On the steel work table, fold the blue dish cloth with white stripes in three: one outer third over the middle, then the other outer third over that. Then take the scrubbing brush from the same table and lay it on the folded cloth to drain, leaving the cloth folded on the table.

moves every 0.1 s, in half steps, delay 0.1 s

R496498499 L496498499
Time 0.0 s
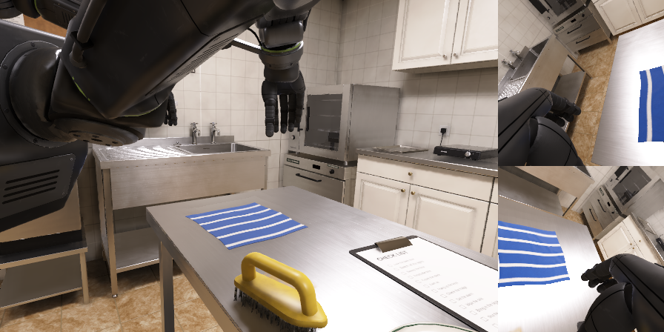C510 R512505379500600500523500597081t513490603i518589604m503590605r489590602l476588586e509471282 L448506437500600500477500403081t513510603i518411604m503410605r489410602l476412586e369439414

R494506511500496500500t500503501i500499501m500499500r500498500l500499501 L493500497
R488520527500488500500t500510503i500495502m500497501 L487504495
R480538554500478500500t500504501i500498501m500499500 L479510494
R475556578500470500500t500499500i500501500m500499500 L470514495
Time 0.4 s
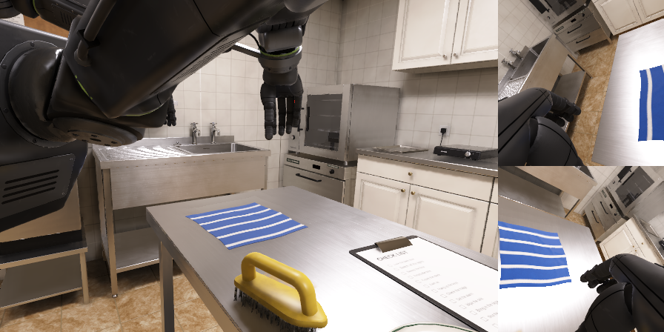C510 R512507382500600500519500598079t512495605i518586605m503588606r490588602l476587586e510471284 L446507437500600500477500403081t513510603i518411604m503410605r489410602l476412586e369439414

R469566593502464501500 L465516495
R466570601503462499500 L462518494
R466572602503460499500 L460518493
R466572602503460499500 L460518492
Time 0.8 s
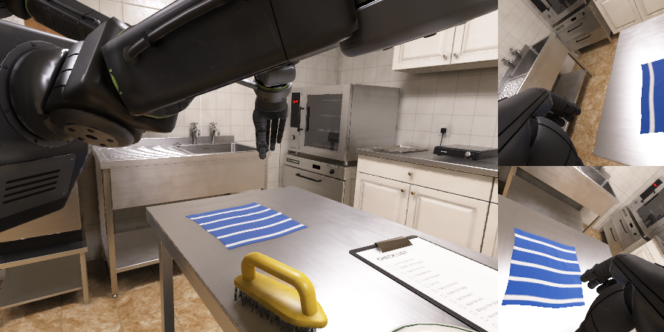C510 R507518398500600500499500600081t512492604i518587605m503588605r490588602l476587586e524474299 L441510436500600500477500403081t513510603i518411604m503410605r489410602l476412586e365438414

R466572602502460501500 L460518492
R466572602502460501500 L460518492
R466572602503460499500 L460516492e475498499
R466572602503460499500 L460516492e475498497
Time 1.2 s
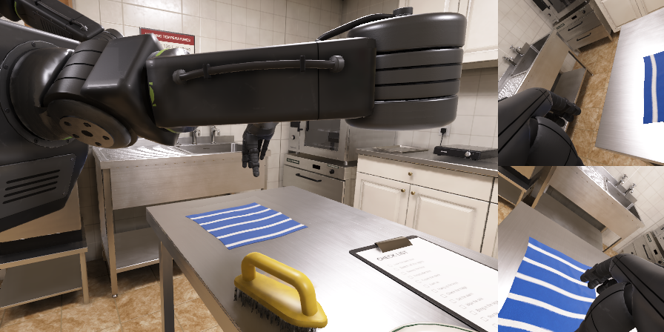C510 R502530416499600500475500597081t512492604i518587605m503588605r489588602l476587586e535488321 L435513435500600500477500403081t513510603i518411604m503410605r489410602l476412586e360439415

R466572601503460499500 L460516492e477498498
R466572601503460499500 L460518492
R466574601503460499500 L462518492
R467578599503460499500e465576611 L462518494
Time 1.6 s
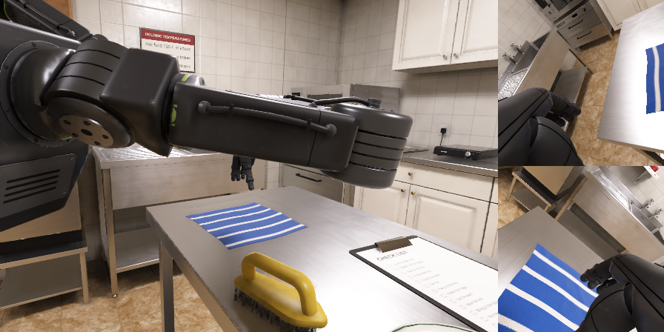C510 R497543433499600500453499588081t512492604i518587605m503588605r489588602l476587586e536506342 L429516434500600500477500403081t513510603i518411604m503410605r489410602l476412586e355438415

R470576591503462499500e462560601 L464516493
R475570578503466499500 L466514494
R480560559503472499500 L473512492
R486548542503480499500 L479508494
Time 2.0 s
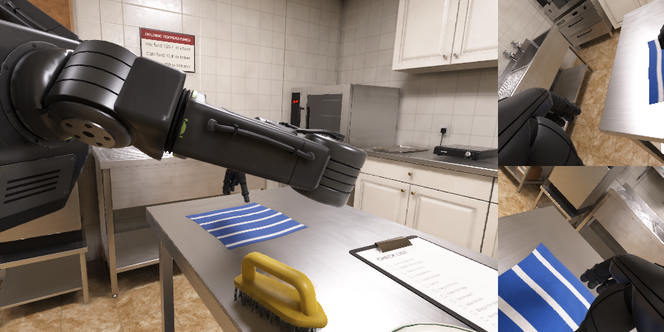C510 R492557449499600500434499575081t512492604i518587605m503588605r489588602l476587586e529519362 L422519434500600500477500403081t513510603i518411604m503410605r489410602l476412586e350439415

R491532524503486499500 L485506494
R493516512
R497504503
hold
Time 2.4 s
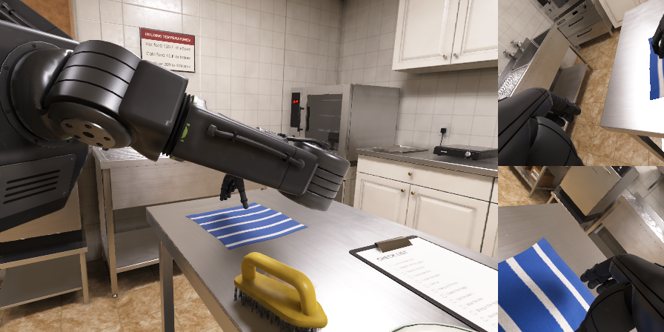C510 R491561453499600501429498570081t512492604i518587605m503588605r489588602l476587586e526522365 L421520433500600500477500403081t513510603i518411604m503410605r489410602l476412586e349439415

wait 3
L496498499
R497496497 L494498498
hold
hold
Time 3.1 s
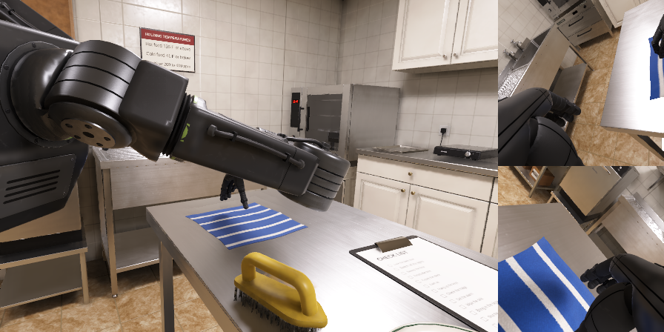C510 R491561453499600501429498571081t512492604i518587605m503588605r489588602l476587586e526522365 L421520433500600500477500403081t513510603i518411604m503410605r489410602l476412586e349439415

hold
hold
R498510499
R497526497
R498540495
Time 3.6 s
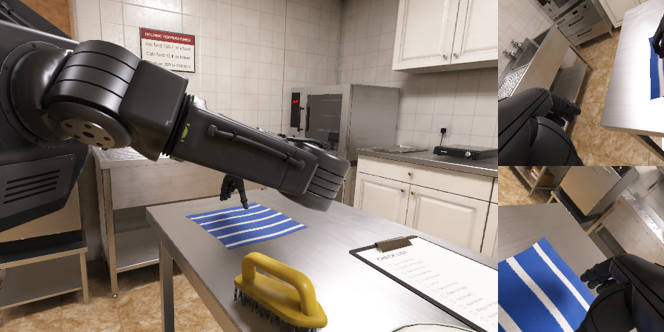C510 R491563453499600501429498571081t512492604i518587605m503588605r489588602l476587586e526522365 L421520433500600500477500403081t513510603i518411604m503410605r489410602l476412586e348439415

R498546493
R500538494
R500516496
hold
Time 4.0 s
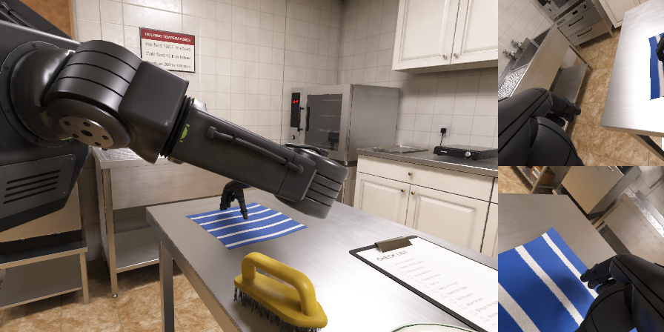C510 R491569452499600501429498571081t512492604i518587605m503588605r489588602l476587586e525525364 L421520433500600500477500403081t513510603i518411604m503410605r489410602l476412586e348439415

hold
R497500497
hold
R498504499
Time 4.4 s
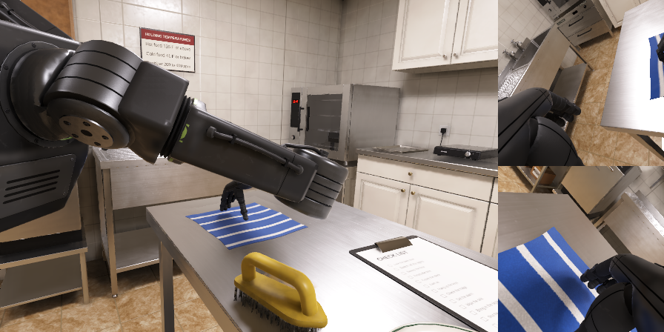C510 R491569452499600501429498571081t512492604i518587605m503588605r489588602l476587586e526524364 L421520433500600500477500403081t513510603i518411604m503410605r489410602l476412586e348439415

R498504499
hold
hold
hold
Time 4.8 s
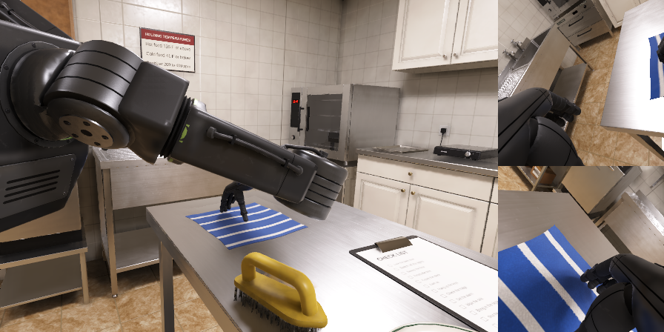C510 R491570452499600501429498571081t512492604i518587605m503588605r489588602l476587586e525525364 L421520433500600500477500403081t513510603i518411604m503410605r489410602l476412586e348439415

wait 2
R498502499
R498504499
hold
R497502497
hold
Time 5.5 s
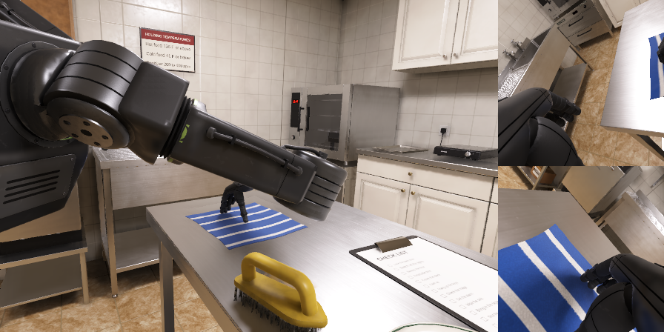C510 R491571452499600501429498571081t512492604i518587605m503588605r489588602l476587586e525525364 L421520433500600500477500403081t513510603i518411604m503410605r489410602l476412586e348439415

hold
R498498499
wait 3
R498500499
R498502499
hold
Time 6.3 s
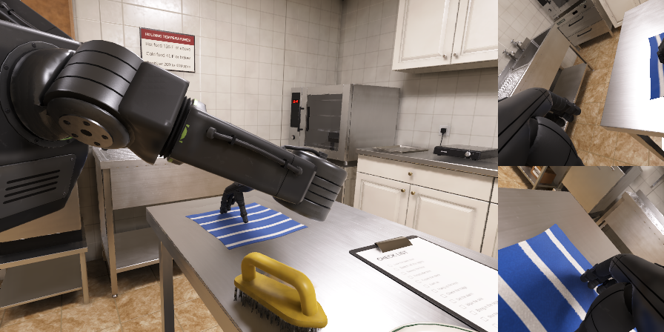C510 R491571452499600501429498571081t512492604i518587605m503588605r489588602l476587586e525525364 L421520433500600500477500403081t513510603i518411604m503410605r489410602l476412586e348439415

hold
R497500497
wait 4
R498500499
R498502499
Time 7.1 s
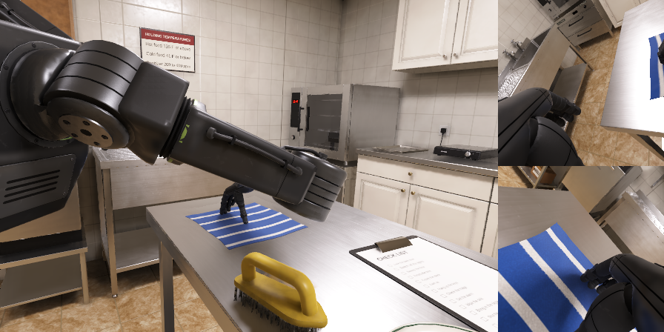C510 R491572452499600501429498571081t512492604i518587605m503588605r489588602l476587586e525525364 L421520433500600500477500403081t513510603i518411604m503410605r489410602l476412586e348439415

R498504499
hold
R499504497
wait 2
R496502499500502500500
R494502504500508500500
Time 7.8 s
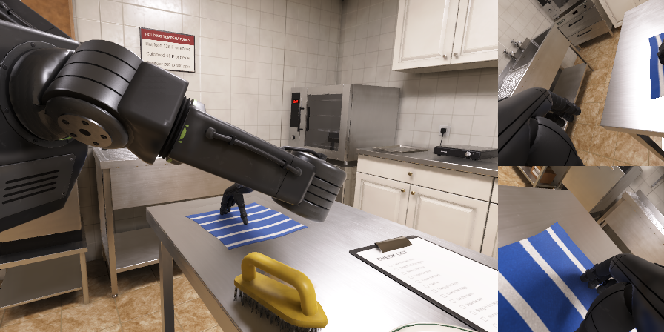C510 R491572452499600502429498571081t512492604i518587605m503588605r489588602l476587586e525526364 L420520433500600500477500403081t513510603i518411604m503410605r489410602l476412586e348439415

R491502514500516500500
R485502522500526500500t501500500
R480500531500534500500
R478500535500540500500
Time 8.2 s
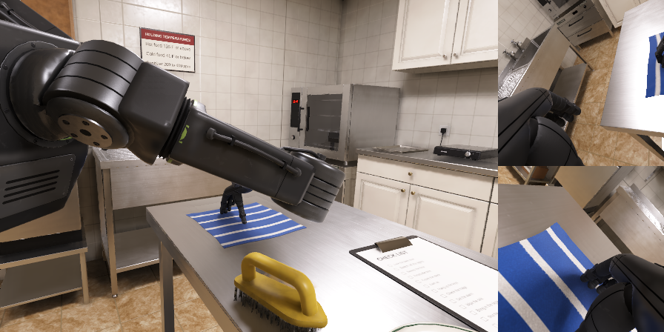C510 R490572454499600502435498576081t512491604i518587605m503587605r489588602l476587586e524526365 L421520433500600500477500403081t513510603i518411604m503410605r489410602l476412586e348439415

R480500537500542500500
R480500535500542500500t500501500
R480500535500542500500
R482500532500540500500
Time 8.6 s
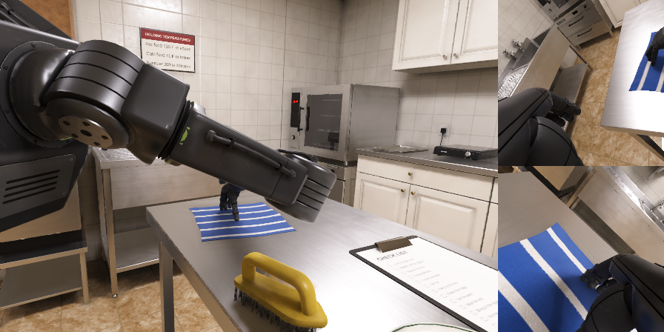C510 R487572460499600502454498589081t513491604i518587605m503587605r489588602l476587586e522528369 L420520433500600500477500403081t513510603i518411604m503410605r489410602l476412586e348439415

R485500529500536500500
R487500523500528500500
R490500515501522498500
hold
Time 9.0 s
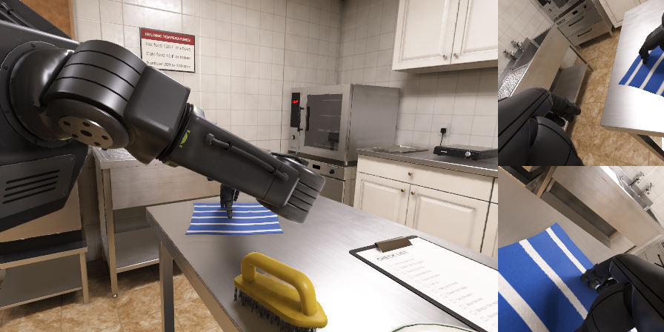C510 R485572465499600502474498597081t513492603i518587605m503587605r489588602l476587586e519530373 L420520433500600500477500403081t513510603i518411604m503410605r489410602l476412586e348439415

R497500503t501500499
Rt501499499
Rt501498498
Rt500499500
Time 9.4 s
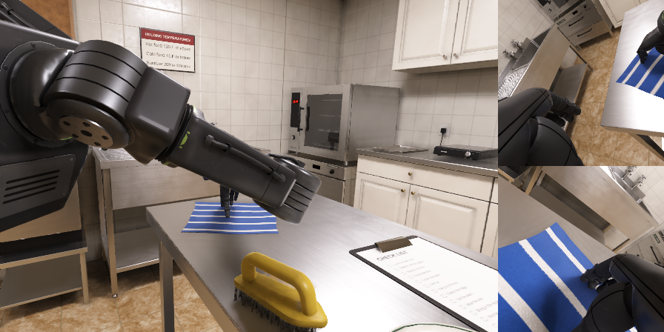C510 R484572467500600502480498598081t513491603i518587605m503587605r489588602l476587586e518530374 L420520433500600500477500403081t513510603i518411604m503410605r489410602l476412586e348439415

Rt499501501i500499500l500501500 Lm500501500r500501500
R500490496t499507503i500493501m500494500r500494500l500497502 L510506497t500494501i500506501m500506500r500506500l500504502
R504474491t500512502i500488501m500489500r500488500l501492504 L525518497t500489501i500511501m500512500r500512500l500509504
R513456482t500511501i500488500m500488500r500488500l501490505 L546534496500502500500t500488501i500512501m500512500r500512500
R525442469i500490500m500488500r500489500l500490504 L566548495500504500500t500488500i500511500m500512500r500512500l500505502
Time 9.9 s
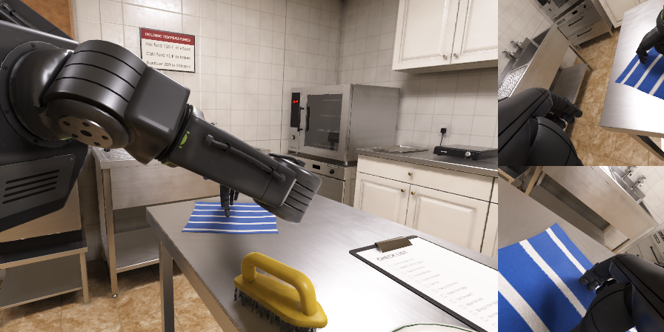C510 R484571466500600502480498598073t513496604i518580606m503582605r490582602l476584588e518530373 L422521433500600500477500403075t513505604i518417605m503416605r490416602l476416588e350440416

R539444453t500504499i500490500m500488500r500488500l500489502 L579556494501504498500t500489500i500511500m500512500r500512500l501507502e591548541
R548452441t500504499i500489500m500488500r500488500l500488501 L586560492503504499500t500488500i500511500m500512500r500512500l501511502e594556540
R553466434t500509500i500490500m500489500r500489500l500489500 L586562492503504499500t500488500i500511500m500512500r500512500l500515502e597558532
R554476431497498501500t500510500i500495500m500495500r500495500l500497499 L586564492501504498500t500499500i500501500m500501500r500505500l500509501e597556521
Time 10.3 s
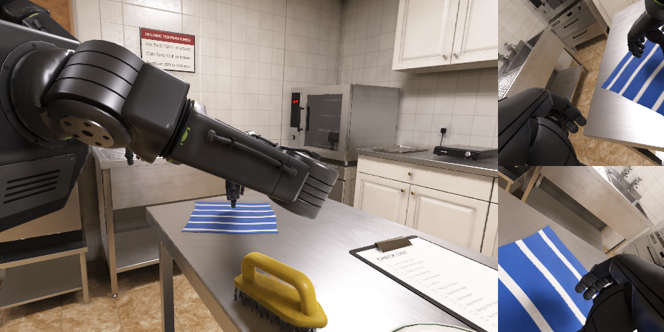C510 R490562460500600502480498598050t513505605i518567606m503567605r490567602l477569592e524525367 L434530432500600500475500403046t513491605i518432606m503432605r490432602l477426591e365446421

R557484429t500509500i500496500m500496500r500496500l500497500 L586562494501504498500t501488498i500506499m500503499r500505500l500507500e588566521
R557490429t500508500l500498500 L586562494501506498500t500499500i500504500m500503500l500501500e577586527
R557494429t501514497i500490498m500494499 L583566495t500497500i500505500m500505500l500503500e567604532
R557494429t500503500i500499500m500499500 L581568494501504498500t500492499i500505499m500502500e562616530
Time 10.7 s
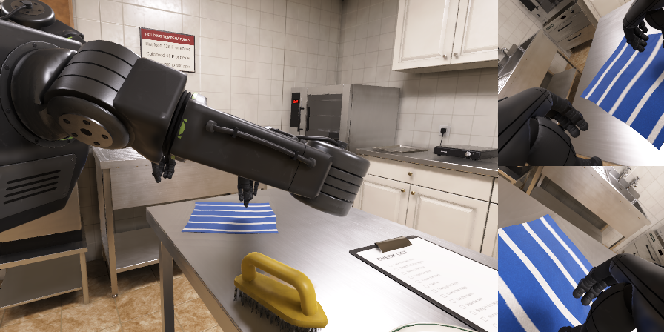C510 R500559448500600502479498598032t513515605i518560606m504560605r490560602l477563592e531519354 L449541431499600500473500404030t513481604i518439605m503438605r490439602l477437592e380457425

R553496432498500499500t499500500 L570568496501504498500t502476493i500512497m500506498e553622524
R547498439 L559566497t500497500i500502500m500501500e538616519
R538500450t500499500i500502500 L542558497t499508502i500496501e525604514
R529502462 L527548497503502497500e514586509
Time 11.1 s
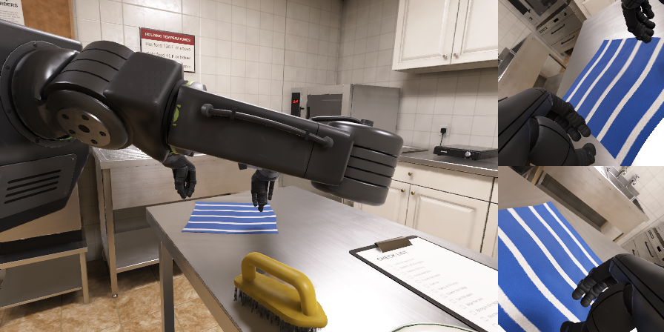C510 R509559437500600501479499598026t512520605i518558606m503559605r490559602l477562592e535511342 L463552431499600500471500404009t514467601i518448604m503443604r490440602l477439592e390476429

R518504475 L513532499e506564507
hold
hold
hold
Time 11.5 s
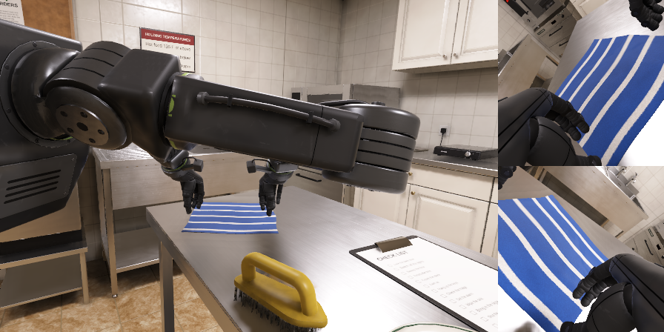C510 R514559432500600501479499598027t513520605i518559605m503559605r490559602l477562592e536507336 L467559431500600501470501405027t512481605i518441605m503441605r490440602l477439592e391488431

hold
R496502499 L497504497
R496520499 L496522499
R496542500 L496542499
R497554501 L497554501
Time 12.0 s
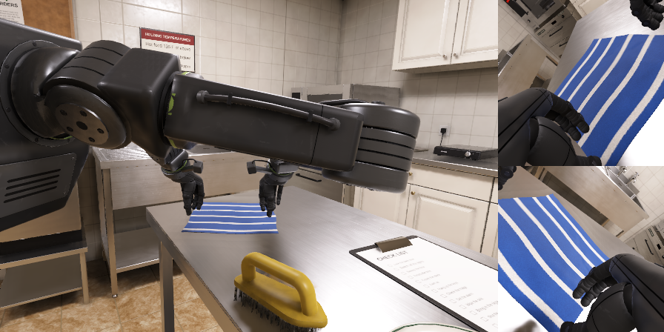C510 R514560432500600501479499598027t513520605i518559605m503559605r490559602l477562592e536507337 L466560430500600501470501405027t512481605i518441605m503441605r490440602l477439592e392489431

R497556501 L497554501
R496546499 L498544499
R496526499 L496530499
R497504497 L497512497
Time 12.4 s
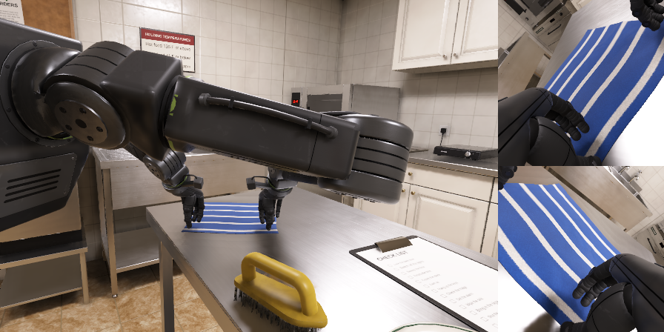C510 R514570432500600501479499598027t513520605i518559605m503559605r490559602l477562592e535511338 L466569431500600501470501405027t512481605i518441605m503441605r490440602l477439592e393495430

hold
R498496499 L497500497
R498500499 L497502497
L498502499
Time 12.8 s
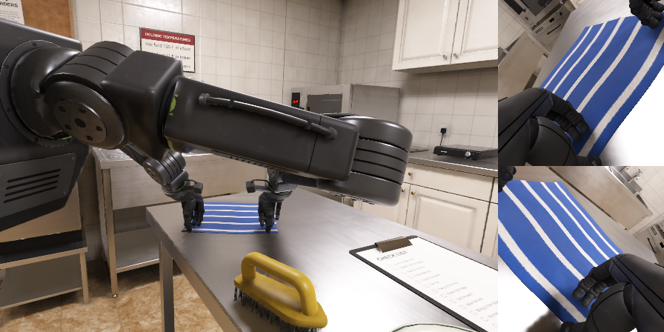C510 R513570432500600501479499598027t513520605i518559605m503559605r490559602l477562592e535511338 L466571431500600501470501405027t512481605i518441605m503441605r490440602l477439592e393496430

L498502499
hold
hold
hold
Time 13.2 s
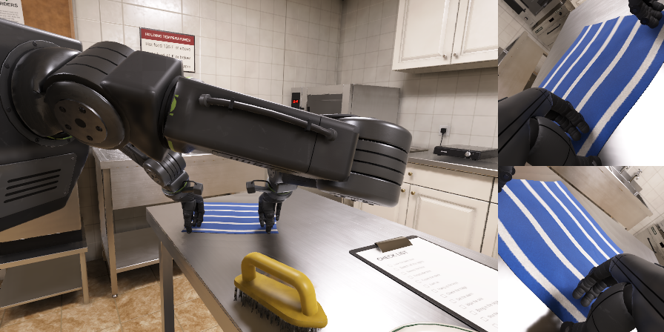C510 R513571432500600501479499598027t513520605i518559605m503559605r490559602l477562592e535511338 L466572431500600501470501405027t512481605i518441605m503441605r490440602l477439592e393496430

hold
R498502499 L498500499
L498502499
L498504499
R497500497 L496504499
L496504499
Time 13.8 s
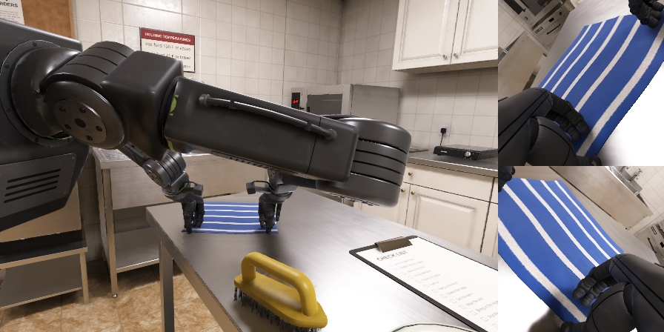C510 R514571432500600501479499598027t513520605i518559605m503559605r490559602l477562592e535512338 L466572431500600501470501405027t512481605i518441605m503441605r490440602l477439592e393497430

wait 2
L498504499500500500500
R497500501
R498502499
R498502499 Lt501501499
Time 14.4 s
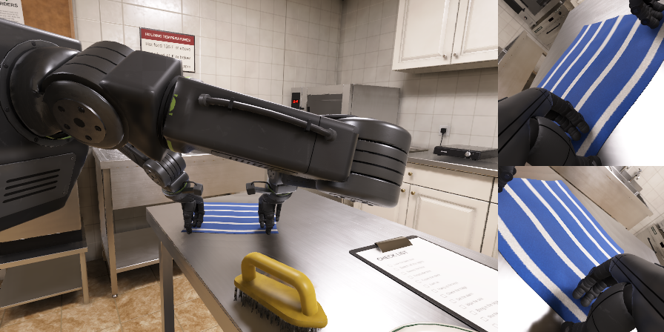C510 R513571432500600501479499598027t513520605i518559605m503559605r490559602l477562592e535512338 L466572431500600501470501405027t512480605i518441605m503441605r490440602l477439592e393497430

R498504499 L496502499
hold
hold
Rm500501500 Lt500500501m500499500
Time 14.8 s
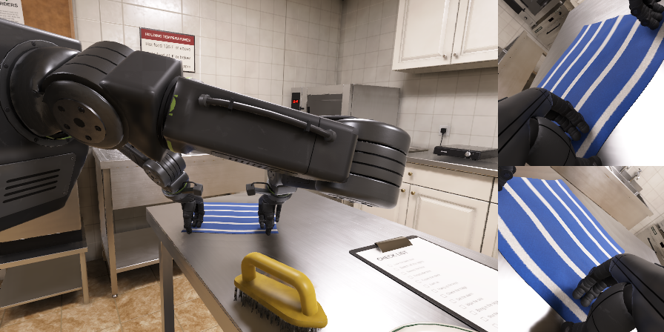C510 R513572432500600501479499598027t513519605i518559605m504559605r490559602l477562592e535512338 L466572431501600501470501405028t513481604i518441605m503441605r490440602l477439592e393497430

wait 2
L498502499t499499500
Rt500503500i500497500m500497500r500496500l500497500 Lt499497500i500503500m500503500r500504500l500503500
Rt500505500i500495500m500495500r500495500l500496500 Lt500495500i500505500m500504500r500505500l500505500
Rt500505500i500495500r500495500l500495500 Lt500495500m500504500r500505500
Rt500505500i500495500m500495500r500494500l500495500 Lt500494500i500505500m500504500r500505500l500505500
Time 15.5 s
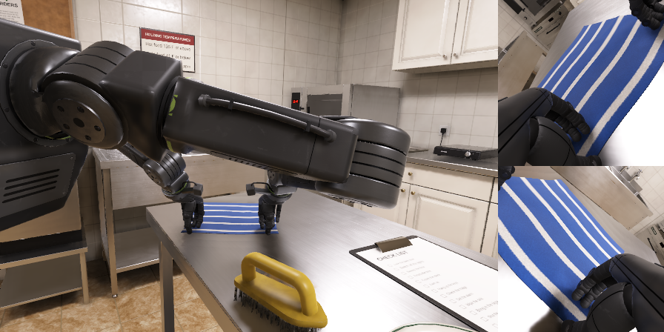C510 R513572432500600501479499598021t513522605i518556605m504556605r490556602l477559592e535512338 L466572431501600501470501405024t513480605i518444605m503443605r490444602l477442592e393497430

Rt500504500i500495500m500495500r500495500l500494500 Lt500494500i500505500m500504500r500505500l500506500
R499502497t500505500i500495500m500495500r500494500l500494500 Lt500494500i500505500m500504500r500505500l500506500
R499504497t500505500i500494500m500495500r500494500l500494500 L497504501t500493499i500506500m500504500r500505500l500506500
Rt500505500i500494500m500495500r500494500l500494500 Lt500493499i500506500m500504500r500505500l500506500
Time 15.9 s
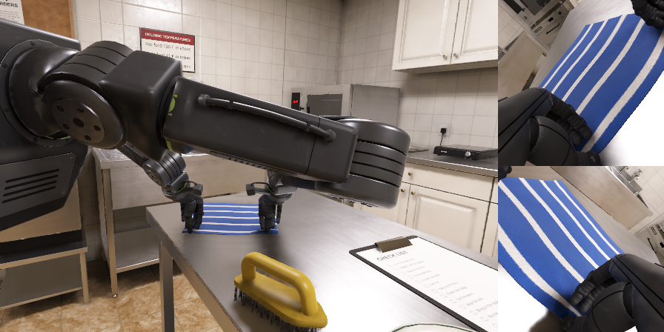C510 R513572432500600501479499598011t513527605i518550605m504550605r490549602l477552592e535512338 L466572430500600501470501405015t513476605i518449606m503448605r490450602l477449592e393497430

R498504499t500506500i500494500m500495500r500494500l500494500 Lt500493499i500506499m500505500r500506500l500506500
Rt500506500i500494500m500495500r500494500l500494500 Lt500495500i500506500m500505500r500506500l500506500
Rt500507499i500494499m500495500r500494500l501494500 Lt500496500i500505500m500505500r500506500l500506500
Rt500507499i500494498m500495500l501494500 Lt500496500i500506499m500505500r500506500
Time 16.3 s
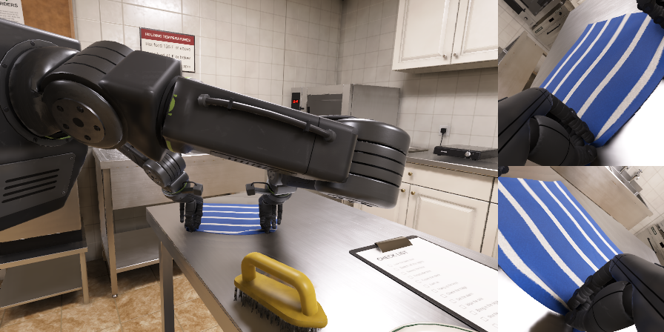C510 R513572432500600501479499598000t513531605i518544606m504544606r489541603l476544592e535512338 L466572431501600501470501405001t513469605i518456606m503454605r489458603l476457592e393497430

Rt500508499i500494498m500494500 Lt500495500i500506498m500505500
Rt500506499i499497499m500499499 Lt500497500i500504499m500505500
Rt501512496i499494498m500497498 Lt500499499m500506499
R499504497t501519493i498490496m500496497 Lt500492498i499506498m500502499
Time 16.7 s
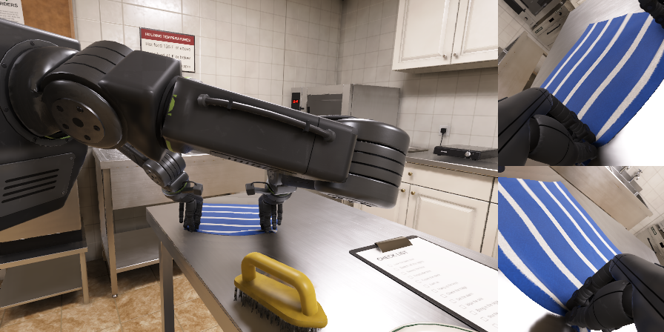C510 R513572432500600501479499598000t513532606i518543606m503542606r489539603l477539592e535512338 L466572431501600501470501405000t513468606i519456606m503458606r489462603l476460592e393497430

Rt502521492i498489496m500494498 Lt501486496i498509497m500503498
Rm501495498 Lt501480493i498511495m501504497
Ri499488495 Li498512495
hold
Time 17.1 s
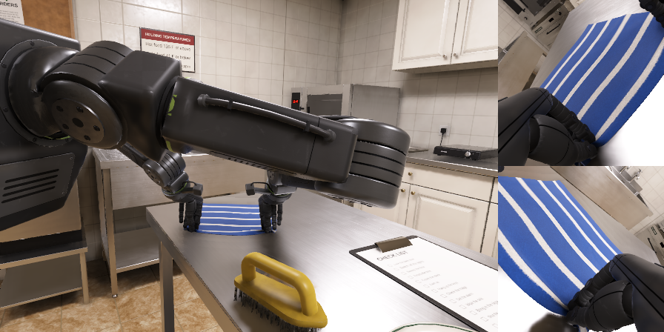C510 R513572432500600501479499598000t512533606i517543606m503540605r489539603l477539592e535512338 L466572431501600501470501405000t513467605i518456606m503458605r489462603l476460592e393497430

hold
Lt502482493
Rm500495497
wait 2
R498502499 L496502500
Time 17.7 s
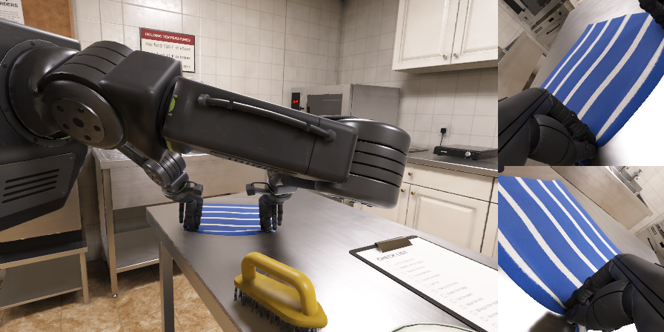C510 R513572432500600501479499598000t513534605i520543606m503540605r489539603l477539592e535512338 L466572431501600501470501405000t512467605i519456606m504459605r489462603l476460592e393497430

R497492501 L497492503e495510502
R498478506 L496478505e487514506
R497462514 L497462514e479516509
R495452524 L495452524e470512512
R495450535 L494452534e472516511
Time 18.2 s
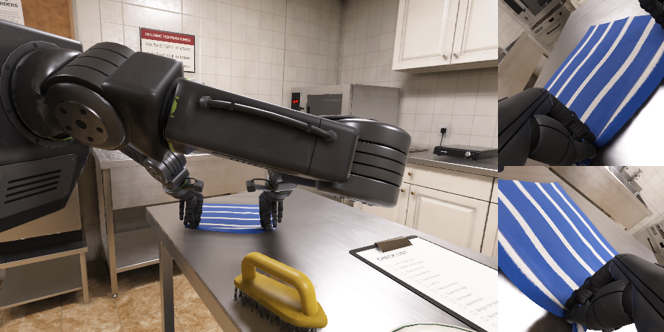C510 R514569433500600501479499598000t513534605i520543606m503540605r489539603l477539592e535512338 L466569432500600501470501405000t512467605i519456606m504459605r489462603l476460592e391499431

R496456545 L494456545e475512510
R494468555 L494468555e478508509
R496478562 L493480564e480508507
R494492566 L494494566e485502505
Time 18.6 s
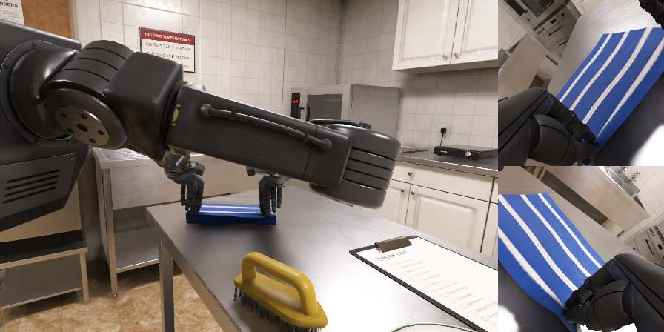C510 R513562440500600501479499598000t513534605i520543606m503540605r489539603l477539592e534514344 L466562439500600501470501405000t512467605i519456606m504459605r489462603l476460592e386500433

R494504566 L492504566e492492503
R494514562 L494514562e497494501
R496522556 L493520557e500502500
R496528550 L494530549
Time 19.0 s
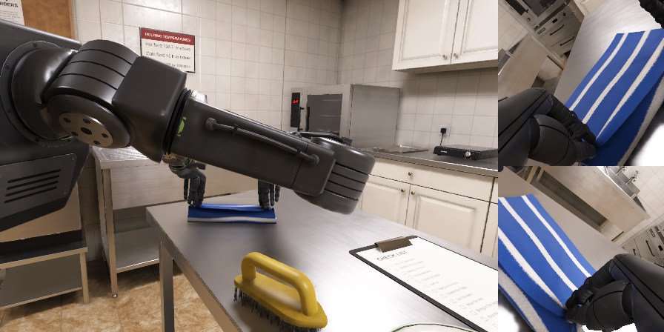C510 R513562452499600500479499598000t513534605i520543606m503540605r489539603l477539592e531519355 L465562450500600501470501405000t512467605i519456606m504459605r489462603l476460592e384500434

R495534541 L495534541
R496524526 L495526526e503528497
L496512511e501520498
R497502501
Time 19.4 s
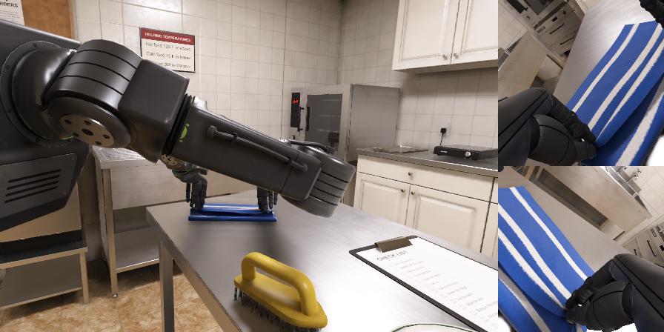C510 R512568460500600500479499598000t513534605i520544606m503540605r489539603l477539592e527523363 L465568458500600501470501405000t512467605i519456606m504459605r489462603l476460592e384503434

hold
hold
L498500499
hold
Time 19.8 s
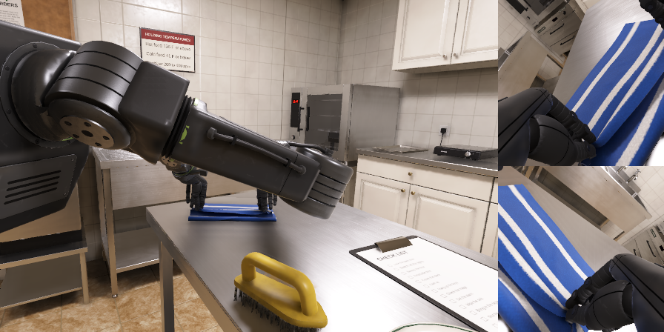C510 R512568460500600501479499598000t513534605i520544606m503540605r489539603l477539592e526523363 L465568458500600501470501405000t512467605i519456606m504459605r489462603l476460592e383504434

hold
R498498499t501516494i497490496m500498498r500501500l499503500 L498498499t502485494i498510496m500502499r500498500l500499500
R497498501t500504497i498500499m500506500r499510501l498509501 L497498501t501496497i499500499m499494500r500493500l499493501
R499496504t500490499i499512500m500516500r499517500l498515501 L497496503t501509499i499487501m499488500r499485501l499485501
R498492506t500484500i499515500m500519501r499518500l500519500 L496494505t501514500i500485500m500485500r499481500l500482500
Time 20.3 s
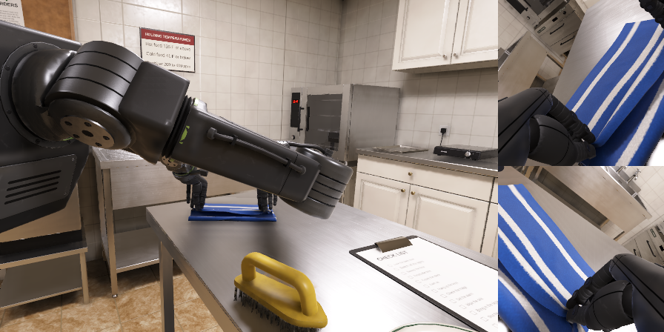C510 R512568460500600501479499598000t512535605i518545606m503541605r489541603l476542592e526524363 L465568459500600501470501405000t511467605i518456606m504457605r489460602l476458592e384504433

R498484506t500484500i499515499m500514500r501512500l501513499 L496484505t501515500i500485499m500487500r500485500l501487499
R498474506t500491500i500507499r501507499 L498474506t500508500i500493499r501492499
R496464516500502500500m500501500l501503499 L496464518500496500500m500497500l501496499
R498458529500506500500 L496460533498492499500
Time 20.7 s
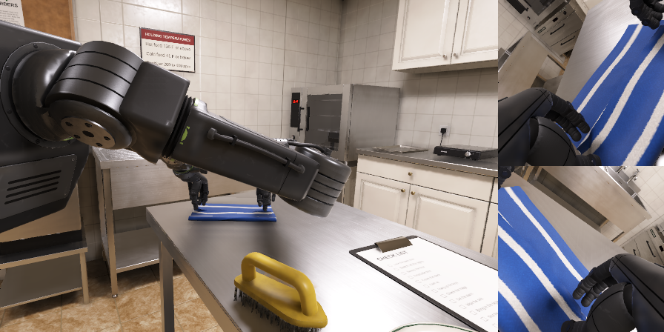C510 R512566461500600501479499598027t512520604i517560605m503559605r489559603l476560592e526523364 L465566460500600501470501405027t513480604i518441605m503441605r489441603l476441592e383503434

R499466553498510499500 L493466557498488499500i500501500
R499478570498512499500 L493480576498486499500e515512493
R500498579498512499500 L491498586497484501500e526524486
R499510577499512497500 L492512584499486502500
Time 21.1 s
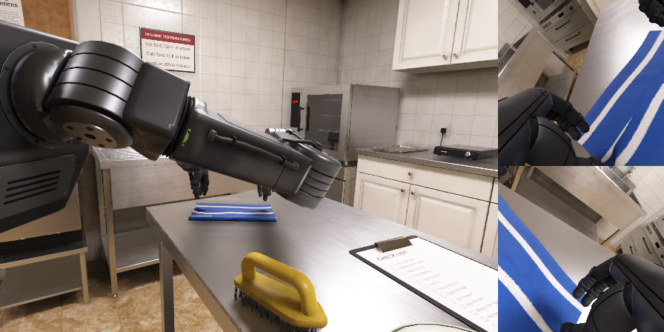C510 R513560469499600500483500599028t513519604i518559605m503559605r489560602l477561592e523522372 L465560468500600500475500403028t513481604i518441605m503440605r490441602l477438592e384501434

R499514564501510498500 L493516570500488500500
R499514549501508498500 L493514553502490501500e535528481
R499508530 L494508532e521524484
hold
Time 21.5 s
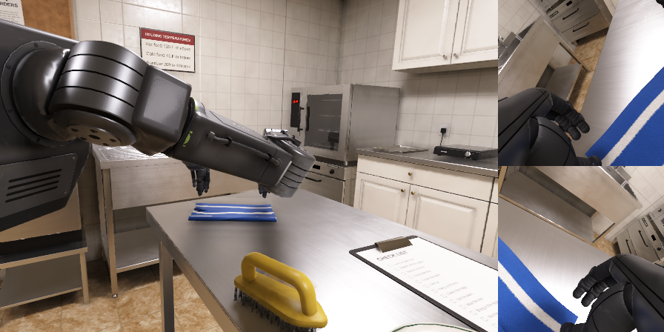C510 R513563481499600499489501599028t513519604i518559605m503559605r489560602l477561592e515521383 L464563481500600499483499402028t513481604i518441605m503440605r490441602l477438592e389505431

hold
hold
hold
hold
R497502497 L497502497
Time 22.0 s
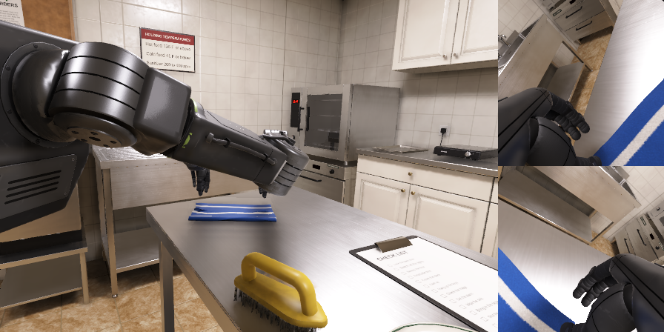C510 R513563483500600499490501600028t513519604i518559605m503559605r489560602l477561592e514521385 L464563483499600499484499401028t513481604i518441605m503440605r490441602l477438592e390507430

R497520497 L497520497
R497540497 L497540497
R497550497 L497550497
R499544497 L499546497
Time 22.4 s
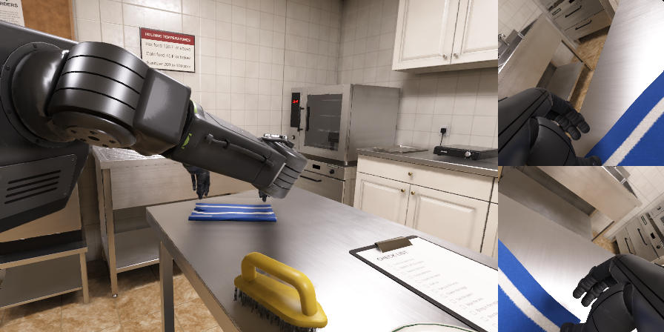C510 R513567483500600499490501600028t513519604i518559605m503559605r489560602l477561592e513522385 L464567483499600499484499401028t513481604i518441605m503440605r490441602l477438592e391509429

R497530497 L497530497
R497516497 L497516497
R497510497t500501500 L497508497
R497508497
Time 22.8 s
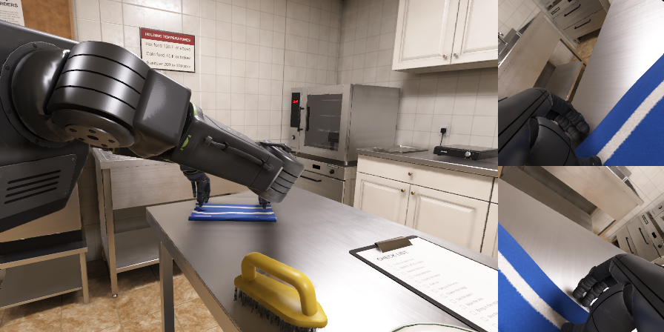C510 R513572482500600500490500600027t512519604i518560605m503559605r489560602l477561592e512525386 L464572483500600500484500401028t513481604i518440605m503440605r490441602l477438592e393512428

R498508499
Rm501501500 Lt500500501
Rt502500500
Rt502500501
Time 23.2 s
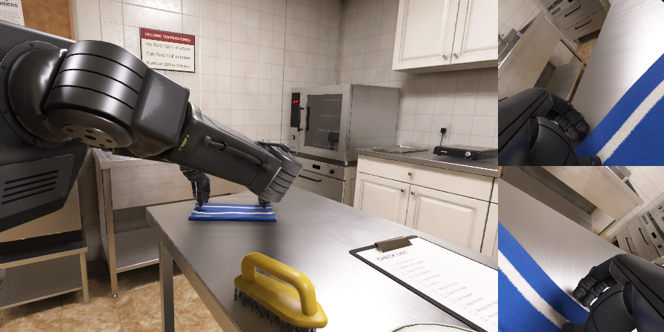C510 R513572482500600499490501600027t512520604i518559605m503559605r489560602l477561592e512525386 L464572483500600500484500401027t513480604i518440605m503440605r490441602l477438592e393513428

Ri499499501
Lt500501500
R498506499t501505500i500496500m500496500r500496500l500495500 Lt500495500i500505500m500505500r500505500l500505500
Rt501506500i500494500 L498506499
R499506497t501506500i500493500m499495500r500496500l500495500 Li500506500m500505500r500505500l500505500
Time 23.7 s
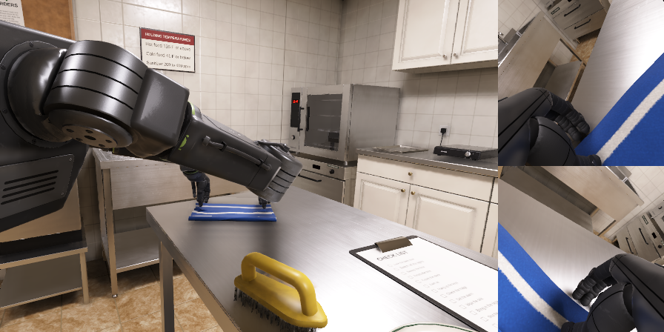C510 R513572482500600499490501600025t512521605i518558606m504558605r489558602l477559592e511525386 L464572483500600499484499401024t513478605i518442606m503443605r490443602l477441592e393513427

R498504499t501505500i500494500m499495500r500496500l500495500 L496504499t500495500i500506500m500505500r500505500l500505500
Rt500505499i500493499m500495500r500496500l500495500 Lt500495500i500506500m500505500r500505500l500505500
Rt500506500i500492499m500495500r500496500l500495500 Lt500495500i500507500m500505500r500505500l500505500
R499504497m500495500r500496500l500495500 Lt500495500i500507499m500505500r500505500l500505500
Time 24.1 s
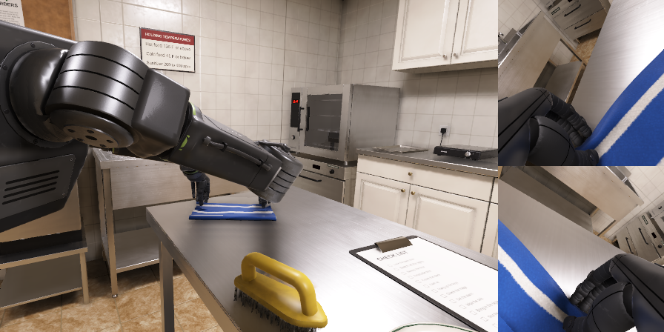C510 R513572483500600499490501600010t512527604i518549605m503551605r489553602l477552592e512525386 L464572483500600500484500401011t512472605i518448606m503450605r490450602l477448592e393512428

Rt500504500i500495500m500495500r500496500l500495500 Lt500495500i500508499m500505500r500505500l500505500
Rt500505500i500495500m500495500r500496500l500495500 Lt500495500i500508499m500505500r500505500l500505500
Rt500505500i500495500m500495500r500496500l500495500 Lt500495500m500506500r500505500l500505500
R498502499t500505500i500494499m500495500r500496500l500495500 Lt500494500i500505500m500506500r500505500l500505500
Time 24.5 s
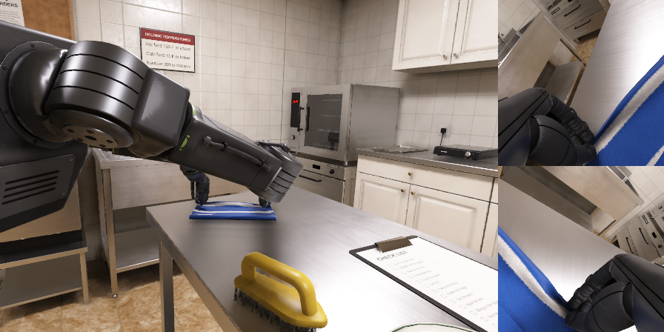C510 R513572482500600499490501600002t512531605i518545606m503546605r489549602l476547592e512525386 L464572483500600499484499401000t512468605i518455606m503455606r490455602l476453592e393513428

Rt500507500i500494498m500495500r500495500l501495500 L497506501t500494500i499505499m500506500r500505500l500505500
Rt500503499m500494500r500495500l501495500 Lt500498499i499506498m500506499r500505500l501505500
Rt501508498m500498499r500493500 L498506499t501492497i499504498m500503498
R501506498t502514495i499495498m501497498 L496506499t501485495i499507497m501505497
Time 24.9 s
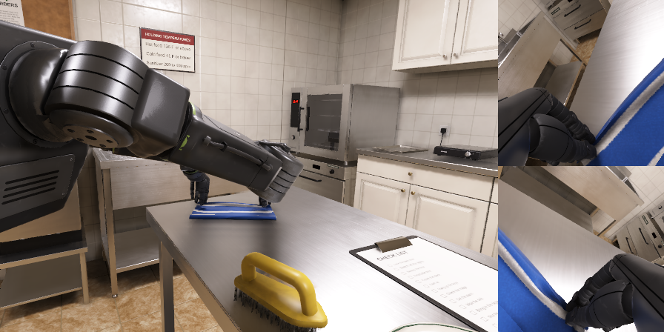C510 R513572482500600499490501600000t512532606i518540605m503542607r489543602l477541592e512525386 L464572483500600500484499401000t512468606i518457606m503458607r490461603l477459592e393512428

Rt502520493i499492497m501496497 L496504499t502479493i499509497m501505497
Rt502520492 Lt502479493i499510496m501506497
R500504500 Li499511496
Ri498492496m500494497
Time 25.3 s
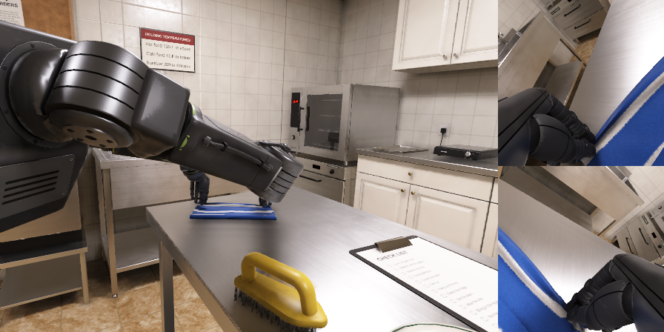C510 R513572482500600499490501600000t512535605i519539605m504543606r489538602l477539592e512525386 L464572483500600499484499401000t512466606i518456606m504458606r490462602l477460592e393512428

R498504499t502518493
hold
hold
hold
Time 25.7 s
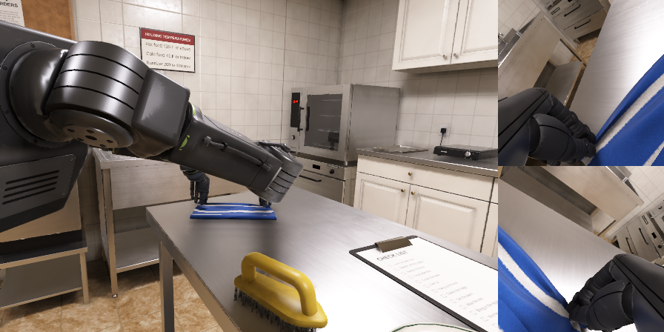C510 R513572483500600499490501600000t510537605i517540605m503542606r489538602l477539592e512525386 L464572483500600499484499401000t513466606i519457606m504458606r490462602l477460592e393512428

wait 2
R500490496 L497492497
R499478491 L497478492
R500462483 L498462482
R497450473 L496450471t502480493m500507497
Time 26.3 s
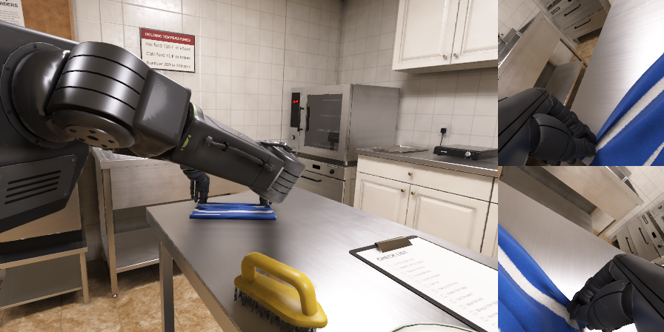C510 R513570482500600499490501600000t510538604i517540605m503542606r489538602l477539592e512525385 L464570483499600499484499401000t512465606i519457606m504458606r490462602l477460592e392512428

R498448461 L495448457
R498454450 L496454447
R498466442 L499466440t502479492i498512495m500508496
R499476435 L499478434498500499500e482486508
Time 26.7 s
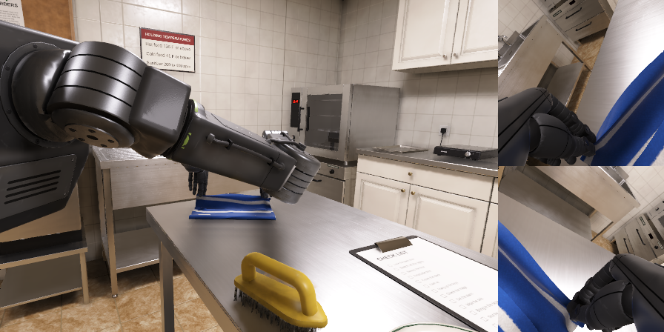C510 R513562474500600500490500600000t510538604i517540605m503543606r489538602l477539592e520523377 L464562475500600500484500401000t512465606i520456606m503458607r490462602l477460592e386508432

R499488434 L499490429
R499500434 L499500429
R499510435 L498510433
R499518440 L498518437
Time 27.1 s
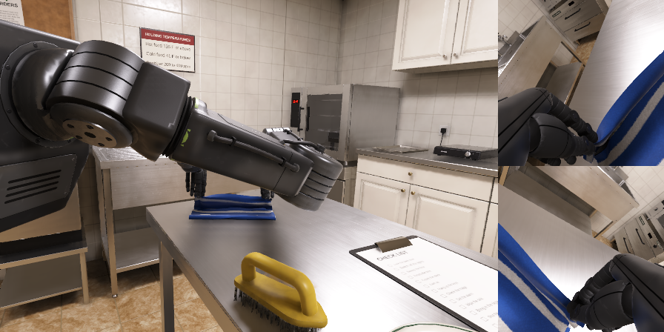C510 R514561465500600500490500600000t510538604i517540605m503543606r489538602l477539592e524522369 L464561464500600499484499401000t513464605i522457606m501459606r490462602l477460592e384507433

R500526449 L499526446e501512496
R499530457 L498532454e506510496
R498524471 L499524470
hold
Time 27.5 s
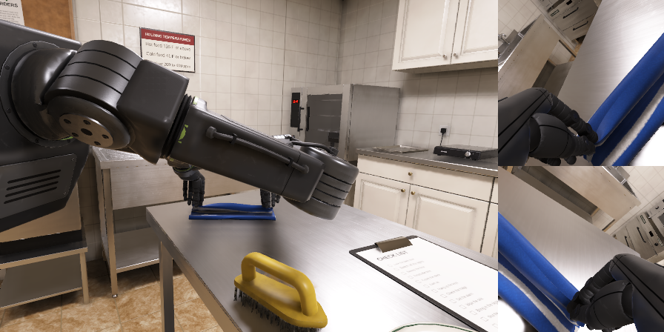C510 R514565456500600500490500600000t510538604i517540605m503543606r489538602l477539592e528523360 L464565456500600499484499401000t513464605i522457606m501459606r490462602l477460592e384509432

hold
L496500499
hold
hold
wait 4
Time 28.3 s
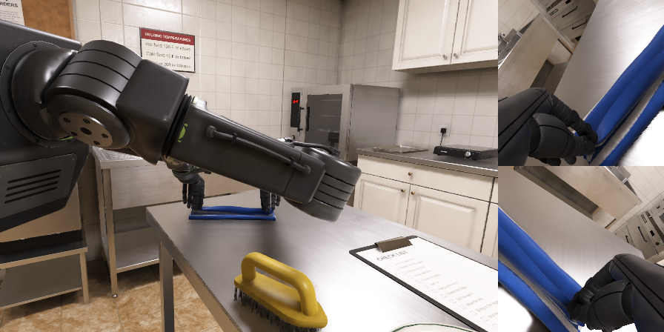C510 R514566456500600499490501600000t510538604i517540605m503543606r489538602l477539592e528523359 L464566455500600499484499401000t513464605i522457606m501459606r490462602l477460592e385509432

R498498495t504514495i500492497m501495498r500501501l499501500 L497498497t502481493m502507497r500499500l499499500
Rt503499500i501506502m500508501r498511503l495510502 L498498495t501492497i496503499m502498499r499492501l497492501
R498496493t502471503i502531504m500530502r497530504l495532501 L498496493t500512500i497487501m500484501r499479501l496481502
R498494493t501456501i501542501m498539501r498544500l500542496 L499494491t500524499i498479500m500478500r499474501l500473500e506488500
R498484493t501458499i499534499m501534498r501536497l503532494 L497486490t501527499i499479499m501478499r500478500e506480502
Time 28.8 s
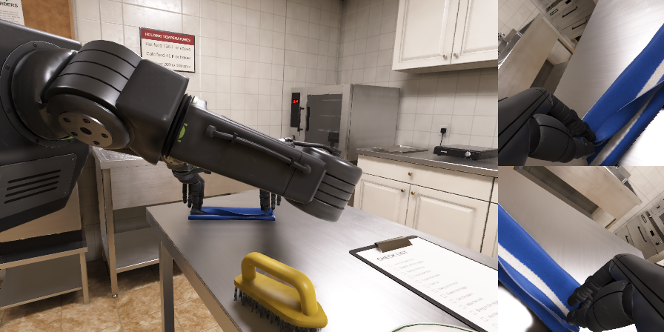C510 R514566455500600499490501600021t512525607i519558609m502560608r487558606l471559595e528523358 L464566454500600499484499401004t512467605i519452607m502450607r489449603l474448594e385509432

R499474491i498521496l503516495 L497476492t500518499i499484498m502487498r501489499e507464505
R497460492m502509498r503509497l502508496 L497460492t500507499i499493499r501495498l502495499e504454506
R497450492l502504498 L498450493r501498499e502448505
R498446493 L498444493e503448503
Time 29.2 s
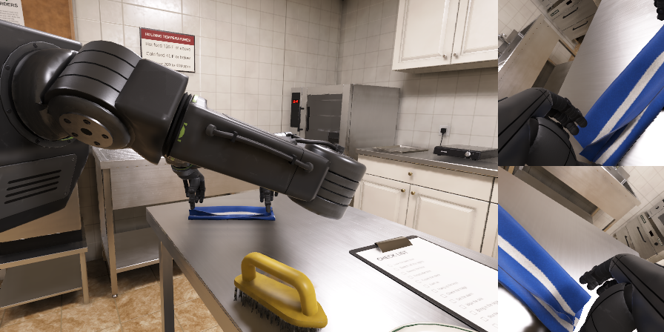C510 R514561454500600499490501600081t512492604i517585606m504587606r490587602l476586587e529521357 L464561453500600499484499401044t513489604i518432605m504433605r489433602l477431592e385502433

R498450495 L498450495e504454501
R498466495 L497466497
Rl500501500
R498492499
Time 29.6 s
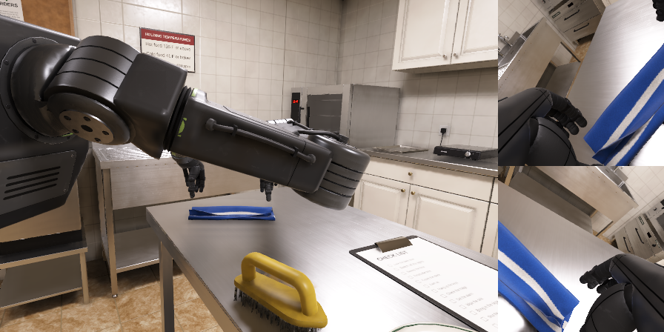C510 R514554453500600499490501600081t512491604i517585606m504587606r490588602l477586587e530518357 L464554452500600499484499401044t513489604i518432605m504433605r490432602l477430592e385496434

R498496499
hold
hold
R497496497 L497494497
R496486499e499490504 L497486497e503486499
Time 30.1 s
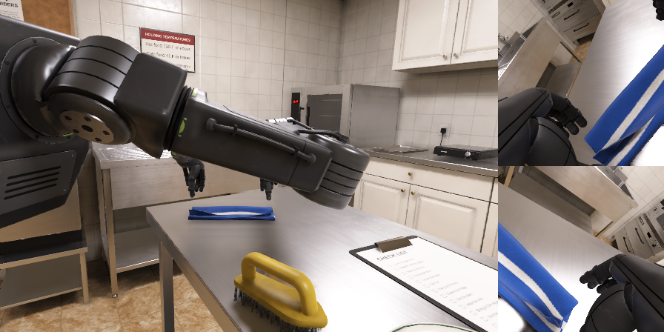C510 R514554453500600499490501600081t512491604i517585606m504587606r490588602l477585587e530518357 L464554452500600499484499401044t513489604i518432605m504433605r490432602l477430592e385496434

R496472499e499476504 L496472499e503472499
R498456499e499460504 L498456499e503458499
R497444497e499452504 L496442499e503450499
R497436497e499446504 L497436497e502446501
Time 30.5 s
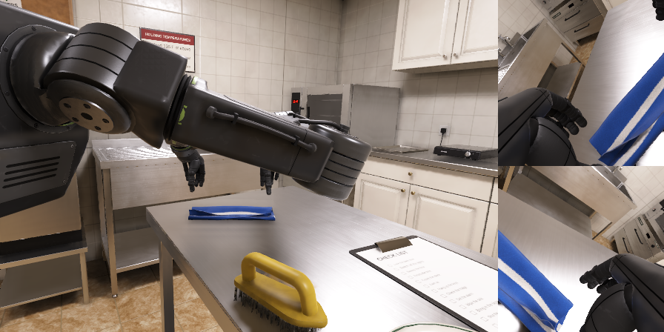C510 R514549453500600499490501600081t512491604i517585606m504587606r490588602l477585587e530514357 L464549452500600499484499401044t513489604i518432605m504433605r490432602l477430592e385492434

R497436497e499444504 L497438497e502444501
R498438499e499444504 L499440497e503444499
R498442499e499446504 L498442499e503446499
R498444499e499448504 L498444499e503446499
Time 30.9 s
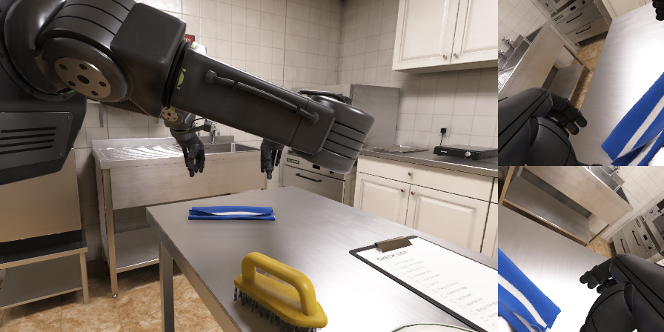C510 R514537453500600499490501600081t512491604i517585606m504587606r490588602l477585587e530502357 L464537452500600499484499401044t513489604i518432605m504433605r490432602l477430592e385479434

R496448499e499450504 L496448499e503450499
R497448497e499450504 L496448499e503452499
R497448497e499450504 L497450497e503452499
R497446497e499450504 L497448497e503450499
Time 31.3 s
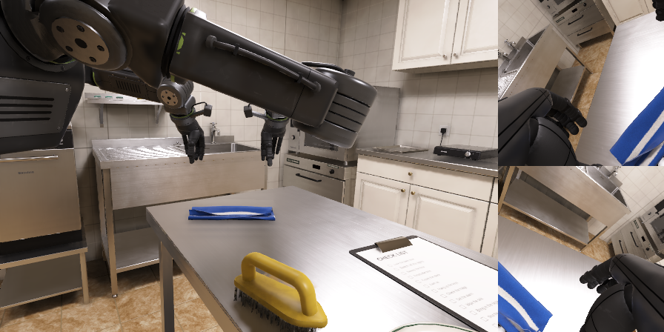C510 R514529453500600499490501600081t512491604i517585606m504587606r490588602l477585587e530493357 L464529452500600499484499401044t513489604i518432605m504433605r490432602l477430592e385471434

R496446499e499450504 L497448497e503450499
R498446499e499450504 L496446499e503450499
R498448499e499450504 L496448499e503452499
R496454499e497452503 L496454499e503454499
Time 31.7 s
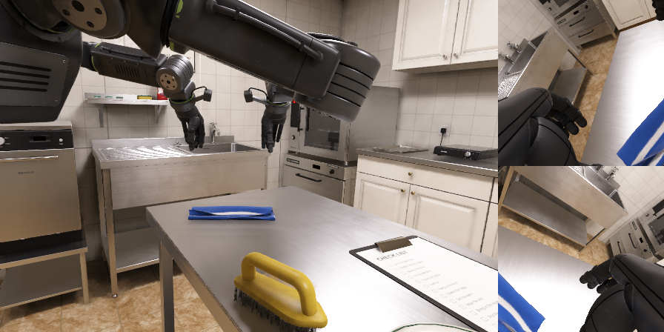C510 R514520453500600499490501600081t512491604i517585606m504587606r490588602l477585587e530484357 L464520452500600499484499401044t513489604i518432605m504433605r490432602l477430592e385462434

R497464497e497458503 L496464499e503460499
R497478497e497474503 L496478499
hold
L499496497
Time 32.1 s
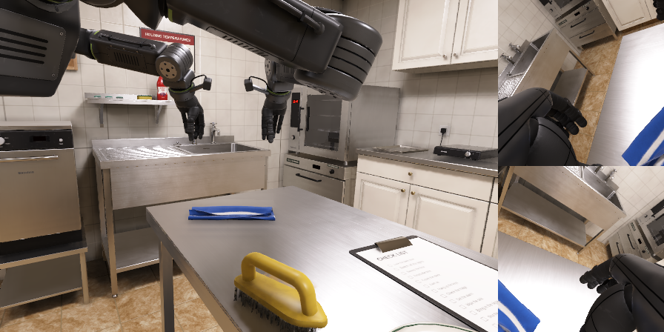C510 R514516453500600499490501600081t512491604i517585606m504587606r490588602l477585587e530479357 L464516452500600499484499401044t513489604i518432605m504433605r490432602l477430592e385457434

hold
hold
hold
R497506467500506500500 L484498498e492486503
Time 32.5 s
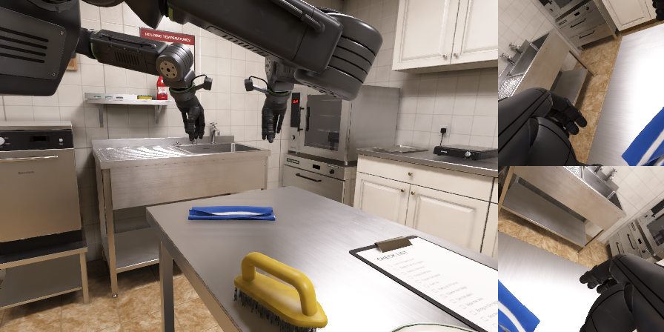C510 R514516453500600499490501600081t512491604i517585606m504587606r490588602l477585587e530479357 L464516452500600499484499401044t513489604i518432605m504433605r490432602l477430592e385457433

R499518434501514503500 L471500498e483474506
R502530398502522505500 L456502496e473464509
R503536377502526507500 L449502494e467458509
R503540367502526507500 L444504496e465458508
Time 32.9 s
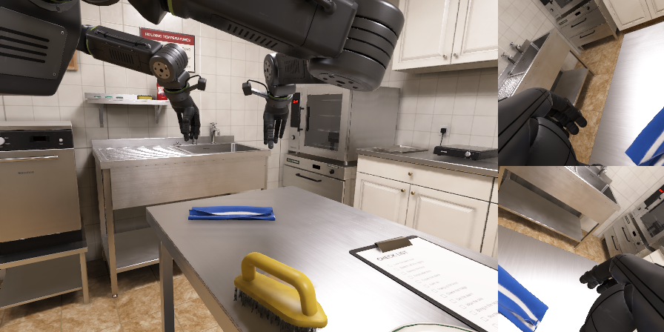C510 R514519443498600500499500600081t512491604i517585606m504587606r490588602l477585587e533477348 L460516452500600499484499401044t513489604i518432605m504433605r490432602l477430592e383453434

R502542364502528507500 L443504498e466458506
R502542364501528509500 L442504500e469454503
R502544364501528509500 L443504498e470454501
R502542364501526509500 L443504498e467466503
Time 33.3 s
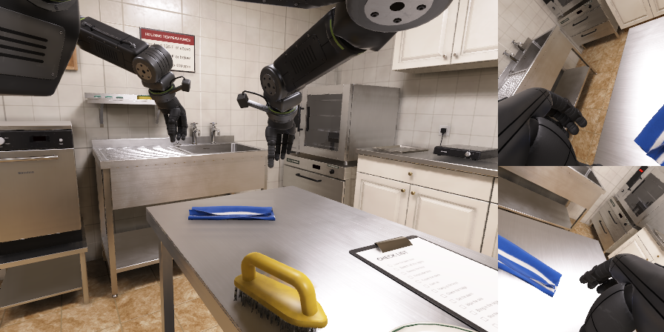C510 R515526420495600503516498599081t512491604i517585606m504587606r490588602l477585587e536462329 L451517452500600499484499401044t513489604i518432605m504433605r490432602l477430592e376446436

R502542364501526509500 L443504498
R501542361501528509500 L443506498
R501542361501528509500 L444504496
R503542362503528510500 L444504496
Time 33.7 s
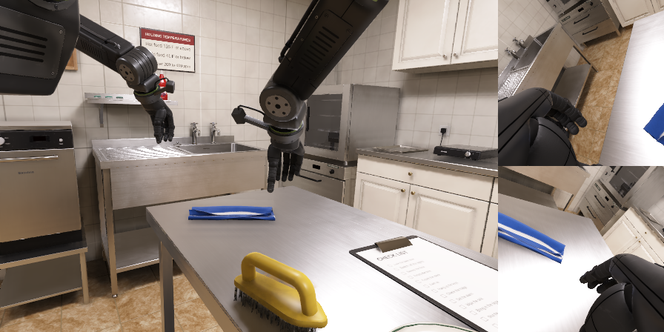C510 R516534397491599505531498595081t512491604i517585606m504587606r490588602l477585587e534444320 L442518452500600499484499401044t513489604i518432605m504433605r490432602l477430592e370441437

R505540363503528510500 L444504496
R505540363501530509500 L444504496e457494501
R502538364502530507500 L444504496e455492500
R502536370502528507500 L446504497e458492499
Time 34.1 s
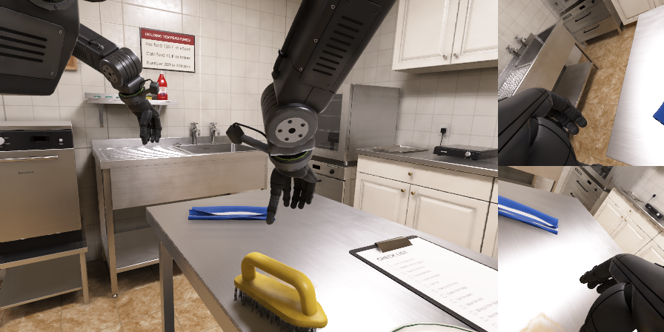C510 R516541374486599509547498588081t512491604i517585606m504587606r490588602l477585587e530438310 L433519452500600499484499401044t513489604i518432605m504433605r490432602l477430592e362441437

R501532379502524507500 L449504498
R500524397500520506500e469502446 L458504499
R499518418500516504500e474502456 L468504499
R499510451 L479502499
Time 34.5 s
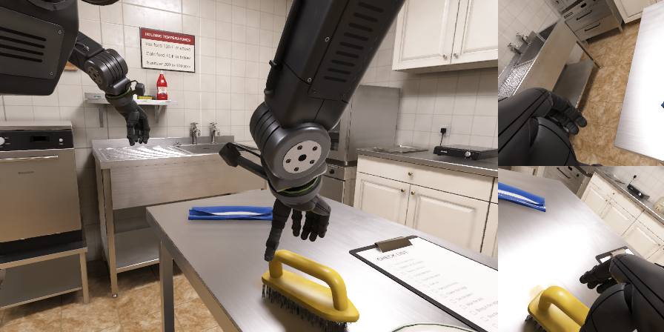C510 R517546355484598512559499581081t512491604i517585606m504587606r490588602l477585587e525438300 L425520452500600499484499401044t513489604i518432605m504433605r490432602l477430592e354440437

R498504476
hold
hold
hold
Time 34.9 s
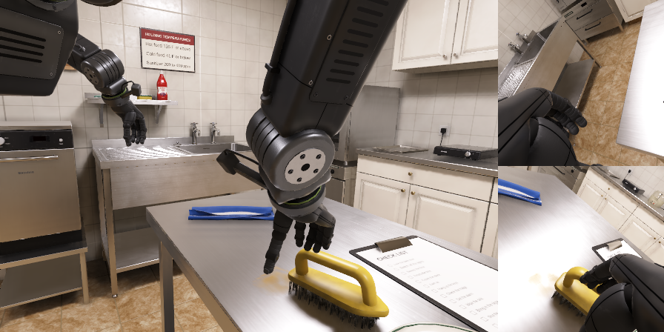C510 R517547350484598513561500579081t512491604i517585606m504587606r490588602l477585587e523438296 L423520452500600499484499401044t513489604i518432605m504433605r490432602l477430592e352440437

hold
R519490507495502496500
R540486517493504491500
R563484530489506485500
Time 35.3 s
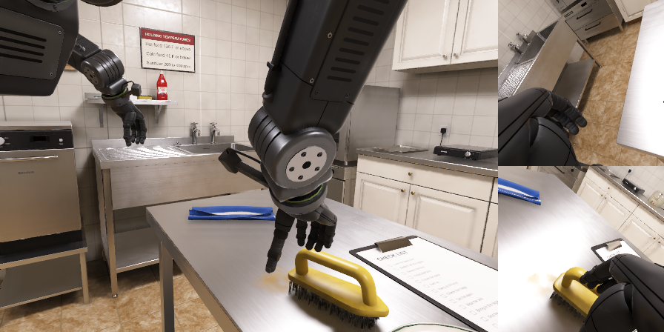C510 R518547351485598512561500579081t512491604i517585606m504587606r490588602l477585587e523438296 L423520451500600499484499401044t513489604i518432605m504433605r490432602l477430592e352440437

R575490539486506482500
R577504540486506482500
R568520534487506482500
R552542526490504486500
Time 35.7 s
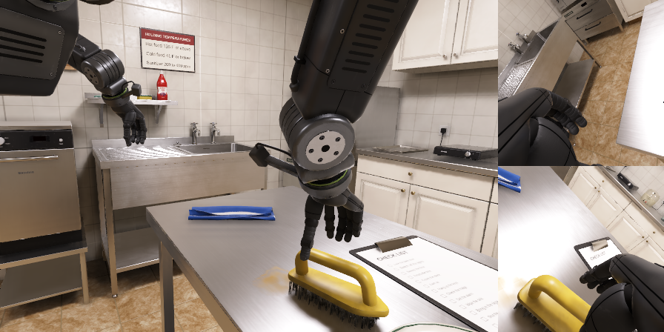C510 R531546357494600504564501577081t512491604i517585606m504587606r490588602l477585587e526436302 L423520452500600499484499401044t513489604i518432605m504433605r490432602l477430592e352440437

R533560515493504489500
R517572506
R506576502
R500566500
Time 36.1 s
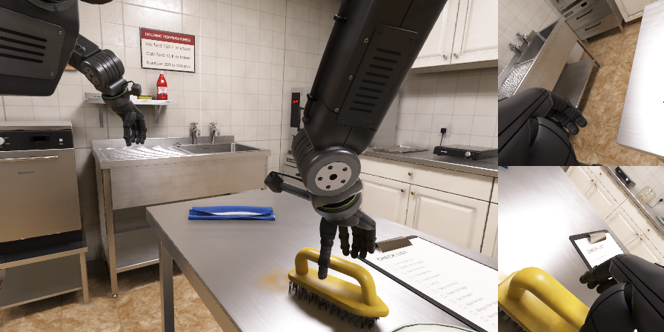C510 R538556360500600500566500575081t512491604i517585606m504587606r490588602l477585587e531444309 L423520452500600499484499401044t513489604i518432605m504433605r490432602l477430592e352440437

R496554499
R496538499
R496524499
R497512497
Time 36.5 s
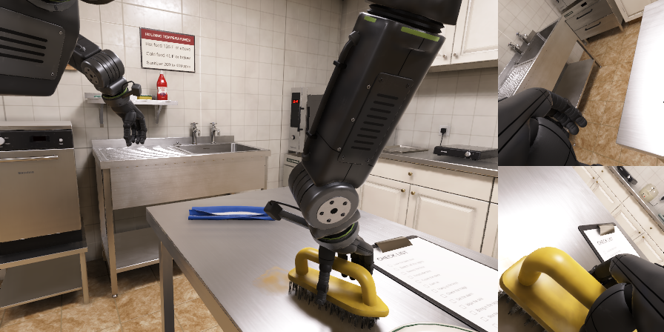C510 R538566360500600500566500575081t512491604i517585606m504587606r490588602l477585587e534452315 L423520452500600499484499401044t513489604i518432605m504433605r490432602l477430592e352440437

hold
hold
hold
Rt500505501i500499500m500498500r500496500l500497501
Rt500508501i500497500m500496500r500494500l500496502
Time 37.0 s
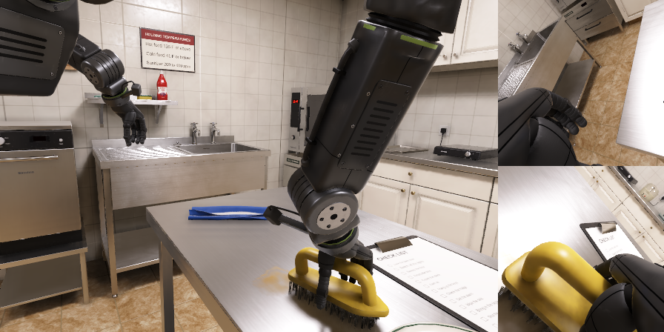C510 R538567360500600500566500575081t512492604i517584606m504587606r490587602l477584588e534454316 L423520452500600499484499401044t513489604i518432605m504433605r490432602l477430592e352440437

Ri500498500r500494500l500495502
Rt500505500i500501499m500496500r500494500l500495502
R498498499t500503500m500496500r500494500l500495502
Rt500504500m500496500r500494500l499495501
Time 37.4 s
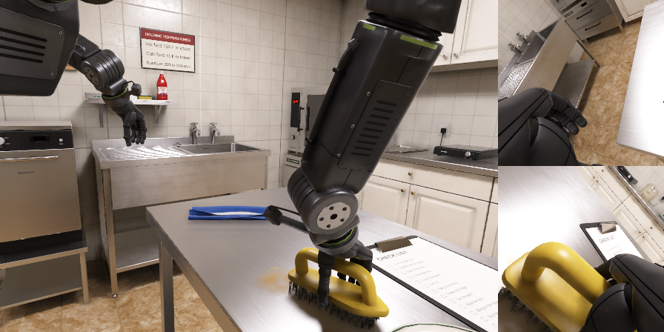C510 R538567360500600500566500575068t513500605i517579607m504582606r490579602l478575592e534454316 L423520452500600499484499401044t513489604i518432605m504433605r490432602l477430592e352440437

Rt500504500i501508498m500496500r499494500l499496500
Rt500504500m500496500r499494500l500497500
Rt500504500m500496500r500494500l500496500
Rt500501500m500495500r500499500l500496500
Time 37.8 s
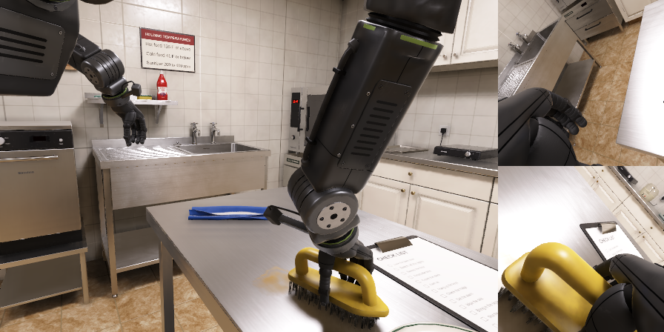C510 R538567360500600500566500575065t513504605i518586605m504577606r489573602l477571592e534454316 L423520452500600499484499401044t513489604i518432605m504433605r490432602l477430592e352440437

Rt500499500m500495500l500496500
Rm500495500l500497500
Rm499495500l500496500
Rm499498500l500496500
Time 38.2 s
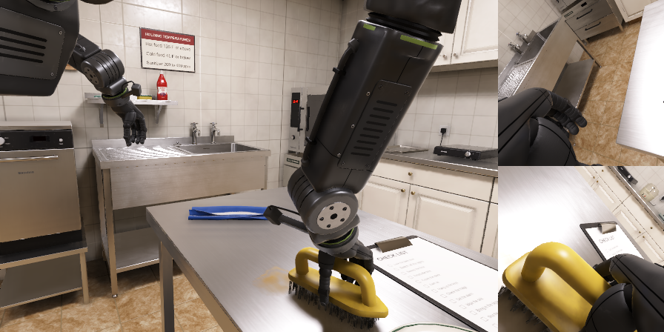C510 R538567360500600500566500575064t513503605i518587605m504572606r489573602l477566592e534454316 L423520452500600499484499401044t513489604i518432605m504433605r490432602l477430592e352440437

Rt500508500i499497501r500501500l500511499
Rt500517500i499493502m500498499
Rt501521499i499490503m501495499
Rt500517499m501492499r500499500
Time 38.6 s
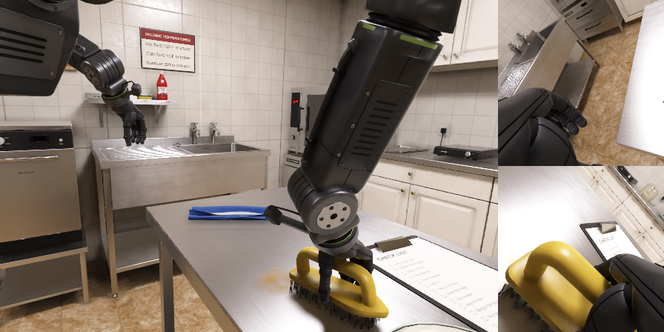C510 R538567360500600500566500575057t513508605i517581607m503574606r489575602l477576591e534454316 L423520452500600499484499401044t513489604i518432605m504433605r490432602l477430592e352440437

Ri500494501m501488498r501495500l500498501
Rt499514498i500496500m500486498l500497501
Rt499515498
Rr500495500l500499500
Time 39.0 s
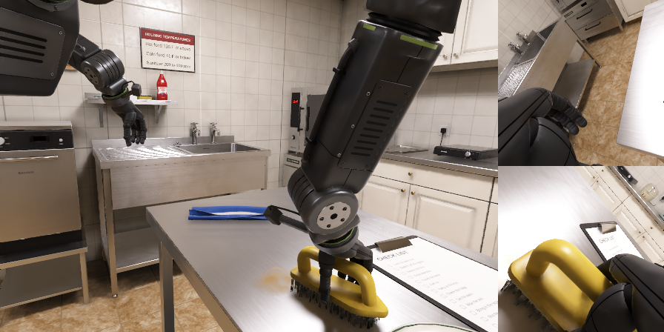C510 R538567360500600500566500575054t514508605i517575607m503574605r490574602l477574592e534454316 L423520452500600499484499401044t513489604i518432605m504433605r490432602l477430592e352440437

Ri500499500
R494492504500498500500
R488478515500494500500
R480462537500488500500
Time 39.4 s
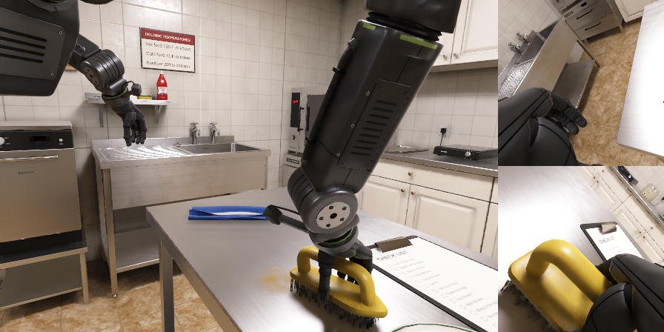C510 R538566360500600500565500576054t514508605i517575607m502573605r489573602l477574592e534454316 L423520452500600499484499401044t513489604i518432605m504433605r490432602l477430592e352440437

R465450564500480500500
R454448589500476500500t497517498m501488498
R446456604500474500500
R443468611500474500500
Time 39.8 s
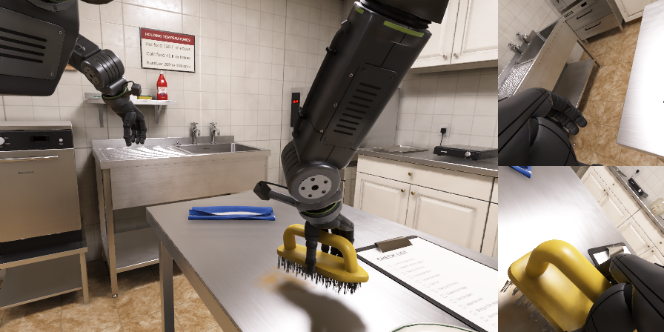C510 R532559371500600500557500582054t514508605i517575607m502573605r489573602l477574592e533451315 L423520452500600499484499401044t513489604i518432605m504433605r490432602l477430592e352440437

R441478612502474501500
R441484612502474501500
R441488612503474499500
R441492612501474498500
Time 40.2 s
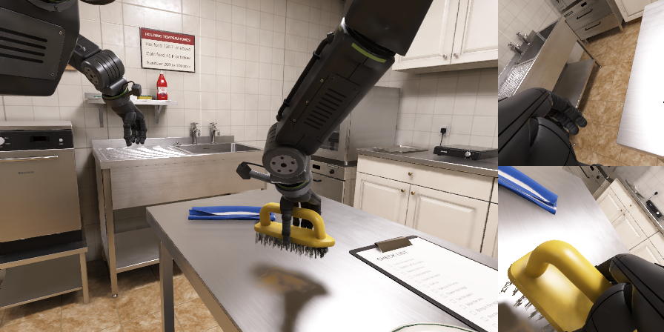C510 R523556391500600500544500590054t514508605i517575607m503573605r489573602l477574592e535456321 L423520452500600499484499401044t513489604i518432605m504433605r490432602l477430592e352440437

R441494612500474500500
R441494612500474500500
R440494614502476501500
R440494614502476501500e490546588
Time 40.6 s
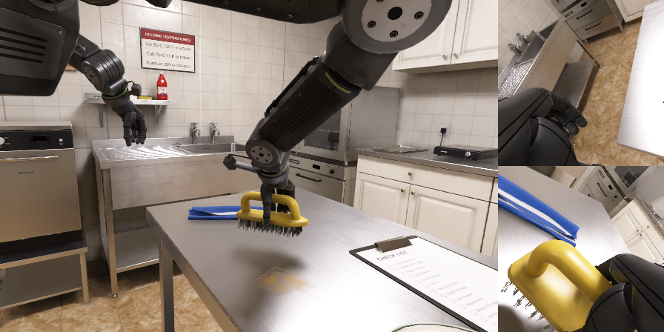C510 R513555410500600499529501596054t514508605i517575607m503573605r489573602l477574592e536466332 L423520452500600499484499401044t513489604i518432605m504433605r490432602l477430592e352440437

R442496613503476499500
R442496613503474499500
R441498612501474498500
R441500612500474500500t496516498r501495500
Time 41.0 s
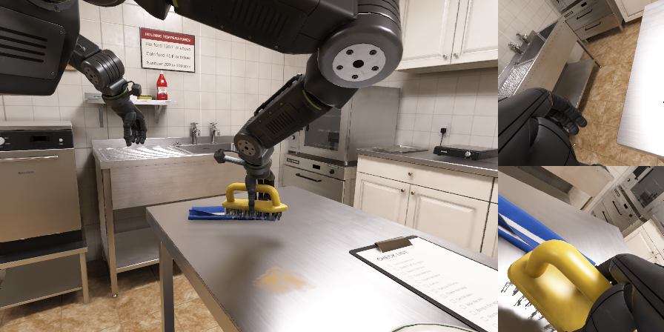C510 R504555430500600500515500599054t514508605i517575607m503573605r489573602l477574592e534474347 L423520452500600499484499401044t513489604i518432605m504433605r490432602l477430592e352440437

R441502612500474500500
R445506605502474501500
R450512594503472499500
R460522572503478499500
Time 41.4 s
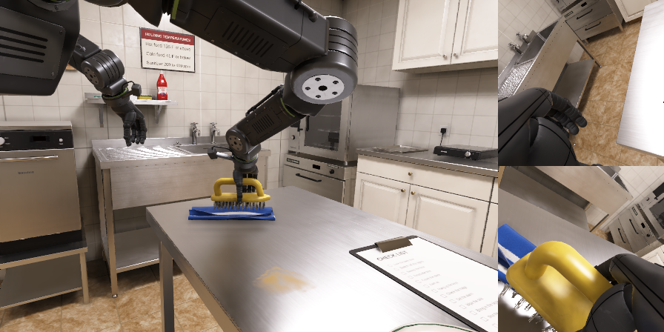C510 R494556451500600499497501600054t512507605i517575607m503573606r490573602l477574592e526480367 L423520452500600499484499401044t513489604i518432605m504433605r490432602l477430592e352440437

R473530550503486499500t498516498m501489498r500496500e463514559
R483534528
R491532512
R496528500 L499498497
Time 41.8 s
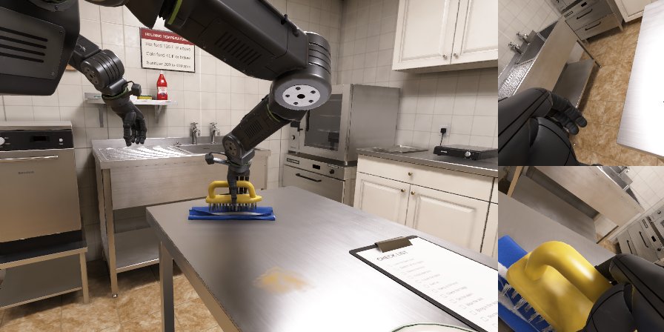C510 R490562459500600500491500600054t512507605i517575607m503573605r489574602l477574592e521482375 L423520452500600499484499401044t513489604i518432605m504433605r490432602l477430592e352440437

R499524497500500500500
R499516497
Rt499517498
hold
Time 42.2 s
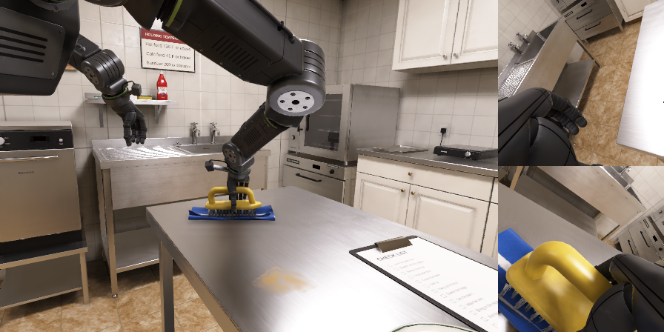C510 R490565459500600500491500600054t512507605i517575607m503573605r489574602l477574592e520484376 L423520452500600499484499401044t513489604i518432605m504433605r490432602l477430592e353440437

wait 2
Rt500513499m501491499r500497500
Rt500504500m500497500r500499500
Rt500499500i500501500m500501500r500501500
Rt499499500i500502500m500501500
Rt499498500i500503500m500502500r500502500l500501500
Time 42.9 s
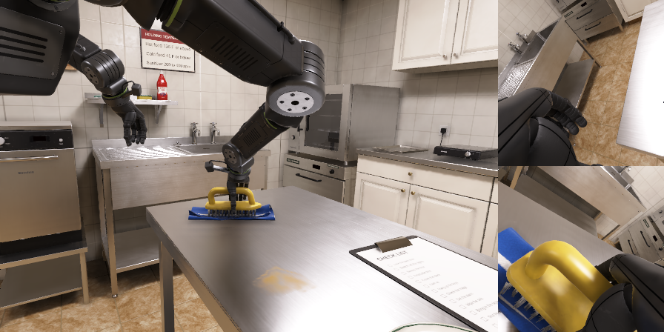C510 R490566459500600500491500600056t513506605i517575607m503574606r489574602l477574592e520484376 L423520452500600499484499401044t513489604i518432605m504433605r490432602l477430592e353440437

Rt499498500i500503500m500502500r500503500l500502500
Rt500493500i500505499m500507500r500508500l500506498
Rt500489500i500507499m500510500r500510500l500509496
Ri500507498
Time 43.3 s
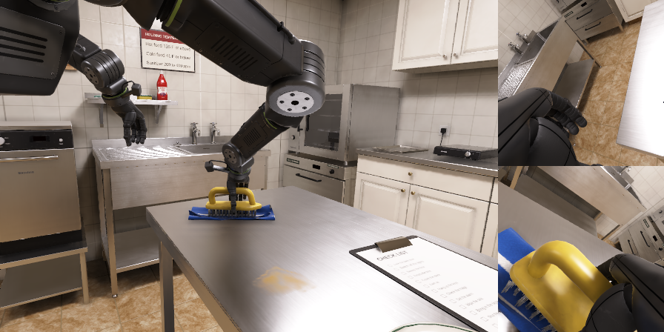C510 R490566459500600500491500600063t512503605i517580607m503577606r489578602l476577591e520484376 L423520452500600499484499401044t513489604i518432605m504433605r490432602l477430592e353440437

Ri501507498l500506497
Ri500505499
Ri500502500
R499496497i500499501
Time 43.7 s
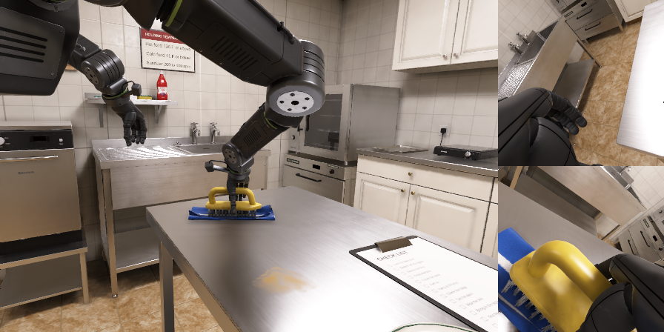C510 R490566459500600500491500600080t512494604i518588605m503585606r489586602l477583589e520484376 L423520452500600499484499401044t513489604i518432605m504433605r490432602l477430592e353440437

R499484497i500498501
R499468497
R498444499
R498426499
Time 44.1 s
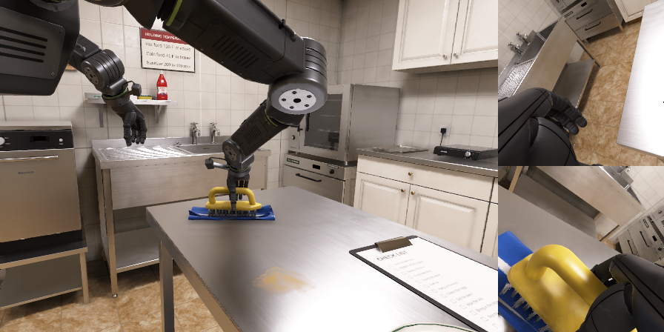C510 R490561458500600500491500600079t512494605i517585605m503585606r489586602l477583588e521482375 L423520452500600499484499401044t513489604i518432605m504433605r490432602l477430592e353440437

R500408496
R504400491
R514400475
R526410460
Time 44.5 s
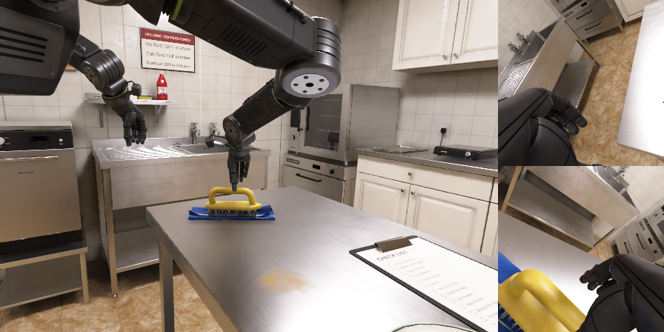C510 R491548458500600500491500600079t512494605i517585605m503585606r489586602l477583588e525477373 L423520452500600499484499401044t513489604i518432605m504433605r490432602l477430592e353440437

R537424448
R541440443e533460442
R536458449e525468450
R528470459e519472462
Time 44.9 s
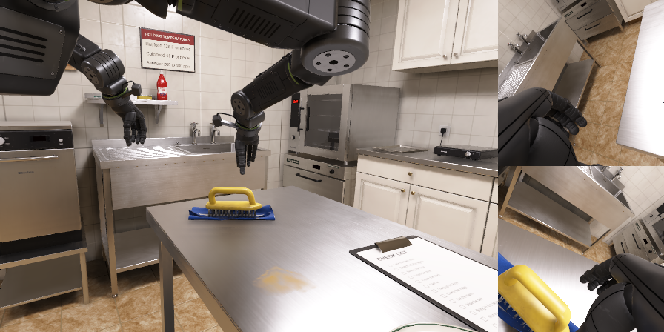C510 R497535450500600500491500600079t512494605i517585605m503585606r489586602l477583588e531469363 L423520452500600499484499401044t513489604i518432605m504433605r490432602l477430592e352440437

R515482476e510484478
hold
hold
hold
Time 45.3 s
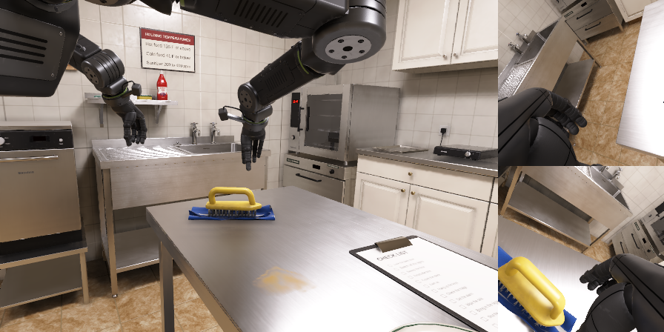C510 R500532446500600500491500600079t512494605i517585605m503585606r489586602l477583588e533466358 L423520452500600499484499401044t513489604i518432605m504433605r490432602l477430592e352440437

hold
hold
hold
hold
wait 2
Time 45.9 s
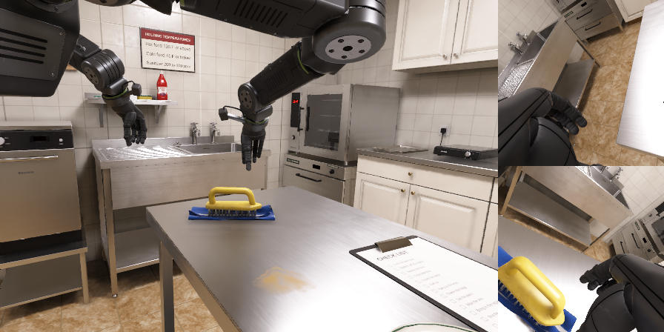C510 R500532446500600500491500600079t512494605i517585605m503585606r489586602l477583588e533466358 L423520452500600499484499401044t513489604i518432605m504433605r490432602l477430592e352440437

hold
hold
hold
hold
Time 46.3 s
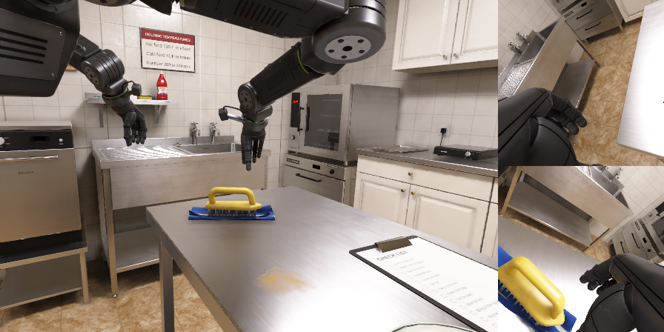C510 R500532446500600500491500600079t512494605i517585605m503585606r489586602l477583588e533466358 L423520452500600499484499401044t513489604i518432605m504433605r490432602l477430592e352440437

hold
hold
hold
hold
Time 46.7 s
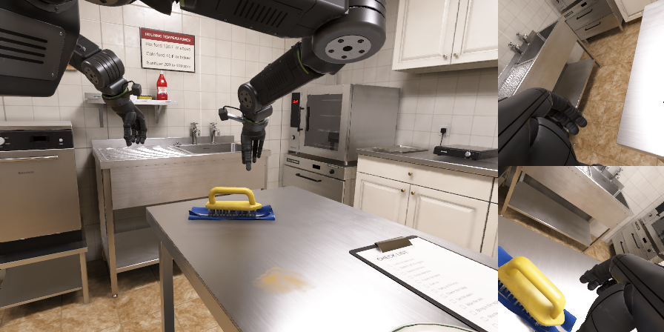C510 R500532446500600500491500600079t512494605i517585605m503585606r489586602l477583588e533466358 L423520452500600499484499401044t513489604i518432605m504433605r490432602l477430592e352440437

done
